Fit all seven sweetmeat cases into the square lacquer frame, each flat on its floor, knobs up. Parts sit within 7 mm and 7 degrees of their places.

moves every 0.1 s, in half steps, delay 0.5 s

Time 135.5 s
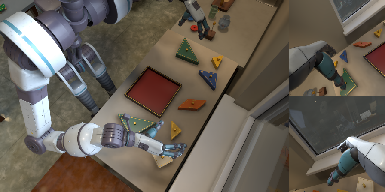C563 R529722318574546549560486421119t521487652i530630654m506630655e372759322 L564718463499600500423500564119t521513652i530370654m506370654e480725550

hold
B497500500
B488499500
B476499500
B463499500
B452498500
B442497500
B436497500
B432497500
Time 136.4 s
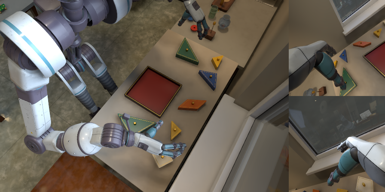C563 R526723319574546549560486421119t521487652i530630654m506630655e369759324 L562719465499600500423499564119t521513652i530370654m506370654e477725553

B431497500
B431497500
B434498500
B440498500
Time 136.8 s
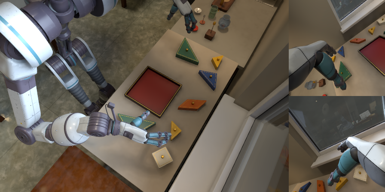C563 R508722333574546549560486421119t521487652i530630654m506630655e351759338 L543718479499600500423499564119t521513652i530370654m506370654e459725566

B448498500
B457498500
B468498500
B481499500
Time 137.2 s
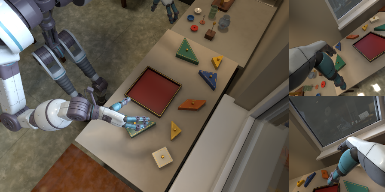C563 R485722351574546549560486421119t521487652i530630654m506630655e329759355 L521718497499600500423500564119t521513652i530370654m506370654e437725583

hold
hold
hold
hold
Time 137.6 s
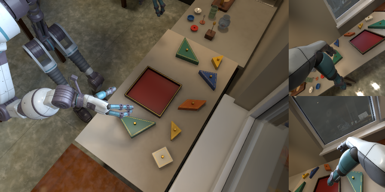C563 R470722362575546549560485421119t521487652i530630654m506630655e314759366 L506718508500600499423500564119t521513652i530370654m506370654e422725594

hold
hold
hold
hold
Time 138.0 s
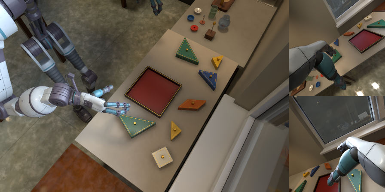C563 R470722362574546549560486421119t521487652i530630654m506630655e313759367 L505718508499600500423500564119t521513652i530370654m506370654e421725595

hold
hold
hold
hold
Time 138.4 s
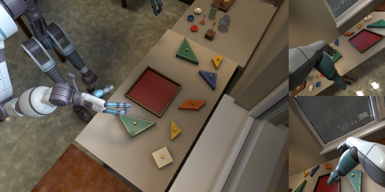C563 R469722363574546549560486421119t521487652i530630654m506630655e313759367 L505718509499600500423500564119t521514652i530370654m506370654e421725595

Li501500500m501500500
Li503500500m502500500
Lm503500500
Li503499500
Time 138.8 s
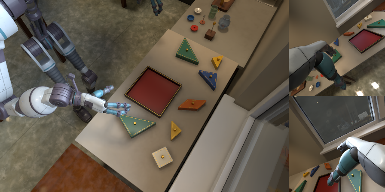C563 R469722363574546549560486421119t521487652i530630654m506630655e313759367 L505718509499600500423500564119t521514652i530370654m506370654e421725595

hold
hold
hold
R486498480500506500500 L522510487500496500500i500503501m500501500
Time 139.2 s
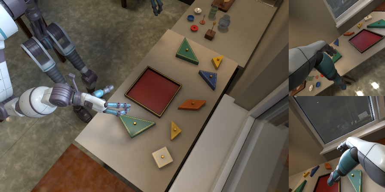C563 R469722363574546549560486421119t521487652i530630654m506630655e313759367 L505718509499600500423500564119t521514652i532371654m508370654e421725595

R469496457500510500500 L545518473498492499500t500496501i500507501m500504500
R453494435500516500500 L565526458497480500500t500493501i500510501m500508500
R444494425500518500500 L573526452497470500500t500490501i500510500m500510500
R439494418500520500500 L577528448497462497500t500490501i500510500m500511500
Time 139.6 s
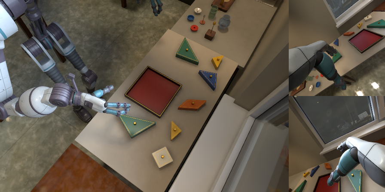C563 R469722363574546549560486421119t521487652i530630654m506630655e313759367 L505718509499600500423500564119t521514652i534370653m509370654e421725595

R437492417500522500500 L576526446497460497500t500489500i500510500m500511500
R437492417500522500500 L576526446497460497500t500489500i500510500m500511500
R437492417500522500500 L577524445497460497500t500489500i500511500m500511500
R439492415500522500500e457486507 L578526441498460496500t500490500i500511500m500511500
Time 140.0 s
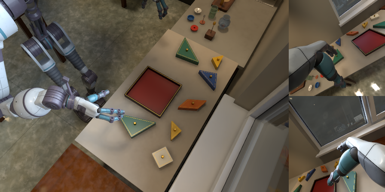C563 R461721351579546541552486416119t521487652i530630654m506630655e305758368 L516723501498600498416500554107t522507653i534381655m509377654e432724594

R439494418500522500500 L579526439498462496500t500490500i500511500m500511500e591494449
R445494423500520500500 L576526439498464496500t500490500i500511500m500511500e587498443
R448496431500518500500 L572526441497464497500t500490500i500511500m500511500e585490444
R458492442500516500500 L570522444498464496500t500491500i500511500m500511500e582486442
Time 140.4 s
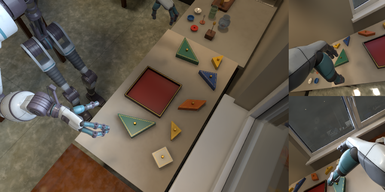C563 R448719334584546529539486409119t521487652i530630654m506630655e295756370 L531728491499600497404500528081t522493653i534393655m509391654e450721589

R464494450500512500500 L568524445500466497500t500491500i500511500m500511500e575496432
R475496465499510502500 L570526444500466497500t500490500i500506500m500511500e565520413
R487500481 L572528441498462499500t500490500i500506500m500505500e558538394
R497502495500502500500 L572532438500460500500t500494500i500502500
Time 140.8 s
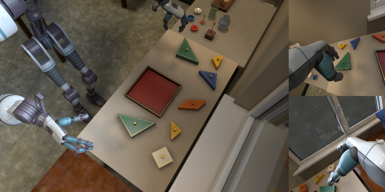C563 R436718317587545517526486404119t521487652i530630654m506630655e288753372 L547734478501600496400501503055t522481653i534407655m509405654e468719578

L573530437500460500500t500496499i500506499m500503499
L571532437501462498500t500499500i500501500m500501500
L568532440501462498500t500497500m500502500
L565534443502460501500t500494499i499502500m500502500
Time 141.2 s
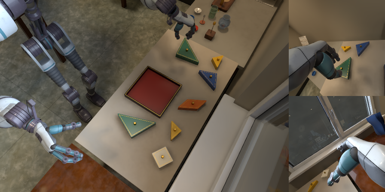C563 R431717310588546511520486403119t521487652i530630654m506630655e286753372 L561739467503600497403502477032t522470654i534417655m509418655e482722560

L564534444502460501500t500499500i500499500m500501500
L563536446502460501500t499500500
L560536446500460500500
L556540448500460500500
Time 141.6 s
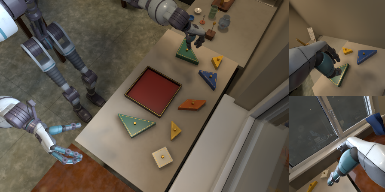C563 R431717310588546511520486403119t521487652i530630654m506630655e286753372 L575745455503600498412501452026t522466653i534421655m509419654e490729535

L553542451502462501500
L552546452502466501500
L553550451500472500500
L548552454500482500500
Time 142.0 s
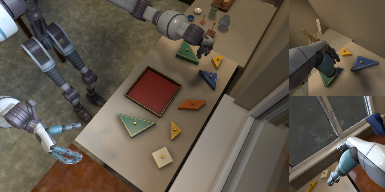C563 R431717310588546511520486403119t521487652i530630654m506630655e286753372 L588752444501600499429500429024t521464653i534420655m509420654e496729510

L537546463501492498500
L524534476500498497500
hold
hold
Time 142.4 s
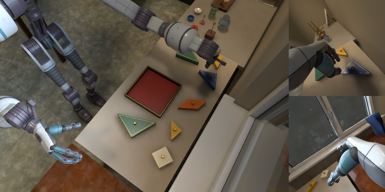C563 R431717310588546511520486403119t521487652i530630654m506630655e286753372 L599761434499600499448499414024t521464653i534420655m509420654e499724487

L499502502
hold
R500500500
hold
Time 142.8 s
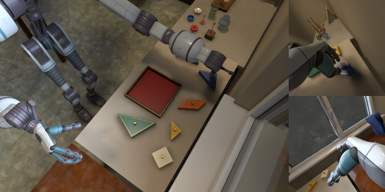C563 R431717310588546511520486403119t521487652i530630654m506630655e286753372 L604768429499600500452499412024t521464653i534420655m509420654e500719476

L501502498
hold
hold
hold
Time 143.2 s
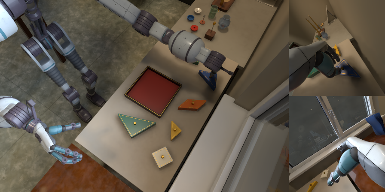C563 R431717310588546511520486403119t521487652i530630654m506630655e286753372 L604768429500600499451500413024t521464653i534420655m509420654e500720477

L498508496
L498516490500502500500
L495522488
L496524489
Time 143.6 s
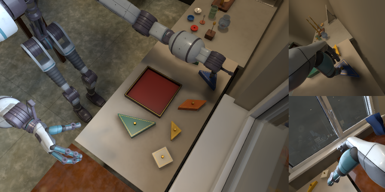C563 R431717310588546511520486403119t521487652i530630654m506630655e286753372 L604768429500600499451500413024t521464653i534420655m509420654e500719476

L498526493
L500528494
L500526497
L500526500
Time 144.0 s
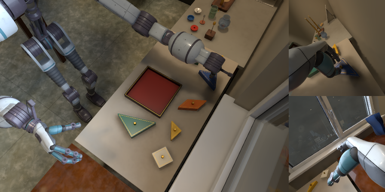C563 R431717310588546511520486403119t521487652i530630654m506630655e286753372 L604771427500600499451499413024t521464653i534420655m509420654e499720475

L500518500
L500512500
L500506500
hold
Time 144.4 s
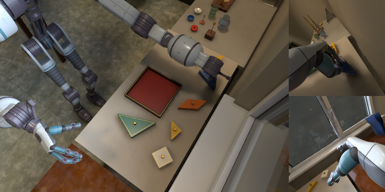C563 R431717310588546511520486403119t521487652i530630654m506630655e286753372 L603776426500600499451499413024t521464653i534420655m509420654e498721473

hold
Lm501500500
hold
hold
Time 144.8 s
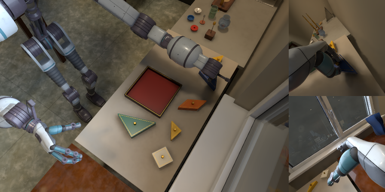C563 R431717310588546511520486403119t521487652i530630654m506630655e286753372 L603779426500600500451500413024t521464653i534420655m509420654e498721473

hold
hold
hold
L500502500m499500500
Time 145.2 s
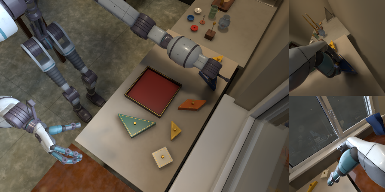C563 R431717310588546511520486403119t521487652i530630654m506630655e286753372 L603779426500600499451500413024t521464653i534420655m509420654e498721473

L500504500
hold
hold
hold
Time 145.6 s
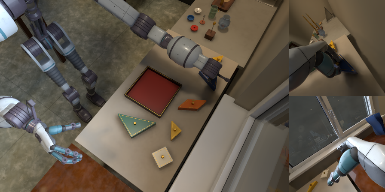C563 R431717310588546511520486403119t521487652i530630654m506630655e286753372 L603779426500600499451500413024t521464653i534420655m510420654e498721473

L502498501t500498500i500502500m500501500
L502498504t500495500i500506500m500505500
hold
Lt500495500i500506500m500505500
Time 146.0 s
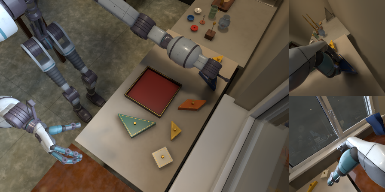C563 R431717310588546511520486403119t521487652i530630654m506630655e286753372 L603780426500600499451500413024t521464653i534420655m509420654e498721473

Lt500496500i500500499m500505500
Lt500496500i500499500m500505500
Lt500496500m500505500
Lt500496500i500499500m500499500
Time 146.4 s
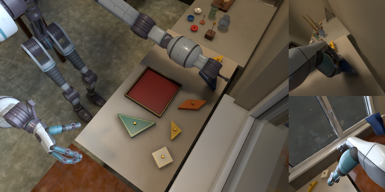C563 R431717310588546511520486403119t521487652i530630654m506630655e286753372 L604780427500600499451500413017t521461653i534424655m509423654e498721473

Lt500496500
Lt500498499i500502499m500502499
Lt500496498i499504499m500505498
Lt500497499i499503500m500505499
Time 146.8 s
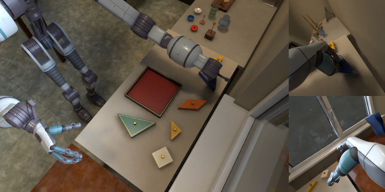C563 R431717310588546511520486403119t521487652i530630654m506630655e286753372 L604780427500600499451500413009t521456653i534424655m509429655e498721473

Lt500497499m500502500
Lt500496499
Lt500495498i500502499m500502499
Lt500494498i500503499
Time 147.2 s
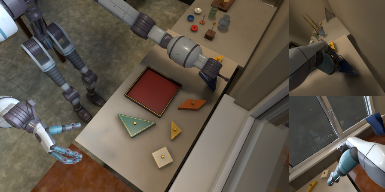C563 R431717310588546511520486403119t521487652i530630654m506630655e286753372 L604780426500600499451500413006t522454653i534425654m509429654e498721473

Lm500503498
L500498500m500503499
L500490500
L500470500i499503499
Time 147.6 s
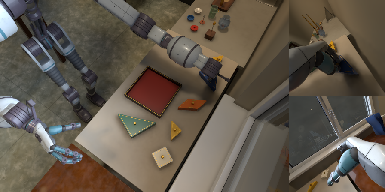C563 R431717310588546511520486403119t521487652i530630654m506630655e286753372 L604780426500600499451500413005t522453653i533426655m509430655e498721473

L497446500i499504499
L487422497500508500500t501500500i500501500
L476412495500516500500t501500500m500501500
L461428493502526501500t500506502i501498501m500499501e498518554
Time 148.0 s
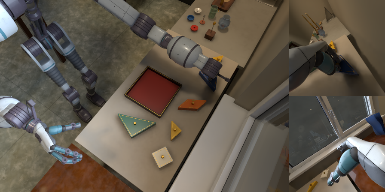C563 R431717310588546511520486403119t521487652i530630654m506630655e286753372 L604779426500600499451500413003t521452652i534426654m509431654e498721473

L451454492502534501500t499502502i500502501m500503501e492526564
L448478490502540501500t499501502i500503501
L454486489499542502500t500497501i500505500
L455494490500542503500t500497500i500506500
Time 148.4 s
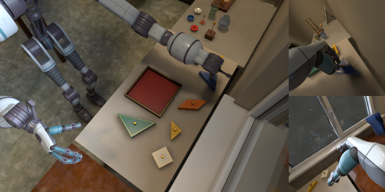C563 R431717310588546511520486403119t521487652i530630654m506630655e286753372 L601765426501600499446500416000t522449651i533429654m509433653e499722478

L455498490500542503500t500496499i500503499m500502499
L455500490499542502500t501492497i499504498m500504498
L457500489499542502500t501491497i499503498
L455500490499540502500t501490497i499504499m499505498e490510557
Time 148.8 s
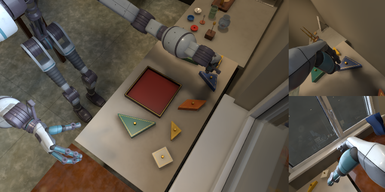C563 R431717310588546511520486403119t521487652i530630654m506630655e286753372 L592758424501600500426501432000t521451654i533431655m509435654e497728491

L455500490499540502500i499504499m499505498
L455502490499542502500
L455502490499542502500m500504498
L455502490499542502500t501492497
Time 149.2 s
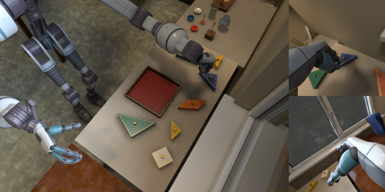C563 R431717310588546511520486403119t521487652i530630654m506630655e286753372 L583757422501600500410501457000t522448653i533435654m509436654e494732502

L455500490499540502500
L455502490499540502500t501493497
L457500489499542502500t501492497
L457502489499542502500t501491497e496488547
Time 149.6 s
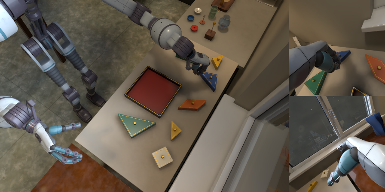C563 R431717310588546511520486403119t521487652i530630654m506630655e286753372 L573757420500600500401500484000t522447653i533435654m509437654e492733513

L457500489499542502500
L455502490499542502500
L454502489499542502500
L454500489499540502500
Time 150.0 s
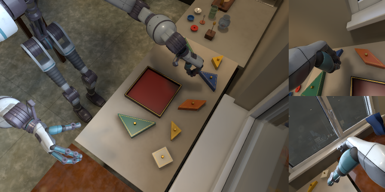C563 R431717310588546511520486403119t521487652i530630654m506630655e286753372 L564757418500600501401500513000t522448653i533435654m509437654e490733523

L458502490499538502500
L474502493499526502500
hold
L500500500
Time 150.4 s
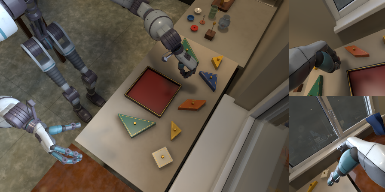C563 R431717310588546511520486403119t521487652i530630654m506630655e286752373 L555757416501600501409500541000t522447653i533435654m509437654e489731531

hold
L497500500500502500500
L483500496500516500500
L465500491500530500500
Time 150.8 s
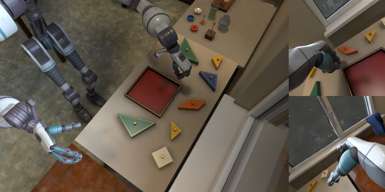C563 R431717310588546511520486403119t521487652i530630654m506630655e286752373 L550757415501600500418500557000t522447653i533435654m509437654e489729536

L455500490500538500500
L455500490500542500500
L455502490502542501500
L457502489500542503500
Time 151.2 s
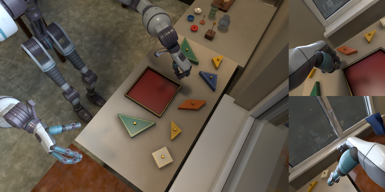C563 R431717310588546511520486403119t521487652i530630654m506630655e286752373 L548757415500600500420500560000t522447653i533435654m509437654e489729536

L457500489499542502500
L455500490499542502500
L455500490500540500500
L457500492502540501500
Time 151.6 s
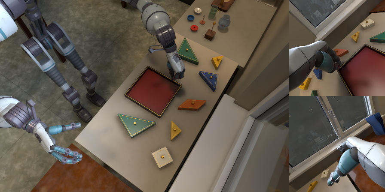C563 R431717310588546511520486403119t521487652i530630654m506630655e286752373 L539757413501600501440500580000t522447653i533435654m509437654e490726541

L455500490500542503500
L457500489500542503500
L457502489499542502500
L455500490499540502500
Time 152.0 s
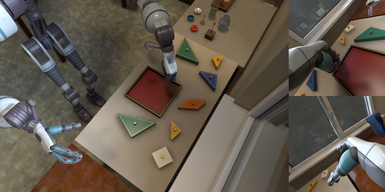C563 R431717310588546511520486403119t521487652i530630654m506630655e286752373 L530757411501600501465500594000t522447653i533435654m509437654e491723543

L455500490502540501500
L455500490502542501500
L457500489500542503500
L457502489500542503500
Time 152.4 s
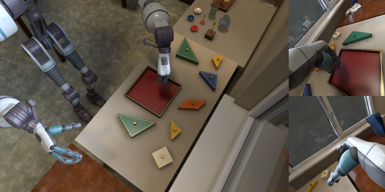C563 R431717310588546511520486403119t521487652i530630654m506630655e286753373 L521757409501600501493499600000t522447653i533435654m509437654e493721542

L457500489500540500500
L455500490500540500500
L454504489502542501500
L455504488502542501500
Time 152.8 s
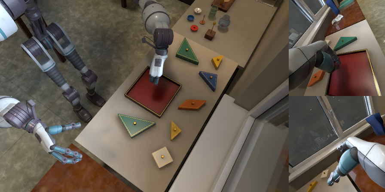C563 R431717310588546511520486403119t521487652i530630654m506630655e286753373 L512757407501600500522499598000t522447653i533435654m509437654e494721539

L454508489502542501500
L451516489502540501500
L451532489502536501500
L452548488500530500500
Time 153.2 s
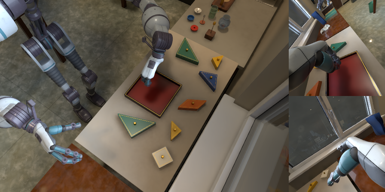C563 R431717310588546511520486403119t521487652i530630654m506630655e286753373 L503758405501600500549500587000t522447653i533435654m509437654e496722534

L465556491500518500500
L483552496
L496532499
hold
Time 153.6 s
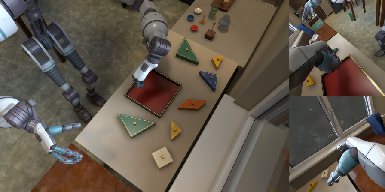C563 R431717310588546511520486403119t521487652i530630654m506630655e286753373 L493761403501600500571499570000t522447653i533435654m509437654e496724527

hold
L499500502
hold
hold
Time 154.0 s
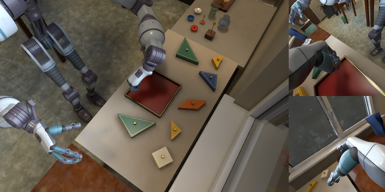C563 R431717310588546511520486403119t521487652i530630654m506630655e286753373 L488771402501600500576499564000t522447653i533435654m509437654e494728525

L509472502t501493498i500502499m500502499
L522448506500498500500t500503499i500495500m500495499
L547446509500486500500t500513501i501489501m500486502
L566470515502472501500t500515501i502486501m500489501
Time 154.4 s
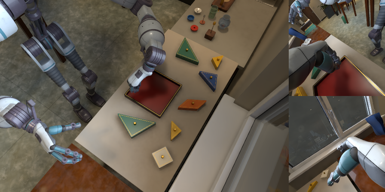C563 R431717310588546511520486403119t521487652i530630654m506630655e286752373 L488771402501600500576499564000t522447653i533435654m509437654e494728525

L568486516502464501500t499514501i500489500m500488500
L558494513500462500500m500494499
L546498511498460499500t500503500i499498500
L542498510498460499500
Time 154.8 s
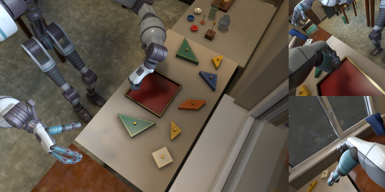C563 R431717310588546511520486403119t521487652i530630654m506630655e286752373 L493763403501600500574499567000t522450652i533431654m509431654e496725526

L540498508498460499500
L542500510500460500500
L543500511498460499500
L542500510498460499500
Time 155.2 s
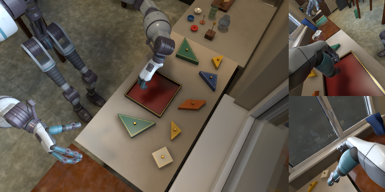C563 R431717310588546511520486403119t521487652i530630654m506630655e286752373 L505761406500600501554499584023t521464653i534420654m509420654e496722532

L540500508498460499500
L542498510498460499500
L541502511500462500500
L542500510500462500500
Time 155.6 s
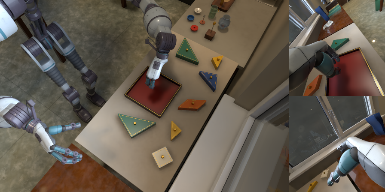C563 R431717310588546511520486403119t521487652i530630654m506630655e286752373 L514761407500600501528499596024t521464653i534420655m509420654e494721538

L540500508498460499500
L540500508500460497500
L540500508500460497500
L543500508501460498500
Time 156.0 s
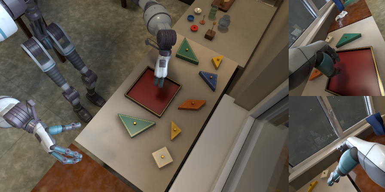C563 R431717310588546511520486403119t521487652i530630654m506630655e286752373 L522761409500600501500499600024t521464653i534420655m509420654e493721542

L542502510500460500500
L542500510500460500500
L541500511500460497500
L540500508500460497500e498510490
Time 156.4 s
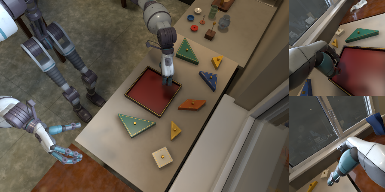C563 R431717310588546511520486403119t521487652i530630654m506630655e286752373 L531761411500600500473500596024t521464653i534420655m509420654e491722543

L540500508501460498500
L539500507501464498500
L524502505501476498500
L510502504
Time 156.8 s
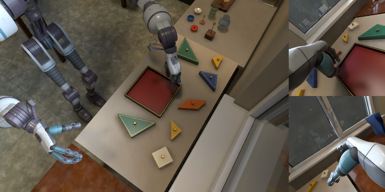C563 R431717310588546511520486403119t521487652i530630654m506630655e286752373 L540761413499600500447500585024t521464653i534420655m509420654e490725542

hold
hold
hold
hold
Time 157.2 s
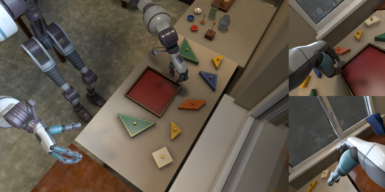C563 R431717310588546511520486403119t521487652i530630654m506630655e286753372 L547761414500600500428500569024t521464653i534420655m509420654e490727539

L516500503500484500500
L533500508500470500500
L543500508500460500500
L543500508500460500500
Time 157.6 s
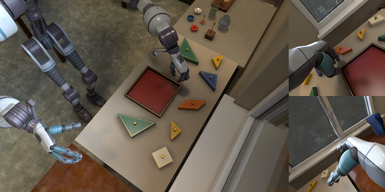C563 R431717310588546511520486403119t521487652i530630654m506630655e286753372 L547761415500600501428500569024t521464653i534420655m509420654e490727539

L542500510500460500500
L543500511501460498500
L542498510501460498500
L543500508501460498500
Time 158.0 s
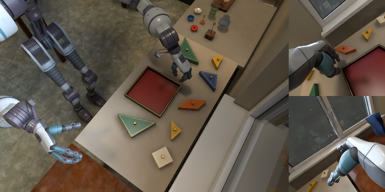C563 R431717310588546511520486403119t521487652i530630654m506630655e286753372 L552761416500600500417499556024t521464653i534420655m509420654e489729536

L543500508501458498500
L542500510501458498500
L542498510501460498500
L542500510501460498500
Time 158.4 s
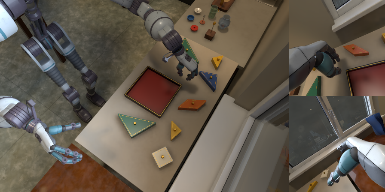C563 R431717310588546511520486403119t521487652i530630654m506630655e286753372 L561761418499600500405499531024t521464653i534420655m509420654e489732529

L543498508501460498500e512496452
L543500511501460498500
L545498510501460498500
L542502510501460498500
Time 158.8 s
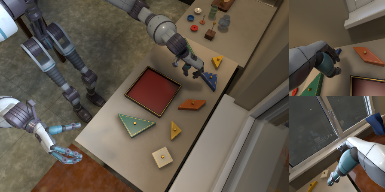C563 R431717310588546511520486403119t521487652i530630654m506630655e286753372 L569761419499600500400499503024t521464653i534420655m509420654e490734520

L543500508501460498500
L542500510501460498500
L543500508500460500500
L542502510500460500500
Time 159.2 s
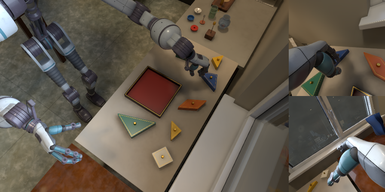C563 R431717310588546511520486403119t521487652i530630654m506630655e286753373 L578761421499600500403499475024t521464653i534420655m509420654e492734510

L542504510503460500500
L543506508503458500500e519470442
L543510508501458498500
L545516510501460498500
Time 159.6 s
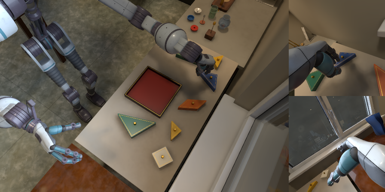C563 R431717310588546511520486403119t521487652i530630654m506630655e286753373 L587761423500600499414499449024t521464653i534420655m509420654e494732499

L546528511501464498500
L546540508501470498500
L533550505501480498500
L519548503
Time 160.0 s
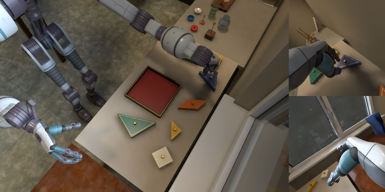C563 R431717310588546511520486403119t521487652i530630654m506630655e286753372 L595763425499600500432499427024t521464653i534420655m509420654e497726487

L507530504
L502512501
hold
hold
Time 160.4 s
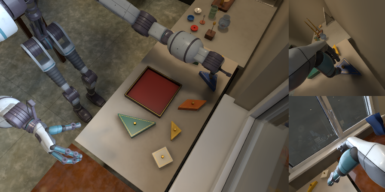C563 R431717310588546511520486403119t521487652i530630654m506630655e286753372 L604770427499600500449500414024t521464653i534420655m509420654e500720475

hold
L500500500
L498502499
L497506497
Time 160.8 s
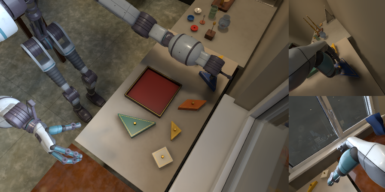C563 R431717310588546511520486403119t521487652i530630654m506630655e286753372 L605774427500600500450500414024t521464653i534420655m509420654e499720474

L495514496502500501500
L497518497
L497520497
L499522502
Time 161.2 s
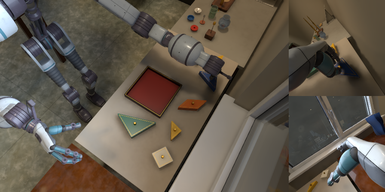C563 R431717310588546511520486403119t521487652i530630654m506630655e286753372 L605774427500600500450500414024t521464653i534420655m509420654e499720474

L499520502
L500514500
L501508498
L500504500
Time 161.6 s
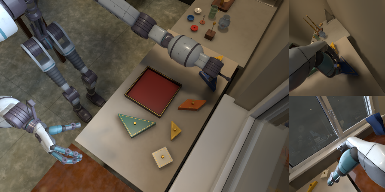C563 R431717310588546511520486403119t521487652i530630654m506630655e286753372 L604777426499600501450501414024t521464653i534420655m509420654e498720472

hold
hold
hold
Lt500496500i500504500m500503500
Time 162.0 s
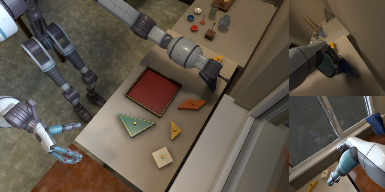C563 R431717310588546511520486403119t521487652i530630654m506630655e286753372 L604780426499600501450501414024t521464653i534420655m509420654e498721472

L500500500t500494500i500506500m500505500
Li500506500
Lt500495500i500506500m500505500
Lt500495500i500506500m500505500
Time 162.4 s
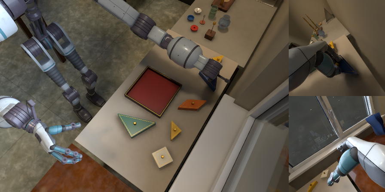C563 R431717310588546511520486403119t521487652i530630654m506630655e286753372 L604780426500600501450500414024t522464653i534420655m509420654e498721472

Lt500495500i500502500m500505500
Lt500495500m500505500
Lt500499499i500503499m500501500
Lt500496498i499506498m500501499
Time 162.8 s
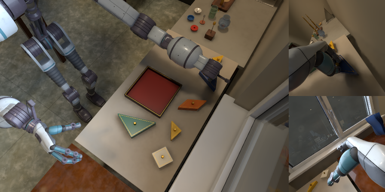C563 R431717310588546511520486403119t521487652i530630654m506630655e286753372 L604780426499600501450500414013t522459653i534426655m509425654e498721472

Lt500493497i499507498m500503498
hold
hold
Li499504499
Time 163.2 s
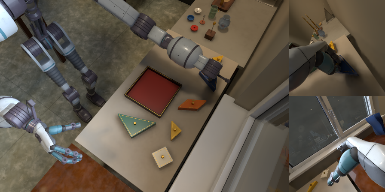C563 R431717310588546511520486403119t521487652i530630654m506630655e286753372 L604780426499600501450501414006t522455654i534428655m509429655e498721472

Lt501493498
hold
hold
L500496500t501492498
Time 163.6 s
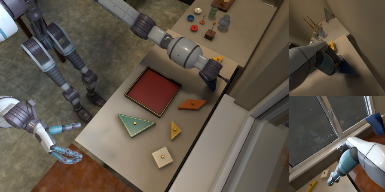C563 R431717310588546511520486403119t521487652i530630654m506630655e286753372 L604780426500600501450501414004t521455653i534430655m509429654e498721472

L500490500
L500470500i499505498m499504498
L497446500t501492498
L489418498500508500500t501491497
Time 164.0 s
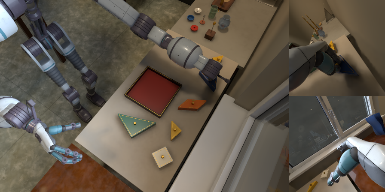C563 R431717310588546511520486403119t521487652i530630654m506630655e286753372 L604780426500600501450501414004t521455653i534430655m509429654e498721472

L476410497500516500500t501490497m500504498e505508546
L461426493500526500500
L453452491500534500500
L451478489500540503500m500505498
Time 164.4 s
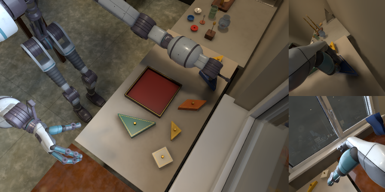C563 R431717310588546511520486403119t521487652i530630654m506630655e286753372 L604775426500600501450501414004t521454653i534431655m509429654e499720473

L455486490500542503500
L455490490499542502500
L455494490499542502500
L454498492499540502500e489516562
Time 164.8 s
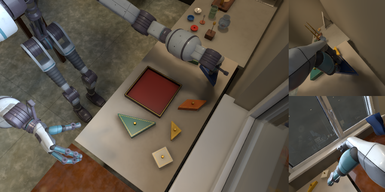C563 R431717310588546511520486403119t521487652i530630654m506630655e286752373 L597760425501600501436501423003t521454653i534431654m509429654e498725484

L455498490499540502500
L457500492500542500500
L455500490499542502500
L455500490499542502500
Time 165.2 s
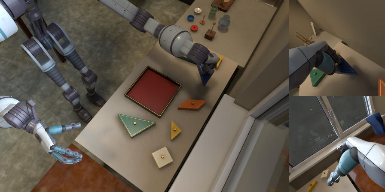C563 R431717310588546511520486403119t521487652i530630654m506630655e286753372 L588758423501600501417501445003t521454653i534431654m509429654e495730496

L455500490499540502500
L455500490499540502500
L455500490499542502500
L457500492499542502500e494494553
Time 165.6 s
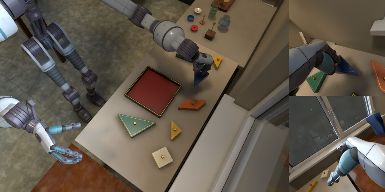C563 R431717310588546511520486403119t521487652i530630654m506630655e286753372 L579758421501600501404501471003t521454653i534431654m509429654e493733508

L457498492499542502500e495490551
L455500490499540502500e496490547
L457500489499540502500
L455502490499542502500
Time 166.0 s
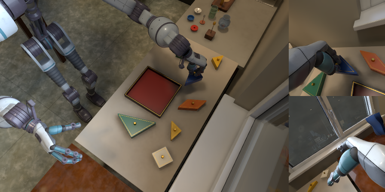C563 R431717310588546511520486403119t521487652i530630654m506630655e286753372 L569758419501600501400501499003t521454653i534431654m509429654e490734518

L457498489499542502500
L455500490499542502500
L458502490499538502500
L473500495499524502500
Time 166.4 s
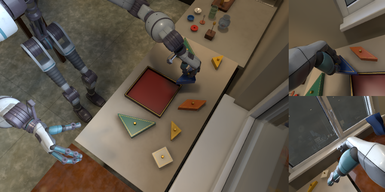C563 R431717310588546511520486403119t521487652i530630654m506630655e286753373 L560758418501600501404500527003t522454653i534431654m509429654e490732528

L491498498499510502500
hold
hold
L483500496499516502500
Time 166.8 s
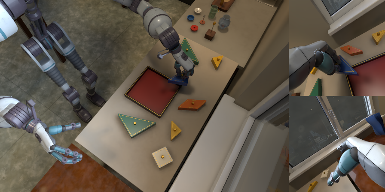C563 R431717310588546511520486403119t521487652i530630654m506630655e286753372 L551758416501600501415500553003t522454653i534431654m509429654e489730535

L464500493499532502500
L454500492500540500500
L455500490500542500500
L455500490500542500500
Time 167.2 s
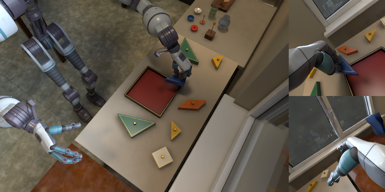C563 R431717310588546511520486403119t521487652i530630654m506630655e286753372 L550758415500600501418500557003t522454653i534431654m509429654e489729536

L455500490499542502500
L455500490499540502500
L455500490500540503500
L455498490500542503500
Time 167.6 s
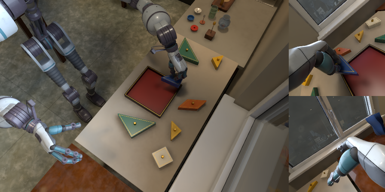C563 R431717310588546511520486403119t521487652i530630654m506630655e286753372 L542758414501600501435500576003t522454653i534431654m509429654e489727540

L455498490499542502500
L455500490499542502500
L457500489500540500500
L457500489502540501500
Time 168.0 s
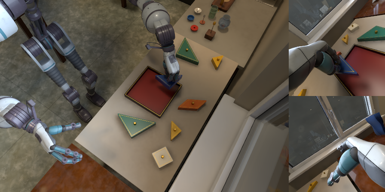C563 R431717310588546511520486403119t521487652i530630654m506630655e286753372 L533758412500600500459500591003t522454653i534431654m509429654e491724543

L455500490502542501500
L457500492500542503500
L455500490499542502500t502491497i498505498
L455500490499540502500
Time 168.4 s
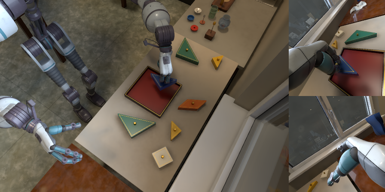C563 R431717310588546511520486403119t521487652i530630654m506630655e286753372 L524758410501600500486500599003t522454653i534431654m509429654e492721544

L455498490502540501500
L455500490502540501500
L457500489502542501500
L455502490502542501500
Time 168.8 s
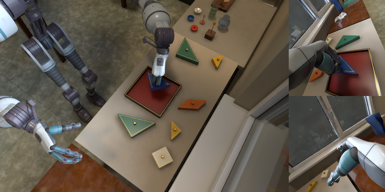C563 R431717310588546511520486403119t521487652i530630654m506630655e286753372 L515758408501600500516500599003t522454653i534431654m509429654e494721541

L457502489502540501500
L454508489500540500500
L451516489500540500500
L450532488502536501500
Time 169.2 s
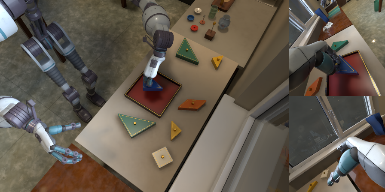C563 R431717310588546511520486403119t521487652i530630654m506630655e286753372 L506758407501600500543500590003t522454653i534431654m509429654e495721536

L454546489502530501500
L464554493502518501500
L481550497
L494530500
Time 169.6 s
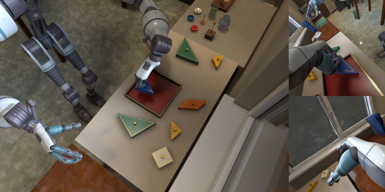C563 R431717310588546511520486403119t521487652i530630654m506630655e286753372 L496760404501600500567500574003t522454653i534431654m509429654e496723529

L500512500
L500500500
hold
hold
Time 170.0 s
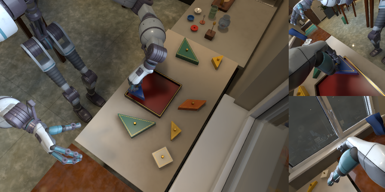C563 R431717310588546511520486403119t521487652i530630654m506630655e286753372 L489770403500600501577499564003t522454653i534431654m509429654e494727525

hold
L498506499499506502500
L496512499500510503500
L496512499500508503500
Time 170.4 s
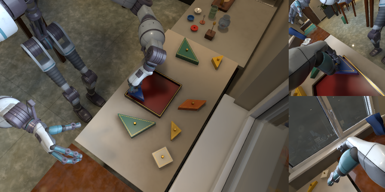C563 R431717310588546511520486403119t521487652i530630654m506630655e286753372 L489771403500600501576499564003t522454653i534431654m509429654e494728526

L498506499
L500510500
L500518500
L497520500
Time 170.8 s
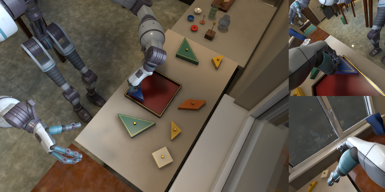C563 R431717310588546511520486403119t521487652i530630654m506630655e286753372 L488772403499600500579500562003t522454653i534431654m509429654e494728525

L496516499
L494514498
L493512499
L493510499
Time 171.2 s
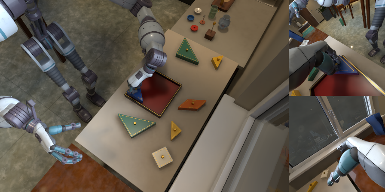C563 R431717310588546511520486403119t521487652i530630654m506630655e286753372 L488775403499600500580501561003t522454653i534431654m509429654e493729524

L496506499
hold
hold
Lt500495499i500502500m500502499
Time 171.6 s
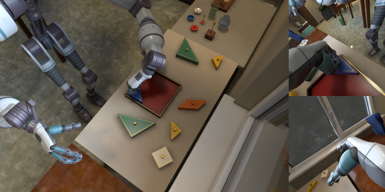C563 R431717310588546511520486403119t521487652i530630654m506630655e286753372 L487778403499600500580501561003t522454653i534431654m509429654e492731524

L498498499t500499500i500499500m500499500
Lt500501500
Lm500499500
Lt500500499i500499500m500499500
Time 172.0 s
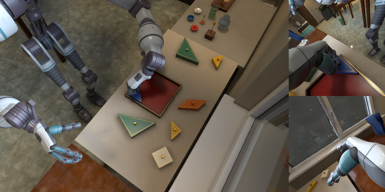C563 R431717310588546511520486403119t521487652i530630654m506630655e286753372 L486779403499600500579501561003t522454653i533431654m509430654e492731524

Lt500500499i500498500m500498500
L500496500t500504500i500494500m500494500
L500490500t500508500i500491500m500492500
L503466500t500508500
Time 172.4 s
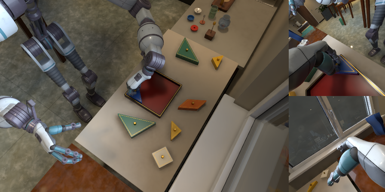C563 R431717310588546511520486403119t521487652i530630654m506630655e286753372 L486779402499600500580501561007t522456653i534430654m509429654e492731524

L508442499t500504500
L535430493500490500500
L561438487502478501500
L580458484500468500500
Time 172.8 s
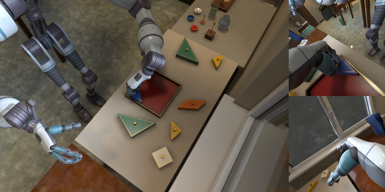C563 R431717310588546511520486403119t521487652i530630654m506630655e286753372 L486778402499600500580501561016t522460653i534424654m509423654e492731524

L584478483500464500500
L584494483500462500500
L585496481498462499500
L585500481500462497500
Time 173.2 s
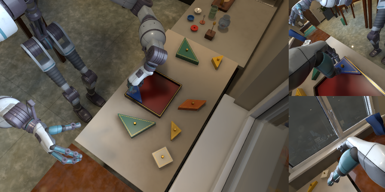C563 R431717310588546511520486403119t521487652i530630654m506630655e286753372 L493766401499600500575501566024t522464653i534420654m509420654e495726523

L585500481500462497500
L585500481500460497500
L585502481500460497500
L585502481500462497500
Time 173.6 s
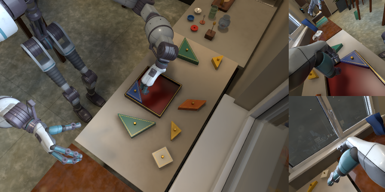C563 R431717310588546511520486403119t521487652i530630654m506630655e286753373 L510763397498600500556501583024t522464653i534420654m509420654e497725522

L585502481500462497500e509492484
L585500481500460497500
L585500481498460496500
L585502481498462496500
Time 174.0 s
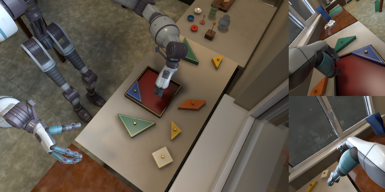C563 R431717310588546511520486403119t521487652i530630654m506630655e286753372 L527763393499600501531500595024t522464653i534420654m509420654e498724519

L585504481500462497500
L585506481500462497500
L582516481500462497500
L574530482500466497500
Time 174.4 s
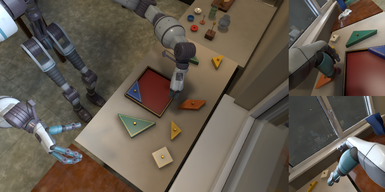C563 R431717310588546511520486403119t521487652i530630654m506630655e286753372 L544763389499600501504499600024t522464653i534420654m509420654e500722515

L563542486500474497500
L542550491500484497500
L522548496
L507532498
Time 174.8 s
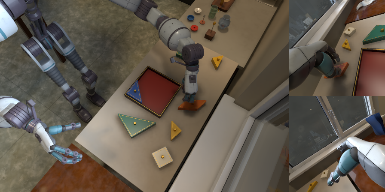C563 R431717310588546511520486403119t521487652i530630654m506630655e286753372 L561764385499600501478499598024t522464653i534420654m509420654e501722507

hold
L500502500
hold
hold
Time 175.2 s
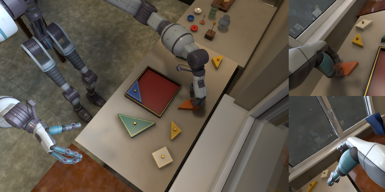C563 R431717310588546511520486403119t521487652i530630654m506630655e286753372 L571773383499600501465499594024t522464653i534420654m509420654e501723501

hold
L499512502t500497500i500503500m500503500
L499524502t500496500i500505500m500504500
L499530502t500496500
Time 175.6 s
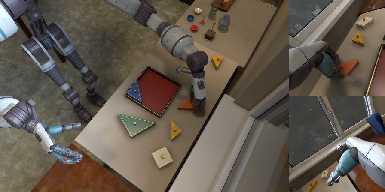C563 R431717310588546511520486403119t521487652i530630654m506630655e286753372 L571774383500600500466500594024t522464653i534420654m509420654e500724501

L500526500t500496500i500505500m500504500
L500518500t500497500i500505500m500504500
L500510500t500497500i500505500m500504500
L501502498t500497500i500505500m500504500
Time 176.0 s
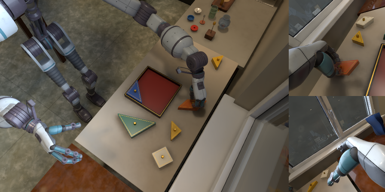C563 R431717310588546511520486403119t521487652i530630654m506630655e286753372 L571777383500600501466499594020t522462653i534422655m509422654e500724501

Lt499496500i500505500m500499500
L500502500i500506500m500499500
Lt500499500i500501500m500501500
Lt501495498i499502498m500504499
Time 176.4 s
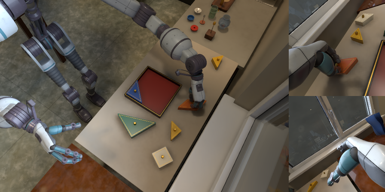C563 R431717310588546511520486403119t521487652i530630654m506630655e286753372 L571781383500600500466500594010t522458653i534428655m509427654e499726500

Lt501491497i498503498m500506498
Lt501491497
Lt501491497i499505498
hold
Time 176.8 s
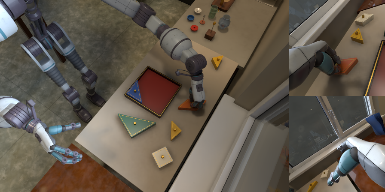C563 R431717310588546511520486403119t521487652i530630654m506630655e286753372 L571781383500600500466500594006t521456653i534432655m509427654e499726500

hold
L500498500t501492498i499504499
L500492500
L500472500
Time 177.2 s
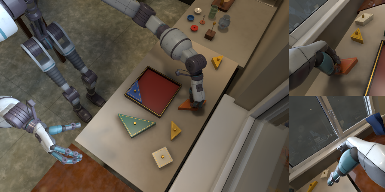C563 R431717310588546511520486403119t521487652i530630654m506630655e286753372 L571781383500600500466500594004t522455652i533432654m509428654e499726500

L500450500
L490424505500496500500
L477414514500492500500e514478536
L452422528500480500500t501491497i499505498m499506498
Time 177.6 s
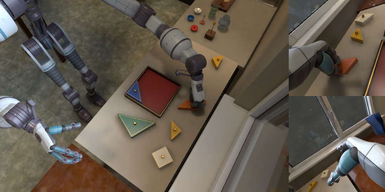C563 R431717310588546511520486403119t521487652i530630654m506630655e286753372 L571780383500600501466499594004t522455653i534432654m509428654e499726500

L432444542500470500500
L416474549502464501500
L414486550502462501500
L413496549502462501500
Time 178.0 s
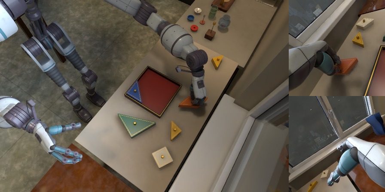C563 R431717310588546511520486403119t521487652i530630654m506630655e286753372 L569767384500600500463500593004t522455653i534433654m509428654e501722504

L411500550500462500500
L411500550500462500500
L412502553502460501500
L413502552502460501500
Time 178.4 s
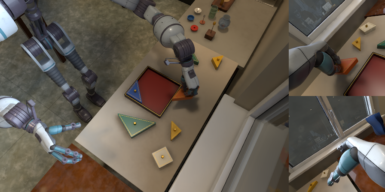C563 R431717310588546511520486403119t521487652i530630654m506630655e286752373 L554759393500600500443500582003t522455652i534433654m508429654e497725519

L411500550502462501500e465526528
L411500550502462501500e466526524
L411502550503462503500e464528517
L411506550503460503500e461532508
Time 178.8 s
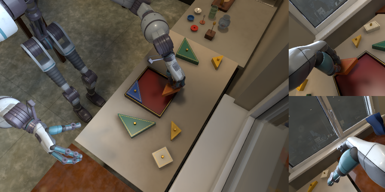C563 R431717310588546511520486403119t521487652i530630654m506630655e286752372 L536759404501600500423501563003t522455652i534433654m508429654e489731530

L413508549502462501500
L420522544503470500500
L430534538504478501500
L454542526504488501500
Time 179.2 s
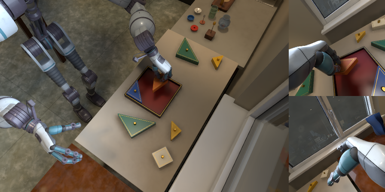C563 R431717310588546511520486403119t521487652i530630654m506630655e286753372 L519759415500600499409501540003t522455652i534433654m508429654e482737537

L477544514
L493530505e492502509
L497514500502500501500e500498503
hold
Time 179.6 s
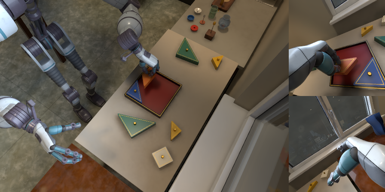C563 R431717310588546511520486403119t521487652i530630654m506630655e286753372 L503763424500600499402501520003t522454652i534433654m508429654e473743540

hold
L500504497
L500508494500502497500
L498516496
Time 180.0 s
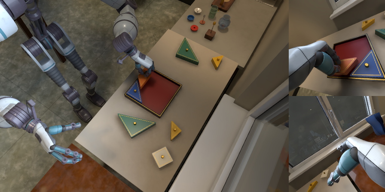C563 R431717310588546511520486403119t521487652i530630654m506630655e286753372 L500769426500600500402500518003t522454652i534433654m508429654e470744542

L498522499
L500524500
L500524500
L497524500
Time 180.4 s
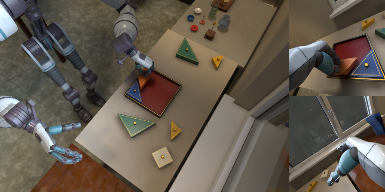C563 R431717310588546511520486403119t521487652i530630654m506630655e286752373 L499769425501600501402500518003t522454652i534433654m508429654e470744542

L496524502
L496520502
L496514502
L493510502
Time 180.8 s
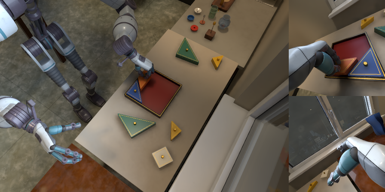C563 R431717310588546511520486403119t521487652i530630654m506630655e286752373 L499774425501600501402501519003t522454652i534433654m508429654e468745543

L494506500
L497504500
hold
hold
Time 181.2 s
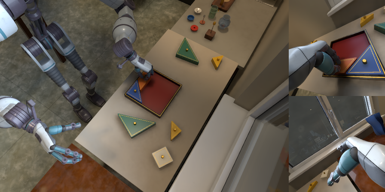C563 R431717310588546511520486403119t521487652i530630654m506630655e286752373 L499778425501600501402501519003t522454652i534433654m508429654e466746544

Lt500496499i499502500m500503499
L500498500t500501500i500501500m500501500
Li500499500m500499500
Lt500501500
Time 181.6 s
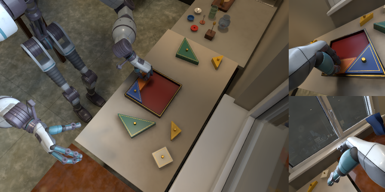C563 R431717310588546511520486403119t521487652i530630654m506630655e286752373 L498779425501600500402501519003t522454652i534433654m508429654e465746544

Li500499500m500499500
Lt500501500i500499500m500499500
L500498500t500505500i500494500m500495500
L500490500t500508500i500489500m500491499
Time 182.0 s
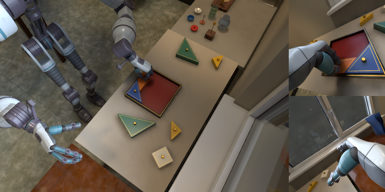C563 R431717310588546511520486403119t521487652i530630654m506630655e286752373 L498779425501600500402501519005t522456653i534433655m508428655e465746544

L498464499i500488499m501491499e515494492
L498440490i500493500m501496500e525494477
L494432461t500501501m500500501e528506443
L489440427500504500500i500501501
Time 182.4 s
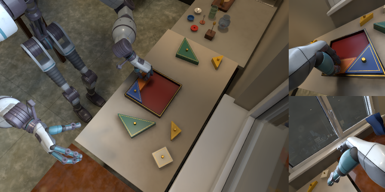C563 R431717310588546511520486403119t521487652i530630654m506630655e286752373 L498779425501600500402501519009t521457653i534430654m508426655e465746544

L484460402502506501500m500501500
L484480393502506501500
L483492388500506500500e510518384
L483498388500508500500e508512390
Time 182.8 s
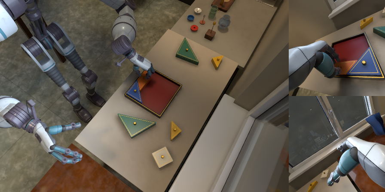C563 R431717310588546511520486403119t521487652i530630654m506630655e286753372 L497769423502600500402502519025t521464653i534419654m509419654e469746539

L482500389499508502500e504508392
L484500391499506502500e498506395
L484500391499506502500e496500398
L482500389500508500500e494496400
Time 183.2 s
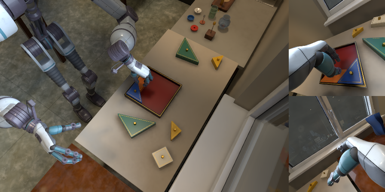C563 R431717310588546511520486403119t521487652i530630654m506630655e286753373 L494764402501600501403501523023t521464654i534420655m509420654e472751516

L482506389498508499500e490494404
L484512393497508500500e487494412
L486526406497506500500e485496429
L489540424497504500500e482498447
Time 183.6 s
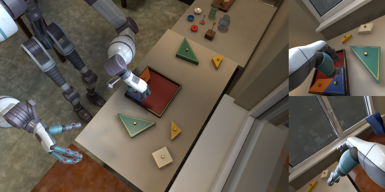C563 R431717310588546511520486403119t521487652i530630654m506630655e286753372 L490763379500600501404500527023t521464654i534420655m509420654e472751493

L492550451
L497546476
L500532494
hold
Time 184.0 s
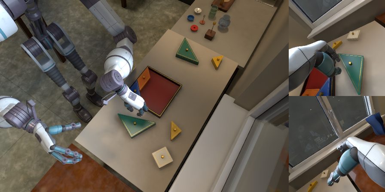C563 R431717310588546511520486403119t521487652i530630654m506630655e286753372 L487766358500600501405500532023t521464654i534420655m509420654e470750475

hold
hold
hold
hold
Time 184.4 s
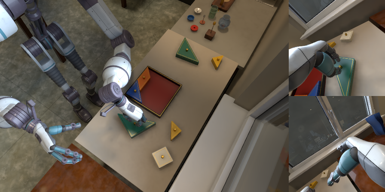C563 R431717310588546511520486403119t521487652i530630654m506630655e286753373 L485775351500600501406500533023t521464654i534420655m509420654e466751471

L500512500t500495500i500504500m500503500
L500524500t500494500i500506500m500505500
L500530500t500494500i500506500
L502524501t500494500i500506500m500505500
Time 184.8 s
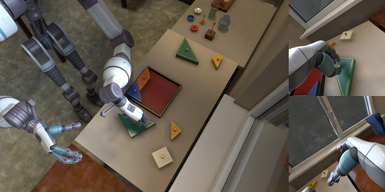C563 R431717310588546511520486403119t521487652i530630654m506630655e286753373 L486775351500600500406500533023t521464654i534420655m509420654e466751471

L500516500t500495500i500506500m500505500
L500510500t500495500i500506500m500505500
Lt500500499i499502499m500505500
Lt500496499i499503499m500501500
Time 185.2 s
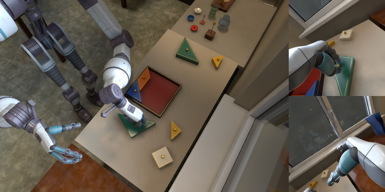C563 R431717310588546511520486403119t521487652i530630654m506630655e286753373 L486778351500600500406500533013t522459654i534426655m509424654e465752472

Lt501492497i499504498m500502498
Lt501488497i499506498m500503498
Lt501487496i499507498m499504498
hold
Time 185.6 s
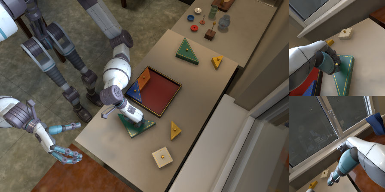C563 R431717310588546511520486403119t521487652i530630654m506630655e286752373 L486780351500600500406500533006t521456654i534430655m509428655e465752473

Lt501489497
Lm500504498
hold
hold
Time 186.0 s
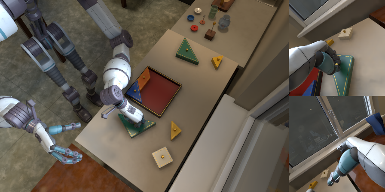C563 R431717310588546511520486403119t521487652i530630654m506630655e286753373 L486781351500600500406500533004t521454653i534431655m509429654e464753473

L503500500
L503492500
L500472500e512490492
L500446500
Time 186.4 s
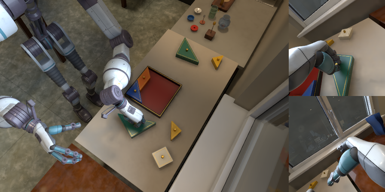C563 R431717310588546511520486403119t521487652i530630654m506630655e286753373 L486781351500600500406500533003t521454653i534432655m509429654e464753473

L506420511500502500500
L515410529502504501500
L530424557502508501500e541482541
L543448582500512500500e546484575
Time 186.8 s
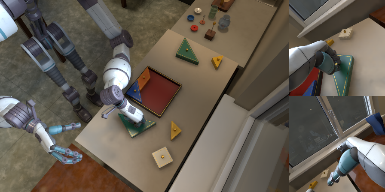C563 R431717310588546511520486403119t521487652i530630654m506630655e286753372 L486779351500600500406500533002t521453653i534432655m509429654e465752473

L554476600500514500500e543490603
L555488601500516500500e535490612
L555496601502516501500e531486617
L555498601502516501500e528478620
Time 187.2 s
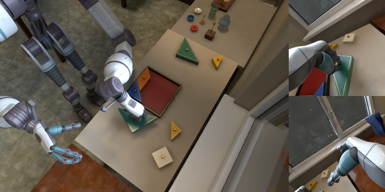C563 R431717310588546511520486403119t521487652i530630654m506630655e286752373 L489763356500600500407500536002t521453653i535432655m509429654e471749474

L554500602502514501500e523474623
L554498602500514500500e520468623
L554498602500514500500e516462622
L555498601500514500500e513456622
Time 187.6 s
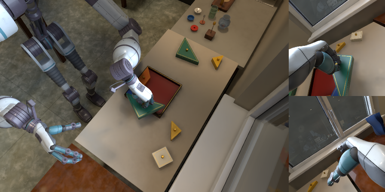C563 R431717310588546511520486403119t521487652i530630654m506630655e286753372 L500760376500600500411500545002t521453653i535432655m509429654e479746497

L554500600500514500500e509448621
L552506598500514500500
L547516589500512503500
L541528575500510503500
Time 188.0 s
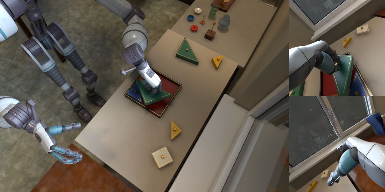C563 R431717310588546511520486403119t521487652i530630654m506630655e286753372 L511760397500600501416500554002t521453653i535432655m509429654e483740521

L528538550
L516542527
L505530510
hold
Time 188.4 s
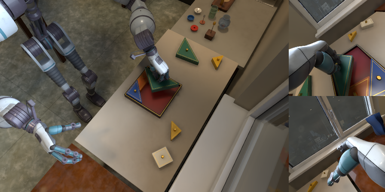C563 R431717310588546511520486403119t521487652i530630654m506630655e286752372 L522761416500600501422500562002t521453653i535432655m509429654e484730545

hold
hold
L497502500497502497500
L497506500494502498500
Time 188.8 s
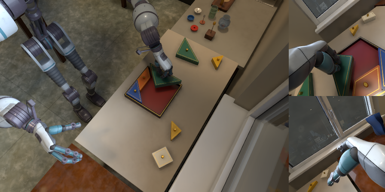C563 R431717310588546511520486403119t521487652i530630654m506630655e286753373 L526769424499600501423499564002t521453653i535432655m509429654e482727553

L497512500496502499500
L499514502
L491514498
L486510498
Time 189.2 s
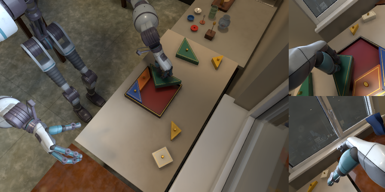C563 R431717310588546511520486403119t521487652i530630654m506630655e286753373 L526769424500600500423500564002t521453653i535432655m509429654e482727553

L487506497
L494506500
L500510500
L500516500
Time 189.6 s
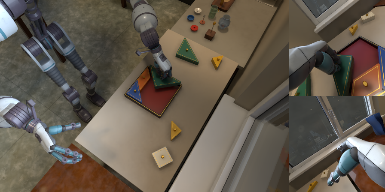C563 R431717310588546511520486403119t521487652i530630654m506630655e286753373 L525772424500600498424501565002t521453653i535432655m509429654e480728555

L499520502
L499520507
L499516510
L501512511
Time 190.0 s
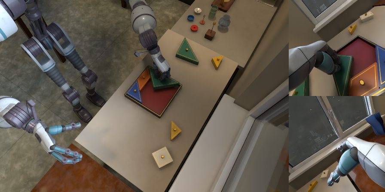C563 R431717310588546511520486403119t521487652i530630654m506630655e286753372 L524774423500600498424501565002t521453653i535432655m509429654e479729555

L501508508
L502506504
hold
hold
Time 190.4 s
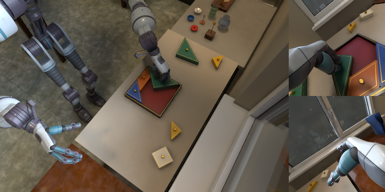C563 R431717310588546511520486403119t521487652i530630654m506630655e286753372 L524778424500600498424501565002t521453653i535432655m509429654e478729556

hold
L499500502i498505498
L499498502t501495498i499501499m500501499
Lt501504500i500494500m500496500
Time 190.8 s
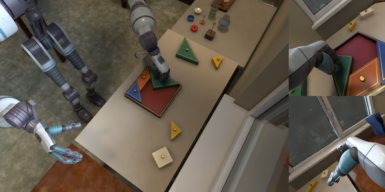C563 R431717310588546511520486403119t521487652i530630654m506630655e286753373 L524779425500600498424501565002t521453653i535432655m509429654e477729556

Lt500511500i501490500m500492500
Lt500512500i500492499m501492500
Li499492499
L500498500t500503500i499496500m500498500
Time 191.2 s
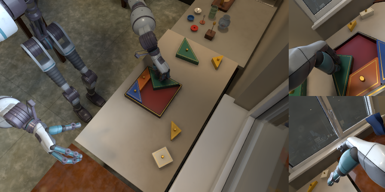C563 R431717310588546511520486403119t521487652i530630654m506630655e286753373 L524779425500600498424501565003t521453653i534431655m509428654e477729557

L500490500i499498500
L503464503
L508438509500498500500i500501500e522470508
L528430532500488500500e521460521
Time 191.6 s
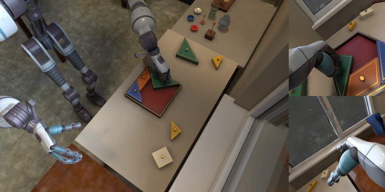C563 R431717310588546511520486403119t521487652i530630654m506630655e286753373 L524779426500600498424501565023t521464653i534422654m509420654e477729557

L547440556502476501500e514460530
L559464575502466501500e503466537
L564480579502462501500e497472534
L567496582502460501500e492478530
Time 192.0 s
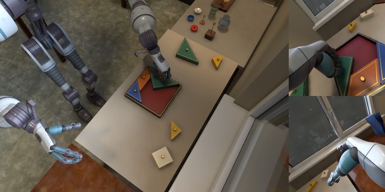C563 R431717310588546511520486403119t521487652i530630654m506630655e286753373 L524772426500600498424502564024t521464653i533420654m509419654e479726558

L570498581503458500500e493482526
L567502582503458500500e493484523
L567502582503458500500
L568500583501460498500
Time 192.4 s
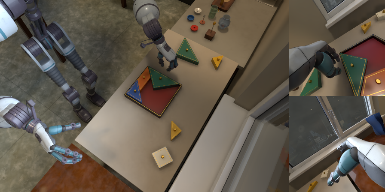C563 R431717310588546511520486403119t521487652i530630654m506630655e286753373 L535764440500600498412501547024t521464653i534420654m509419654e481719564

L567502582503460500500
L567506582503460500500
L567512579503460500500e500500500
L560526571503464500500e498504499
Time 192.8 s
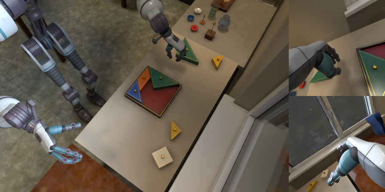C563 R431717310588546511520486403119t521487652i530630654m506630655e286752372 L549763456500600499402500520024t521464653i534420654m509419654e479715569

L551538560503470500500
L533550539501482498500
L519548521501492498500
L505532507
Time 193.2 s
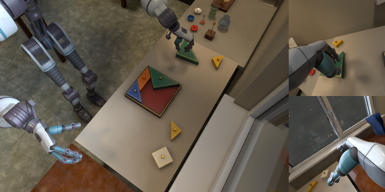C563 R431717310588546511520486403119t521487652i530630654m506630655e286752373 L563765473499600499400499492024t521464653i534420654m509419654e478715571

L502512501
hold
hold
L500514500t500497500i500502500m500503500
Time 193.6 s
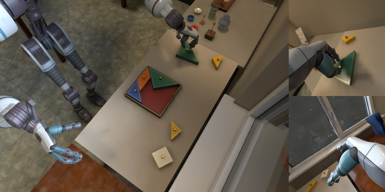C563 R431717310588546511520486403119t521487652i530630654m506630655e286752373 L571773481499600500403499477024t521464653i534420654m509419654e477717570

L500526500t500496500i500504500m500504500
L498530499t500496500m500504500
L500524500t500496500i500504500m500505500
L500516500t500496500i500504500m500504500
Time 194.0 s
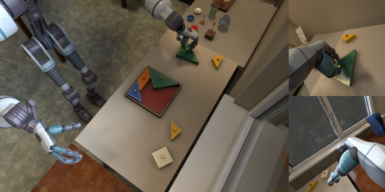C563 R431717310588546511520486403119t521487652i530630654m506630655e286752373 L571774482500600500403500477024t521464653i534420654m509419654e477718570

L500512500i500504500m500505500
Lt500496500i500504500m500505500
Lt500496500i500504500m500505500
Lt500496500i500504500m500499500
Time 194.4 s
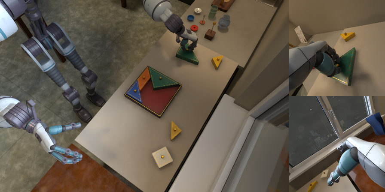C563 R431717310588546511520486403119t521487652i530630654m506630655e286752373 L571780482499600500403500477015t521460653i534424654m509424654e476720569

L500502500t500501500i500505500
Lt500498499i499500500m500503499
Lt500494498i499501499m500506498
Lt501490497i499502498m500508497
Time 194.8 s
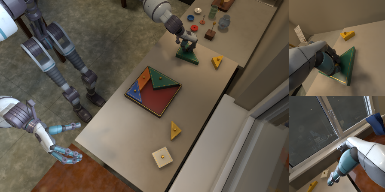C563 R431717310588546511520486403119t521487652i530630654m506630655e286752373 L571781482500600500403500477007t522456653i534429654m509428655e475721569

Lt501489497i499504498
hold
hold
L500498500t500494498i500502499m499505498
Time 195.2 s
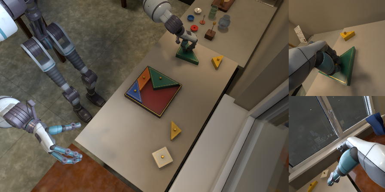C563 R431717310588546511520486403119t521487652i530630654m506630655e286752373 L571781482500600500403500477006t521456653i533430655m509428655e475721569

L500492500
L500470500
L500444497t501493498e513474509
L495418488500502500500t501492498i499503500m500505498e522468508
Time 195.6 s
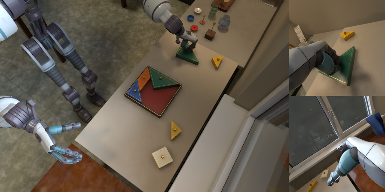C563 R431717310588546511520486403119t521487652i530630654m506630655e286752373 L571781482499600500403500477004t522455653i533431654m509429655e475721569

L485408471500508500500t500491498m500506498e524470503
L472424441500518500500t500490497i499504499e523486488
L461446416500526500500e522500474
L452476400502532501500i499505498m500506497e519516463
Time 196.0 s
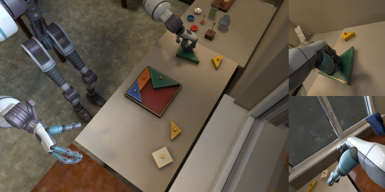C563 R431717310588546511520486403119t521487652i530630654m506630655e286752373 L571776481500600500403500477004t522455653i534431654m509429655e476719570

L451488394500534500500e515524458
L451496394499534502500e515526455
L450500396499534502500
L450498396499534502500
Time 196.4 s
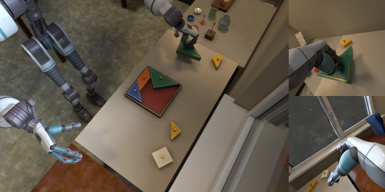C563 R431717310588546511520486403119t521487652i530630654m506630655e286753372 L566761471500600500401500488003t522454653i534431654m509429655e481715568

L451498394499536502500
L451500394500534500500
L450500396500534500500
L450500396497534500500e514520441
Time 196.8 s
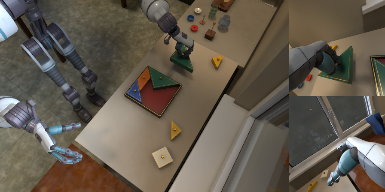C563 R431717310588546511520486403119t521487652i530630654m506630655e286753372 L556760450500600501401500512003t522454653i534431654m509430655e484721559

L450498396497534500500
L450500396499534502500
L452506397499534502500
L456516407499528502500
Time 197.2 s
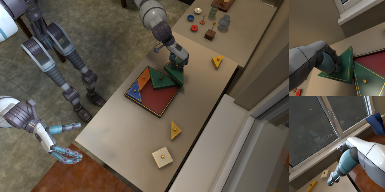C563 R431717310588546511520486403119t521487652i530630654m506630655e286753372 L545760428500600502407499536003t522454653i534431654m509430655e487727546

L463528420497518500500
L475540449497510500500
L487542473t498491497i499504499
L497530492
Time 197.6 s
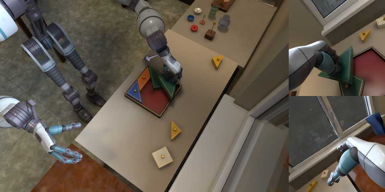C563 R431717310588546511520486403119t521487652i530630654m506630655e286753372 L535760407500600501418499557003t522454653i534431654m509430655e489731532

hold
hold
L499498502
hold
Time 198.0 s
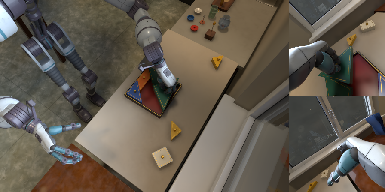C563 R431717310588546511520486403119t521487652i530630654m506630655e286753372 L529767395500600501423499564003t522454653i534431654m509430655e487736524

hold
L500498500498508499500
L499498502496516499500
L500502503494518498500e506484526
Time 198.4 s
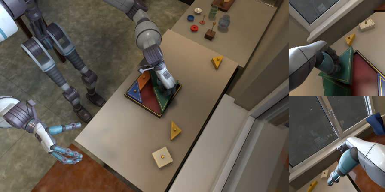C563 R431717310588546511520486403119t521487652i530630654m506630655e286753372 L529769395500600500423500564003t522454653i534431654m509430655e487736524

L499506502496516499500
L499504502497510500500
L499502502
L500506500
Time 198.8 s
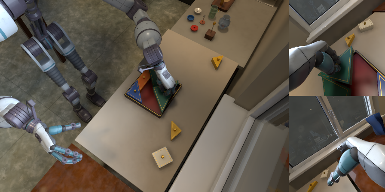C563 R431717310588546511520486403119t521487652i530630654m506630655e286753372 L529769395500600499427501568003t522454653i534431654m509430655e487735525

L499514502
L496514507
L497510513
L498506511
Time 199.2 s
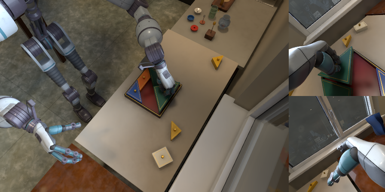C563 R431717310588546511520486403119t521487652i530630654m506630655e286753373 L529770395501600497432503573003t522454653i534431654m509430655e488734529

L500506506
L502510501
L500516500
L500520500
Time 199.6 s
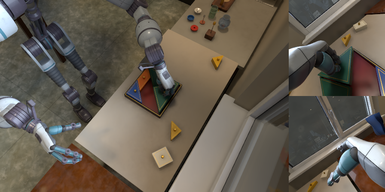C563 R431717310588546511520486403119t521487652i530630654m506630655e286753373 L528772397500600497432503573003t522454653i534431654m509430655e487734530

L504518501
L508514499
L510512498
L508510497
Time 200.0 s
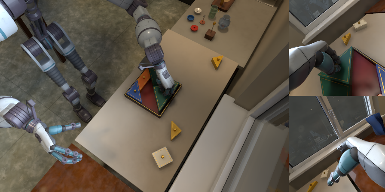C563 R431717310588546511520486403119t521487652i530630654m506630655e286753373 L528775397500600497432503573003t522454653i534431654m509430655e486735531

L506506500
hold
hold
hold
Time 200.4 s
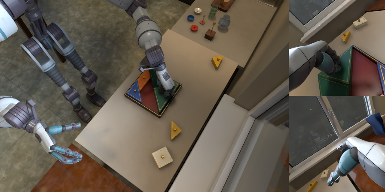C563 R431717310588546511520486403119t521487652i530630654m506630655e286753373 L530778397500600497432503573003t522454653i534431654m509430655e485735530

Lt499495499i500502499m500503499
Lt500499500i500501500m500501500
Lt500501500i500499500m500499500
hold
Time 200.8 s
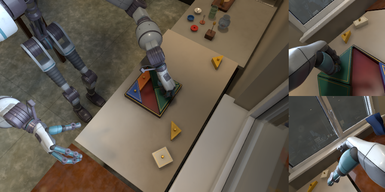C563 R431717310588546511520486403119t521487652i530630654m506630655e286753373 L530779397500600497432503573003t522454653i534432654m509430655e485736530

Lt500501500i500499500m500499500
L500500500t500501500i500498500m500499500
L500498500t500506500i500494500m500494500
L501490498t499511500i500489500m500490499
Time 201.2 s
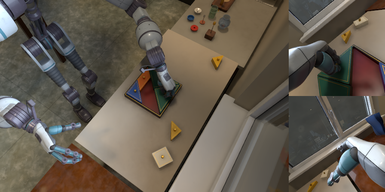C563 R431717310588546511520486403119t521487652i530630654m506630655e286753373 L530779397500600497432503573005t522455653i534431655m509429655e485736530

L501464496t499509500i499490500
L502438486500498500500t500504500i500495500m500496500
L508432454500488500500m500501500
L516446421502474501500t500499500i500501500
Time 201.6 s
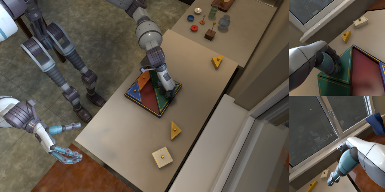C563 R431717310588546511520486403119t521487652i530630654m506630655e286753373 L530779397500600497432503573010t522457653i534428655m509426655e485736530

L521468396503464500500m500501500
L523484388503462500500e505514351
L523496385503460500500e498506347
L524498386503458500500e492498345
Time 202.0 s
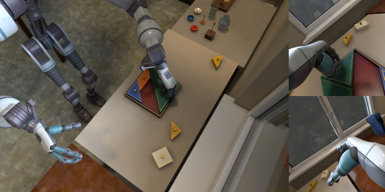C563 R431717310588546511520486403119t521487652i530630654m506630655e286753373 L531769394501600496430503571026t521465653i534419655m509419654e488734526

L521504384503458500500e485492344
L522510386504460498500
L520522398503464497500
L516534414501470498500
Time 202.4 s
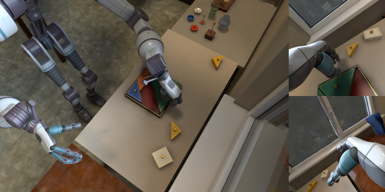C563 R431717310588546511520486403119t521487652i530630654m506630655e286753373 L536765372500600498414501551024t521464653i534420655m509420654e488738497

L512546444501480498500
L508546470
L502532491
L501514498
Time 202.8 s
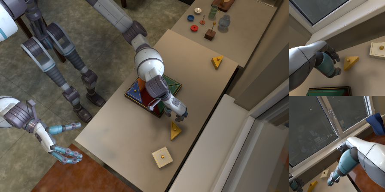C563 R431717310588546511520486403119t521487652i530630654m506630655e286753373 L540766350499600500403499526024t521464653i534420655m509420654e484735467

hold
hold
hold
hold
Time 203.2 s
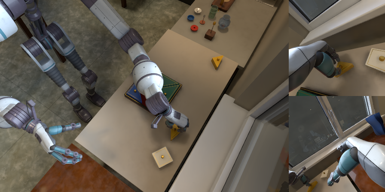C563 R431717310588546511520486403119t521487652i530630654m506630655e286753373 L541775342499600501401499517024t521464653i534420655m509420654e480733456

L500512500t500497500i500503500m500503500
L500524500t500495500i500505500m500505500
L500530500i500505500m500505500
L500524500t500496500i500505500m500505500
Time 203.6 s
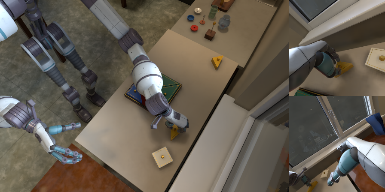C563 R431717310588546511520486403119t521487652i530630654m506630655e286753373 L541775342500600501401500517024t521464653i534420655m509420654e480734456

L500516500t500496500i500505500m500505500
L500510500t500496500i500505500m500505500
L500504500t500496500i500505500m500505500
Lt500496500i500506500m500500499
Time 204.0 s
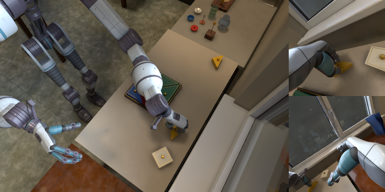C563 R431717310588546511520486403119t521487652i530630654m506630655e286753373 L541779342500600501401500517016t521460653i534424655m509424654e479734456

Lt500501500i500504500m500499500
Lt500496499i499502499m500503499
Lt500492497i499503498m499506498
Lt501488496i499504497m499507497
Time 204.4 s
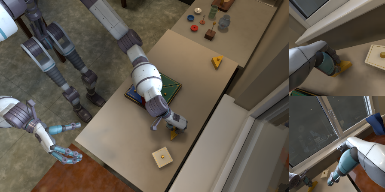C563 R431717310588546511520486403119t521487652i530630654m506630655e286753373 L542780342500600501401500517007t522457653i534429655m509429655e479735456

Lm499505498
Li499505498m500505498
hold
hold
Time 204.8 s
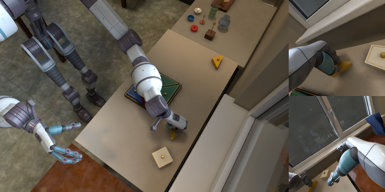C563 R431717310588546511520486403119t521487652i530630654m506630655e286753373 L542780342500600501401500517006t521456653i534431655m509430655e479735457

L500500500
L500494500
L500474500e511490502
L502450501e517484502
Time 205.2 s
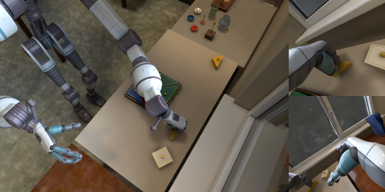C563 R431717310588546511520486403119t521487652i530630654m506630655e286753373 L541781342500600501401500517003t522455653i534431654m509431654e479735457

L496422510e521484510
L486414525500504500500
L471426552500512500500
L459450578502518501500
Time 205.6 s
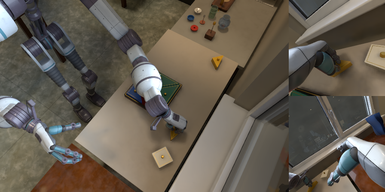C563 R431717310588546511520486403119t521487652i530630654m506630655e286753372 L541779342500600501401500517003t522454653i534430654m509431654e479735457

L450476594502522501500e511530607
L447488597502522501500e508526613
L446498599500522503500e503522616
L446500599500522503500e500520616
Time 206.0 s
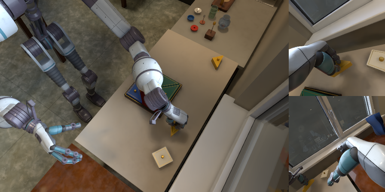C563 R431717310588546511520486403119t521487652i530630654m506630655e286753372 L539763347501600500402501520003t522454653i534430654m509431654e484734462

L447500597502524501500e497514616
L446502599503524503500e495506615
L446500599502522504500e494498617
L446502599502522504500
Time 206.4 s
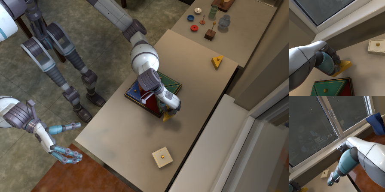C563 R431717310588546511520486403119t521487652i530630654m506630655e286752373 L529760366501600500406501535003t522454653i534430654m509431654e485739485

L446506599502522501500
L449508596502522501500
L452520586500518503500
L460532571500514503500e481480595
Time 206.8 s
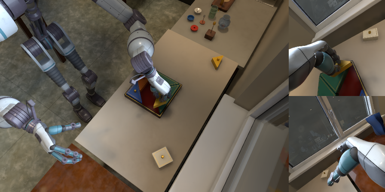C563 R431717310588546511520486403119t521487652i530630654m506630655e286752372 L518759386501600500413501549003t522454653i534430654m509431654e485741509

L475544547e483488565
L488544524e486496535
L496530507e490502512
L499510502502500501500
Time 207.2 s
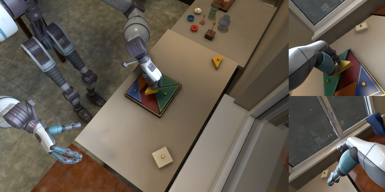C563 R431717310588546511520486403119t521487652i530630654m506630655e286752372 L508761405501600500421501562003t522454653i534430654m509431654e481738533

hold
hold
L500504500500502500500
L500508500500504503500
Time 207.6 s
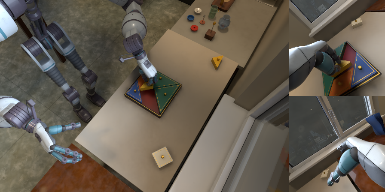C563 R431717310588546511520486403119t521487652i530630654m506630655e286753372 L504769411500600500423500564003t522454653i534430654m509431654e479737542

L500516500
L500520500500500500500
L500524500
L500524500t500491498i498506498m500504499
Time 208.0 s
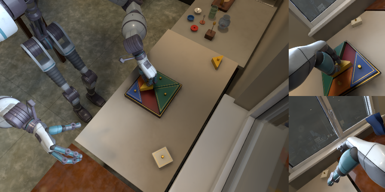C563 R431717310588546511520486403119t521487652i530630654m506630655e286753372 L504770412500600501423499564003t522454653i534430654m509431654e479737542

L502524504
L501524508
L502520510
L502514510
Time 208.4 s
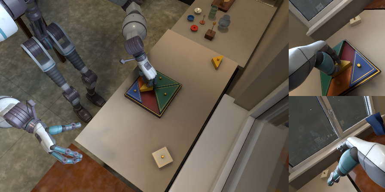C563 R431717310588546511520486403119t521487652i530630654m506630655e286753372 L504773412499600501424499565003t522454653i534430654m509431654e477738543

L502510510
L502508507
L500504503
hold
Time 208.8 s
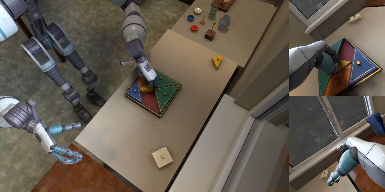C563 R431717310588546511520486403119t521487652i530630654m506630655e286753372 L505778413499600501424499565003t522454653i533430654m509431655e476738544

hold
hold
Lt500496499i499503499m500502499
L500502500t499500500i500501500m500501500
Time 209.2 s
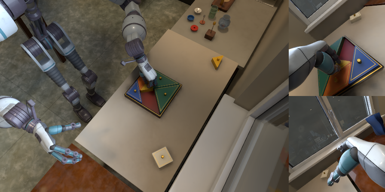C563 R431717310588546511520486403119t521487652i530630654m506630655e286753373 L505779414499600501424499565003t522454653i534430654m509431655e475738546

Lt500501500i500499500m500499500
Lt500501500
L499502502t500501500i500499500m500498500
L499500502t500502500i500499500m500498500
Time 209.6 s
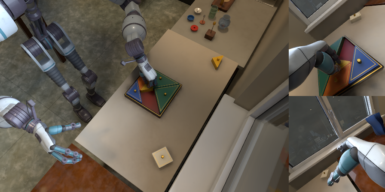C563 R431717310588546511520486403119t521487652i530630654m506630655e286753373 L505779414499600501424499565003t522454653i534430654m509431655e475738546

L500498500t500506500i500495500m500494500
L500492500t500510500i500490500m500489500
L503466500t500507500i499490499m500488499
L506440502i500495500m500494500
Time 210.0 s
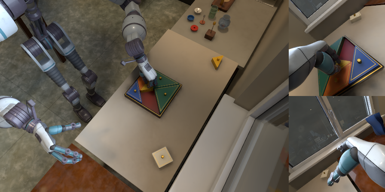C563 R431717310588546511520486403119t521487652i530630654m506630655e286753373 L505779414499600501424499565006t522456653i534428655m509430655e475738546

L529424512500494500500i499500500m500499500
L551428523502486501500i500502500m500502500e531468503
L579444534500474500500m500502500e527470505
L594468539500466500500
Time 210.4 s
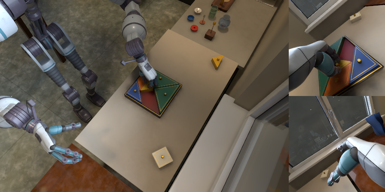C563 R431717310588546511520486403119t521487652i530630654m506630655e286753372 L505777414499600501424499565024t522464653i534420655m509420654e476737546

L600490544500462500500
L601494542500462500500
L601500542501462498500
L601500542501462498500
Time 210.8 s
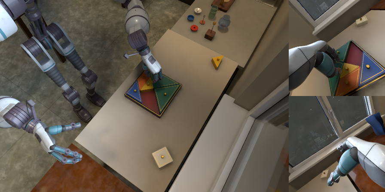C563 R431717310588546511520486403119t521487652i530630654m506630655e286752373 L515762418499600500418499558025t522465653i533420654m509419654e482732546

L602502544501460498500e513496485
L601500542501460498500e516494482
L601500542501460498500
L601502542501460496500
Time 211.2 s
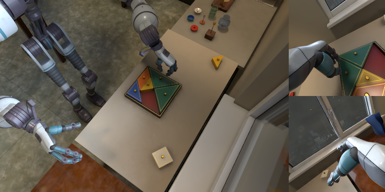C563 R431717310588546511520486403119t521487652i530630654m506630655e286753373 L535761427498600500406499534024t522465653i533420654m509420654e483731546

L601502542501462496500
L601502542501462498500
L602500544501460498500e525492458
L601502542501460498500e528488455
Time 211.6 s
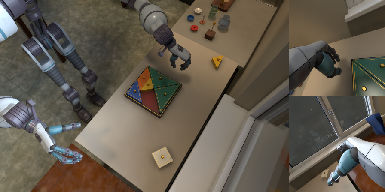C563 R431717310588546511520486403119t521487652i530630654m506630655e286753372 L556761435498600500400498507024t522465653i533420654m509420654e486730542

L601500542503462497500
L602500541503462497500
L601502542503460497500
L601504542503460497500
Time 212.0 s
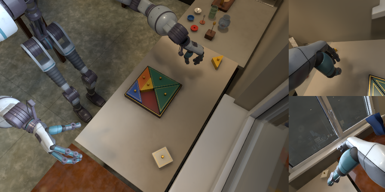C563 R431717310588546511520486403119t521487652i530630654m506630655e286753373 L576761444498600499402498480024t522465653i533420654m509420654e489729535

L599510541501462496500
L596520538501464496500e536466434
L582538534501472498500
L564550527503482497500
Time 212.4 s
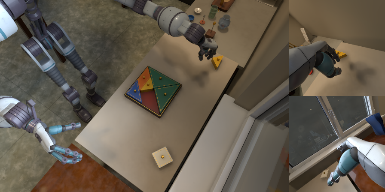C563 R431717310588546511520486403119t521487652i530630654m506630655e286753373 L597761452499600500411499454024t522465653i533420654m509420654e496726523

L538558514503490497500
L518550507
L506530502
L502514501
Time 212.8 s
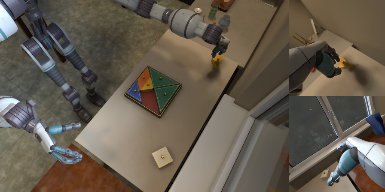C563 R431717310588546511520486403119t521487652i530630654m506630655e286753373 L616764460499600500425499434024t522465653i533420654m509420654e502720510

hold
hold
hold
hold
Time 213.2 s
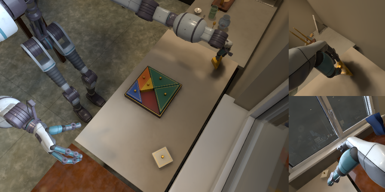C563 R431717310588546511520486403119t521487652i530630654m506630655e286753373 L621774462499600501428500430024t522465653i533420654m509420654e503719504

L500512500t500497500i500502500m500503500
L500522500t500495500i500504500m500505500
L498528499
L500524500t500495500i500504500m500505500
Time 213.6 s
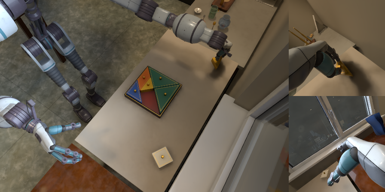C563 R431717310588546511520486403119t521487652i530630654m506630655e286753373 L621774462500600501428501431024t522465653i533420654m509420654e503719504

L500518500t500496500i500504500m500505500
L500512500t499496500i500504500m500505500
Lt499496500i500504500m500505500
Lt500495500i500504500m501500500
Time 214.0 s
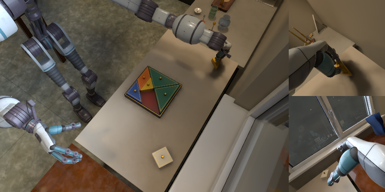C563 R431717310588546511520486403119t521487652i530630654m506630655e286753373 L621778462500600501428501431017t522461653i533423654m509424654e502720504

Lt500500499i500504500m500499500
Lt500501499i500502500
Lt500495498m499505498
Lt501491498i499502499m500506498
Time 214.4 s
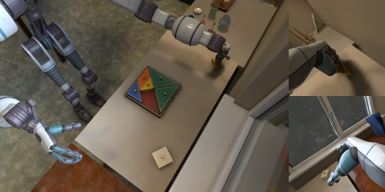C563 R431717310588546511520486403119t521487652i530630654m506630655e286752373 L621780462500600501428501431008t522457653i533428654m509429655e502721503

hold
hold
Lt500493498
hold
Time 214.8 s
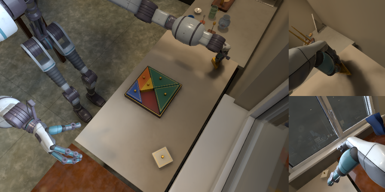C563 R431717310588546511520486403119t521487652i530630654m506630655e286753373 L621780462500600501428501431007t521456653i534430655m509428655e502721503

L500498500
L500492500
L500470500
L498444499
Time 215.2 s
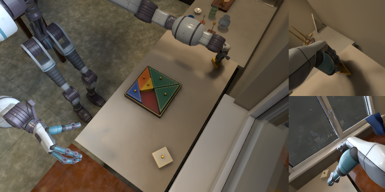C563 R431717310588546511520486403119t521487652i530630654m506630655e286753373 L621780462500600501428501431005t522455653i533430655m509429655e502721503

L488418492500502500500
L473410482500506500500t500492498i500503499m499505498e505490531
L451424462499518502500t500491498i499504499m499506498
L428448446499528502500t500490497i499505498
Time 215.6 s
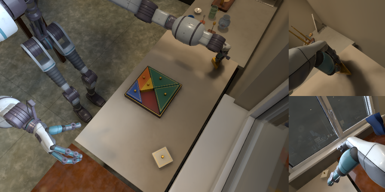C563 R431717310588546511520486403119t521487652i530630654m506630655e286753373 L621778462500600501428501431005t522455653i533430655m509429655e502721504

L413476435500536503500m500506497
L411490431502540501500
L411500431500542503500e476524540
L413502433499542502500e479518537
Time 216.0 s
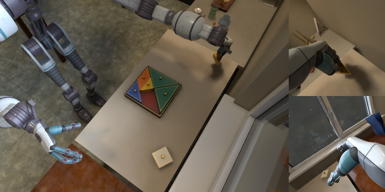C563 R431717310588546511520486403119t521487652i530630654m506630655e286753373 L616762458501600501424501435004t522454653i534430655m509429655e503719510

L412502434499542502500e479516530
L411500431500542503500e480518523
L409502431499542504500e484516518
L411502431499540504500e486514517
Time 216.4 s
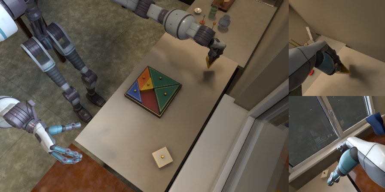C563 R431717310588546511520486403119t521487652i530630654m506630655e286753372 L598758445501600501410502457004t522454653i533430654m509430654e497726518

L413500433499540502500e487510512
L411500431499542502500e488510508
L409502431499542502500e489512504
L411502431499542502500e492510501
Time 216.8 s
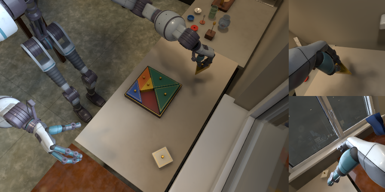C563 R431717310588546511520486403119t521487652i530630654m506630655e286753373 L580759432501600501401501485004t522454653i533430654m509430654e493729523

L411502431500542503500e494508495
L411500431500542503500e495508490
L411502431499542502500e496508486
L411502431499542502500
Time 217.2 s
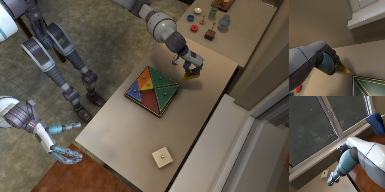C563 R431717310588546511520486403119t521487652i530630654m506630655e286753372 L562758418501600501401501513004t522454653i533430654m509430654e491731525

L411500431499542502500
L410500430499542504500
L411502431500540503500
L413508430499538502500
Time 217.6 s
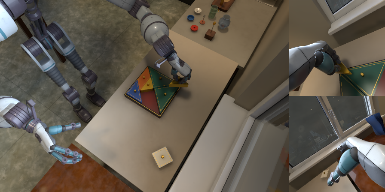C563 R431717310588546511520486403119t521487652i530630654m506630655e286753373 L544759405501600501409500541004t522454653i533430654m509430654e490733524

L420524436499530502500e492516467
L434538448499520502500e487518473
L455548466e483520483
L478548483
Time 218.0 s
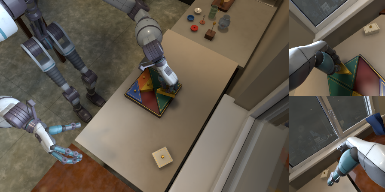C563 R431717310588546511520486403119t521487652i530630654m506630655e286753373 L526759391501600501424500565004t522454653i533430654m509430654e489735518

L494532495
L498512499
hold
hold
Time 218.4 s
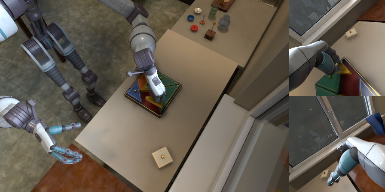C563 R431717310588546511520486403119t521487652i530630654m506630655e286753373 L512765381501600501435500576004t522454653i533430654m509430654e487738512

L500500500500506500500
L500502500497510500500
L500502500497508500500
L499504502
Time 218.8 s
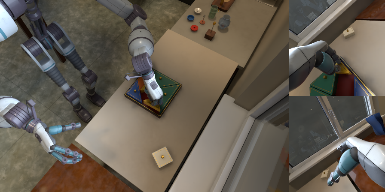C563 R431717310588546511520486403119t521487652i530630654m506630655e286753372 L512769380500600501435500576004t522454653i533430654m509430654e485740512

L500510500500502500500
L500520500
L500524500
L500524500
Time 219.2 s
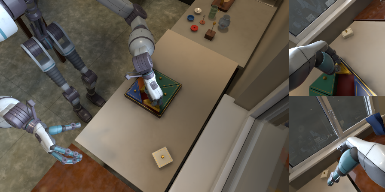C563 R431717310588546511520486403119t521487652i530630654m506630655e286753372 L512770380500600500439500579004t522454653i533430654m509430654e486739514

L500524497
L500524497
L501520496
L502516494
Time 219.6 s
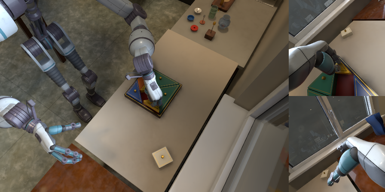C563 R431717310588546511520486403119t521487652i530630654m506630655e286753372 L511773380500600500439500580004t522454653i533430654m509430654e485740514

L502510494
L501506496
hold
hold
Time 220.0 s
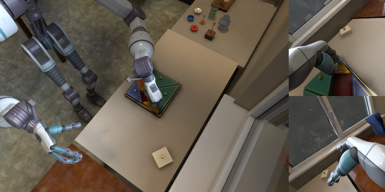C563 R431717310588546511520486403119t521487652i530630654m506630655e286753372 L512778379500600500439500580004t522454653i533430654m509430654e484741514

Lt499493498i499503499m500504498
Lt500498500i500501500m500501500
L500500500t500501500i500499500m500499500
hold
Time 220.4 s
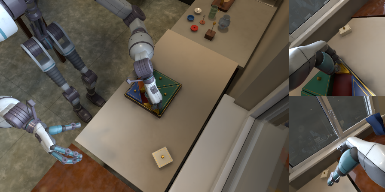C563 R431717310588546511520486403119t521487652i530630654m506630655e286753372 L512779378500600500439500579004t522454653i533430654m509430654e483742513

Lt500501500i500499500m500499500
Lt500501500i500499500m500499500
L500498500t500503500i500497500m500497500
L500490500t500508500i500492500m500492500
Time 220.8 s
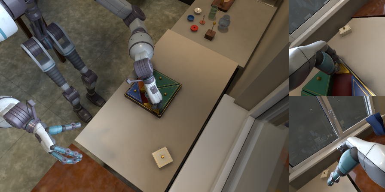C563 R431717310588546511520486403119t521487652i530630654m506630655e286753372 L512779378500600500439500579005t522455653i534430654m509429655e483742513

L500466497t500509500i500491500m500490499
L502440489t500506500i500494500m500494500
L507432461500498500500i500498500m500498500
L512440431500496500500m500501500
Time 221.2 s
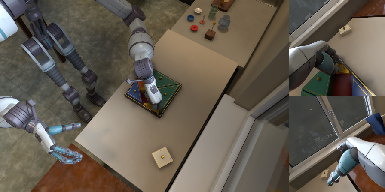C563 R431717310588546511520486403119t521487652i530630654m506630655e286753372 L512779378500600500439500579009t522456653i534428654m509427655e483742513

L515460407502494501500m500501500e517486395
L517478395503494500500
L518492391501494498500
L516498392498494499500
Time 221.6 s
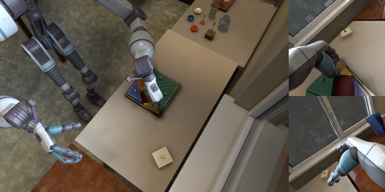C563 R431717310588546511520486403119t521487652i530630654m506630655e286753372 L512769376500600499439501579025t522464653i534420654m509419654e486740509

L516500392498494499500
L519500392498494499500
L519500389500494497500
L518502391500494497500
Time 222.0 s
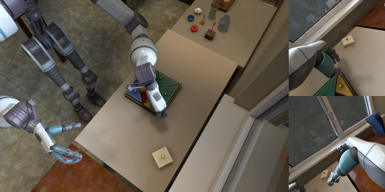C563 R431717310588546511520486403119t521487652i530630654m506630655e286753373 L515764355500600501436499577024t522464653i534420654m509420654e487737487

L518506391498494499500e484460396
L517514395498494499500
L516526408497494497500
L512540425497496497500
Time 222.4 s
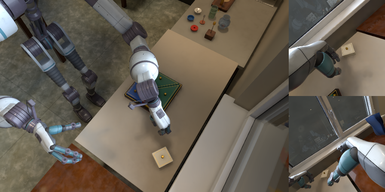C563 R431717310588546511520486403119t521487652i530630654m506630655e286753373 L519764333499600501433499574024t522464653i534420654m509420654e485733464

L508550454
L504546477
L502534494
hold
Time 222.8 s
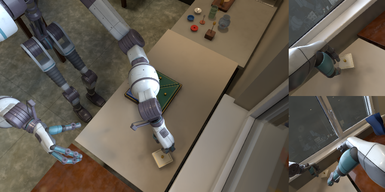C563 R431717310588546511520486403119t521487652i530630654m506630655e286753373 L522766312499600501430498571024t522464653i534420654m509420654e480724443

hold
hold
hold
hold
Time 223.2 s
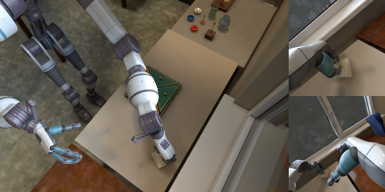C563 R431717310588546511520486403119t521487652i530630654m506630655e286753372 L523774306500600501429499570024t522464653i534420654m509420654e476723436

L500512500t500497500i500502500m500503500
L502524501t500495500i500504500m500505500
L502530501m500505500
L502524501t500496500i500504500m500505500
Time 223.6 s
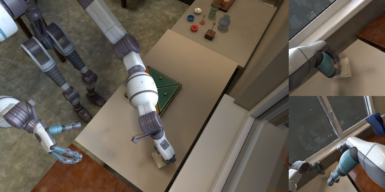C563 R431717310588546511520486403119t521487652i530630654m506630655e286753372 L523775306500600500429500570024t522464653i534420654m509420654e476723436

L498516499t499496500i500504500m500505500
L500510500t499496500i500504500m500505500
Lt500496500i500504500m500505500
Lt500495500i500504500m500500499
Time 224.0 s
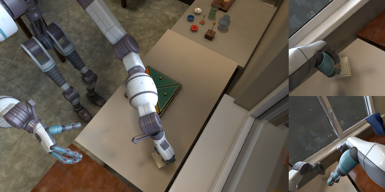C563 R431717310588546511520486403119t521487652i530630654m506630655e286753373 L523779306500600500429500570017t522460653i534423654m509424654e475724436

Lt500495500i500499500m500499499
Lt500499500i500501500m500501500
Lt500496498i499502499m500505499
Lt501493497i499505498m500507498
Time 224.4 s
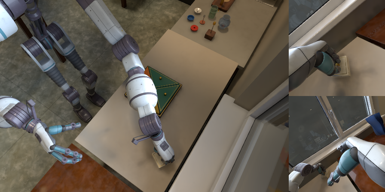C563 R431717310588546511520486403119t521487652i530630654m506630655e286753372 L523780306500600500429500570009t521457653i534427655m509428655e475724436

Lt501490497i499506498m499507497
L500504500t501490497
hold
Lm500504498
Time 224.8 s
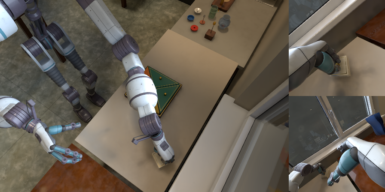C563 R431717310588546511520486403119t521487652i530630654m506630655e286753373 L523780306500600500429500571006t521455653i534428655m509428655e475725436

L500500500
L500494500
L500474500
L502448501
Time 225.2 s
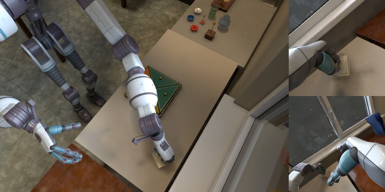C563 R431717310588546511520486403119t521487652i530630654m506630655e286753373 L523781306500600500429500570003t521454653i534429654m508431654e475725436

L498420511e527484515
L494412529
L487424560502504501500
L482450588502508501500
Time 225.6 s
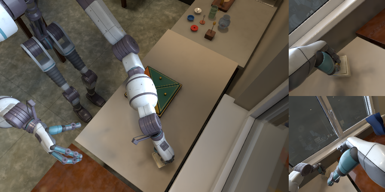C563 R431717310588546511520486403119t521487652i530630654m506630655e286753372 L523779306500600500429500570003t522454653i534429654m509431654e475725436

L481476608502510501500
L478488611502510501500
L477498612502510501500e524534610
L477500612502510501500
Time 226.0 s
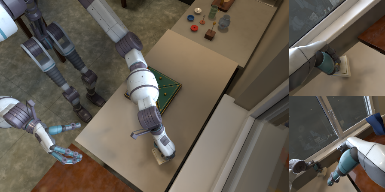C563 R431717310588546511520486403119t521487652i530630654m506630655e286752373 L522763311501600500430501571003t522454653i534429654m509431654e481724443

L477502612503510503500
L477500612503510503500
L477502612503510503500
L477502612503510503500
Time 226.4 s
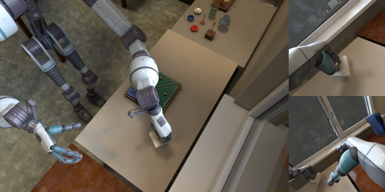C563 R431717310588546511520486403119t521487652i530630654m506630655e286753372 L518759333501600499435501576003t522454653i534429654m509431654e486732465

L475502611503510503500e507500614
L475502611500510503500
L478504611500510503500t500492497i498506498m500503499
L477508609502510501500
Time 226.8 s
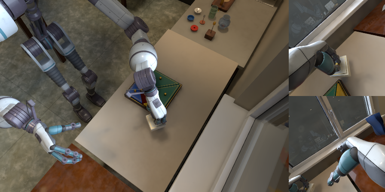C563 R431717310588546511520486403119t521487652i530630654m506630655e286753372 L513759356501600500440501580003t522454653i534429654m509431654e488737487

L479520598502508501500
L483534581502506501500
L490546555
L495544527
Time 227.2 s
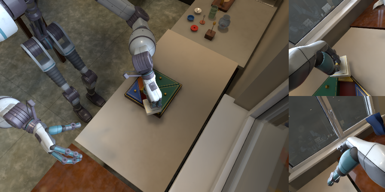C563 R431717310588546511520486403119t521487652i530630654m506630655e286753372 L509760378501600500446501584003t522453653i534429654m509431654e489737511

L498530509
L500512503502500501500
hold
hold
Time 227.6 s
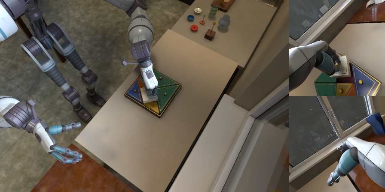C563 R431717310588546511520486403119t521487652i530630654m506630655e286753372 L505765395501600500449500586003t522454652i533429654m509431654e486735530

L500502500499504502500
L502504501496508502500
L503512503
L502520501
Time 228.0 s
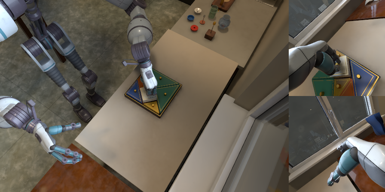C563 R431717310588546511520486403119t521487652i530630654m506630655e286753372 L505769396500600501449500586003t522454652i533429654m509431654e485736531

L498526499
L498526499
L500526500
L502526501
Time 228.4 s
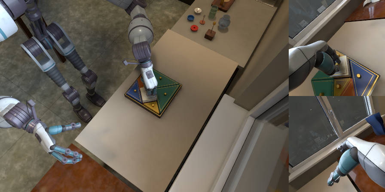C563 R431717310588546511520486403119t521487652i530630654m506630655e286753372 L506770396499600499452501588003t522454652i533429654m509431654e485735533

L502522501
L500516500
L500508500
hold
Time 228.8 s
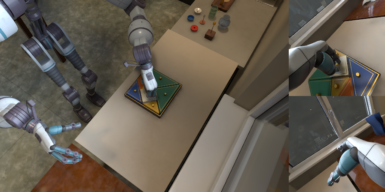C563 R431717310588546511520486403119t521487652i530630654m506630655e286753372 L505776396499600499452501588003t522454652i533429654m509431654e483737533

hold
Lt500496499i500503499m500501500
Lt500501500i500501500m500501500
Li500499500m500499500
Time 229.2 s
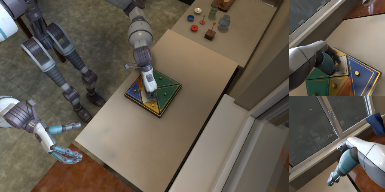C563 R431717310588546511520486403119t521487652i530630654m506630655e286753372 L506779396499600499452501588003t522454652i533429654m509431654e482738534

Lt500501500
Li499499500m500498500
L498498499t500501500i500499500m500498500
L500496500t500505500i500495500m500494500
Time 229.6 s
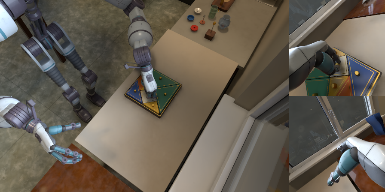C563 R431717310588546511520486403119t521487652i530630654m506630655e286753372 L506779396499600499452501588004t522454653i534429654m509431654e482738534

L500490500t500511500i500490500m500487500
L500470500t500513500i500488500m500485500e514486499
L500446503t500513500i500488500m500487500
L508422518498498499500t500511500i500490500m500490500
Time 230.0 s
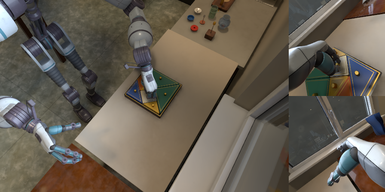C563 R431717310588546511520486403119t521487652i530630654m506630655e286753372 L505779396499600499452501588007t521456653i533427655m509429654e482738534

L515416537497494495500t500511500i500490500m500490500
L527424560491488489500i500493500
L534440580486482483500
L539456592484478478500i500498500
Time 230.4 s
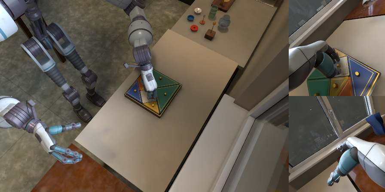C563 R431717310588546511520486403119t521487652i530630654m506630655e286753372 L506773396499600499452501588034t521469653i534415655m509414654e484736534

L541466596484476476500
L542476598484474476500e458456609
L542482598487474475500
L542484598488476474500
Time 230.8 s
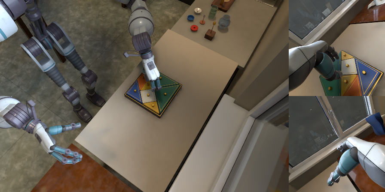C563 R431717310588546511520486403119t521487652i530630654m506630655e286753373 L511758407507600493446510584054t521479653i534405655m509405654e485729546

L542482598490476472500
L542482598490476472500
L544484599491474471500e434480567
L544486599492474469500
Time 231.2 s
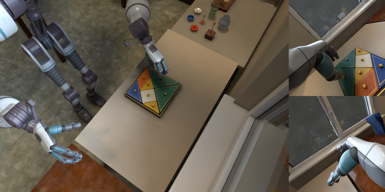C563 R431717310588546511520486403119t521487652i530630654m506630655e286753372 L520752426525596484435528571055t521480653i534404655m509404654e477720568

L544486596494474471500
L544488593495476472500
L542486589497478476500e423520528
L535488578499484483500e442504527
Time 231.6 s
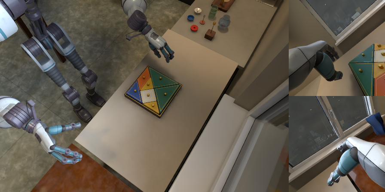C563 R431717310588546511520486403119t521487652i530630654m506630655e286753372 L530748445544588482432546557055t521480653i534404655m509404654e466713584

L529490562499490489500e462492523
L518498537
hold
hold
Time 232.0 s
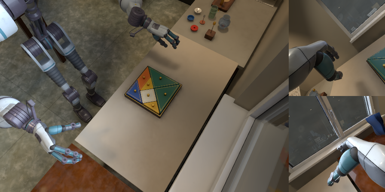C563 R431717310588546511520486403119t521487652i530630654m506630655e286752372 L540744464562578487433560544055t521480653i534404655m509404654e450715593

hold
L500500500
hold
hold
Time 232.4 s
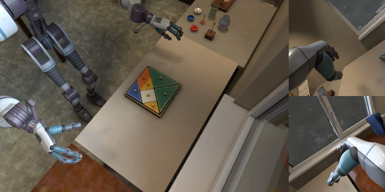C563 R431717310588546511520486403119t521487652i530630654m506630655e286753372 L544742472566574489435564541055t521480653i534404655m509404654e445713596

hold
hold
hold
hold
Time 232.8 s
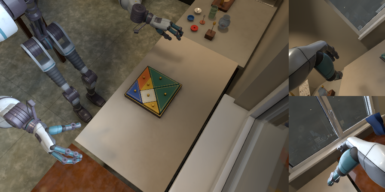C563 R431717310588546511520486403119t521487652i530630654m506630655e286753372 L544742472566574489435564541055t521480653i534404655m509404654e445714596

hold
hold
hold
hold
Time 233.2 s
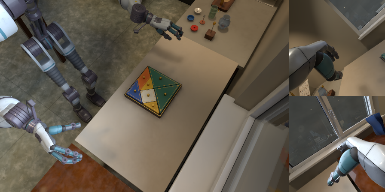C563 R431717310588546511520486403119t521487652i530630654m506630655e286753372 L544742472566574489435564541055t521480653i534404655m509404654e445714596

hold
hold
hold
hold
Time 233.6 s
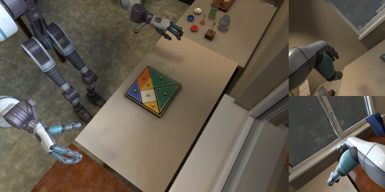C563 R431717310588546511520486403119t521487652i530630654m506630655e286753372 L544743472566574489435564541055t521480653i534404655m509404654e445714596

hold
hold
hold
hold
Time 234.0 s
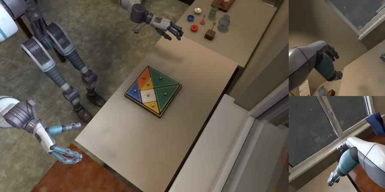C563 R431717310588546511520486403119t521487652i530630654m506630655e286753372 L544743472566574489435564541055t521480653i534404655m509404654e445714596

done
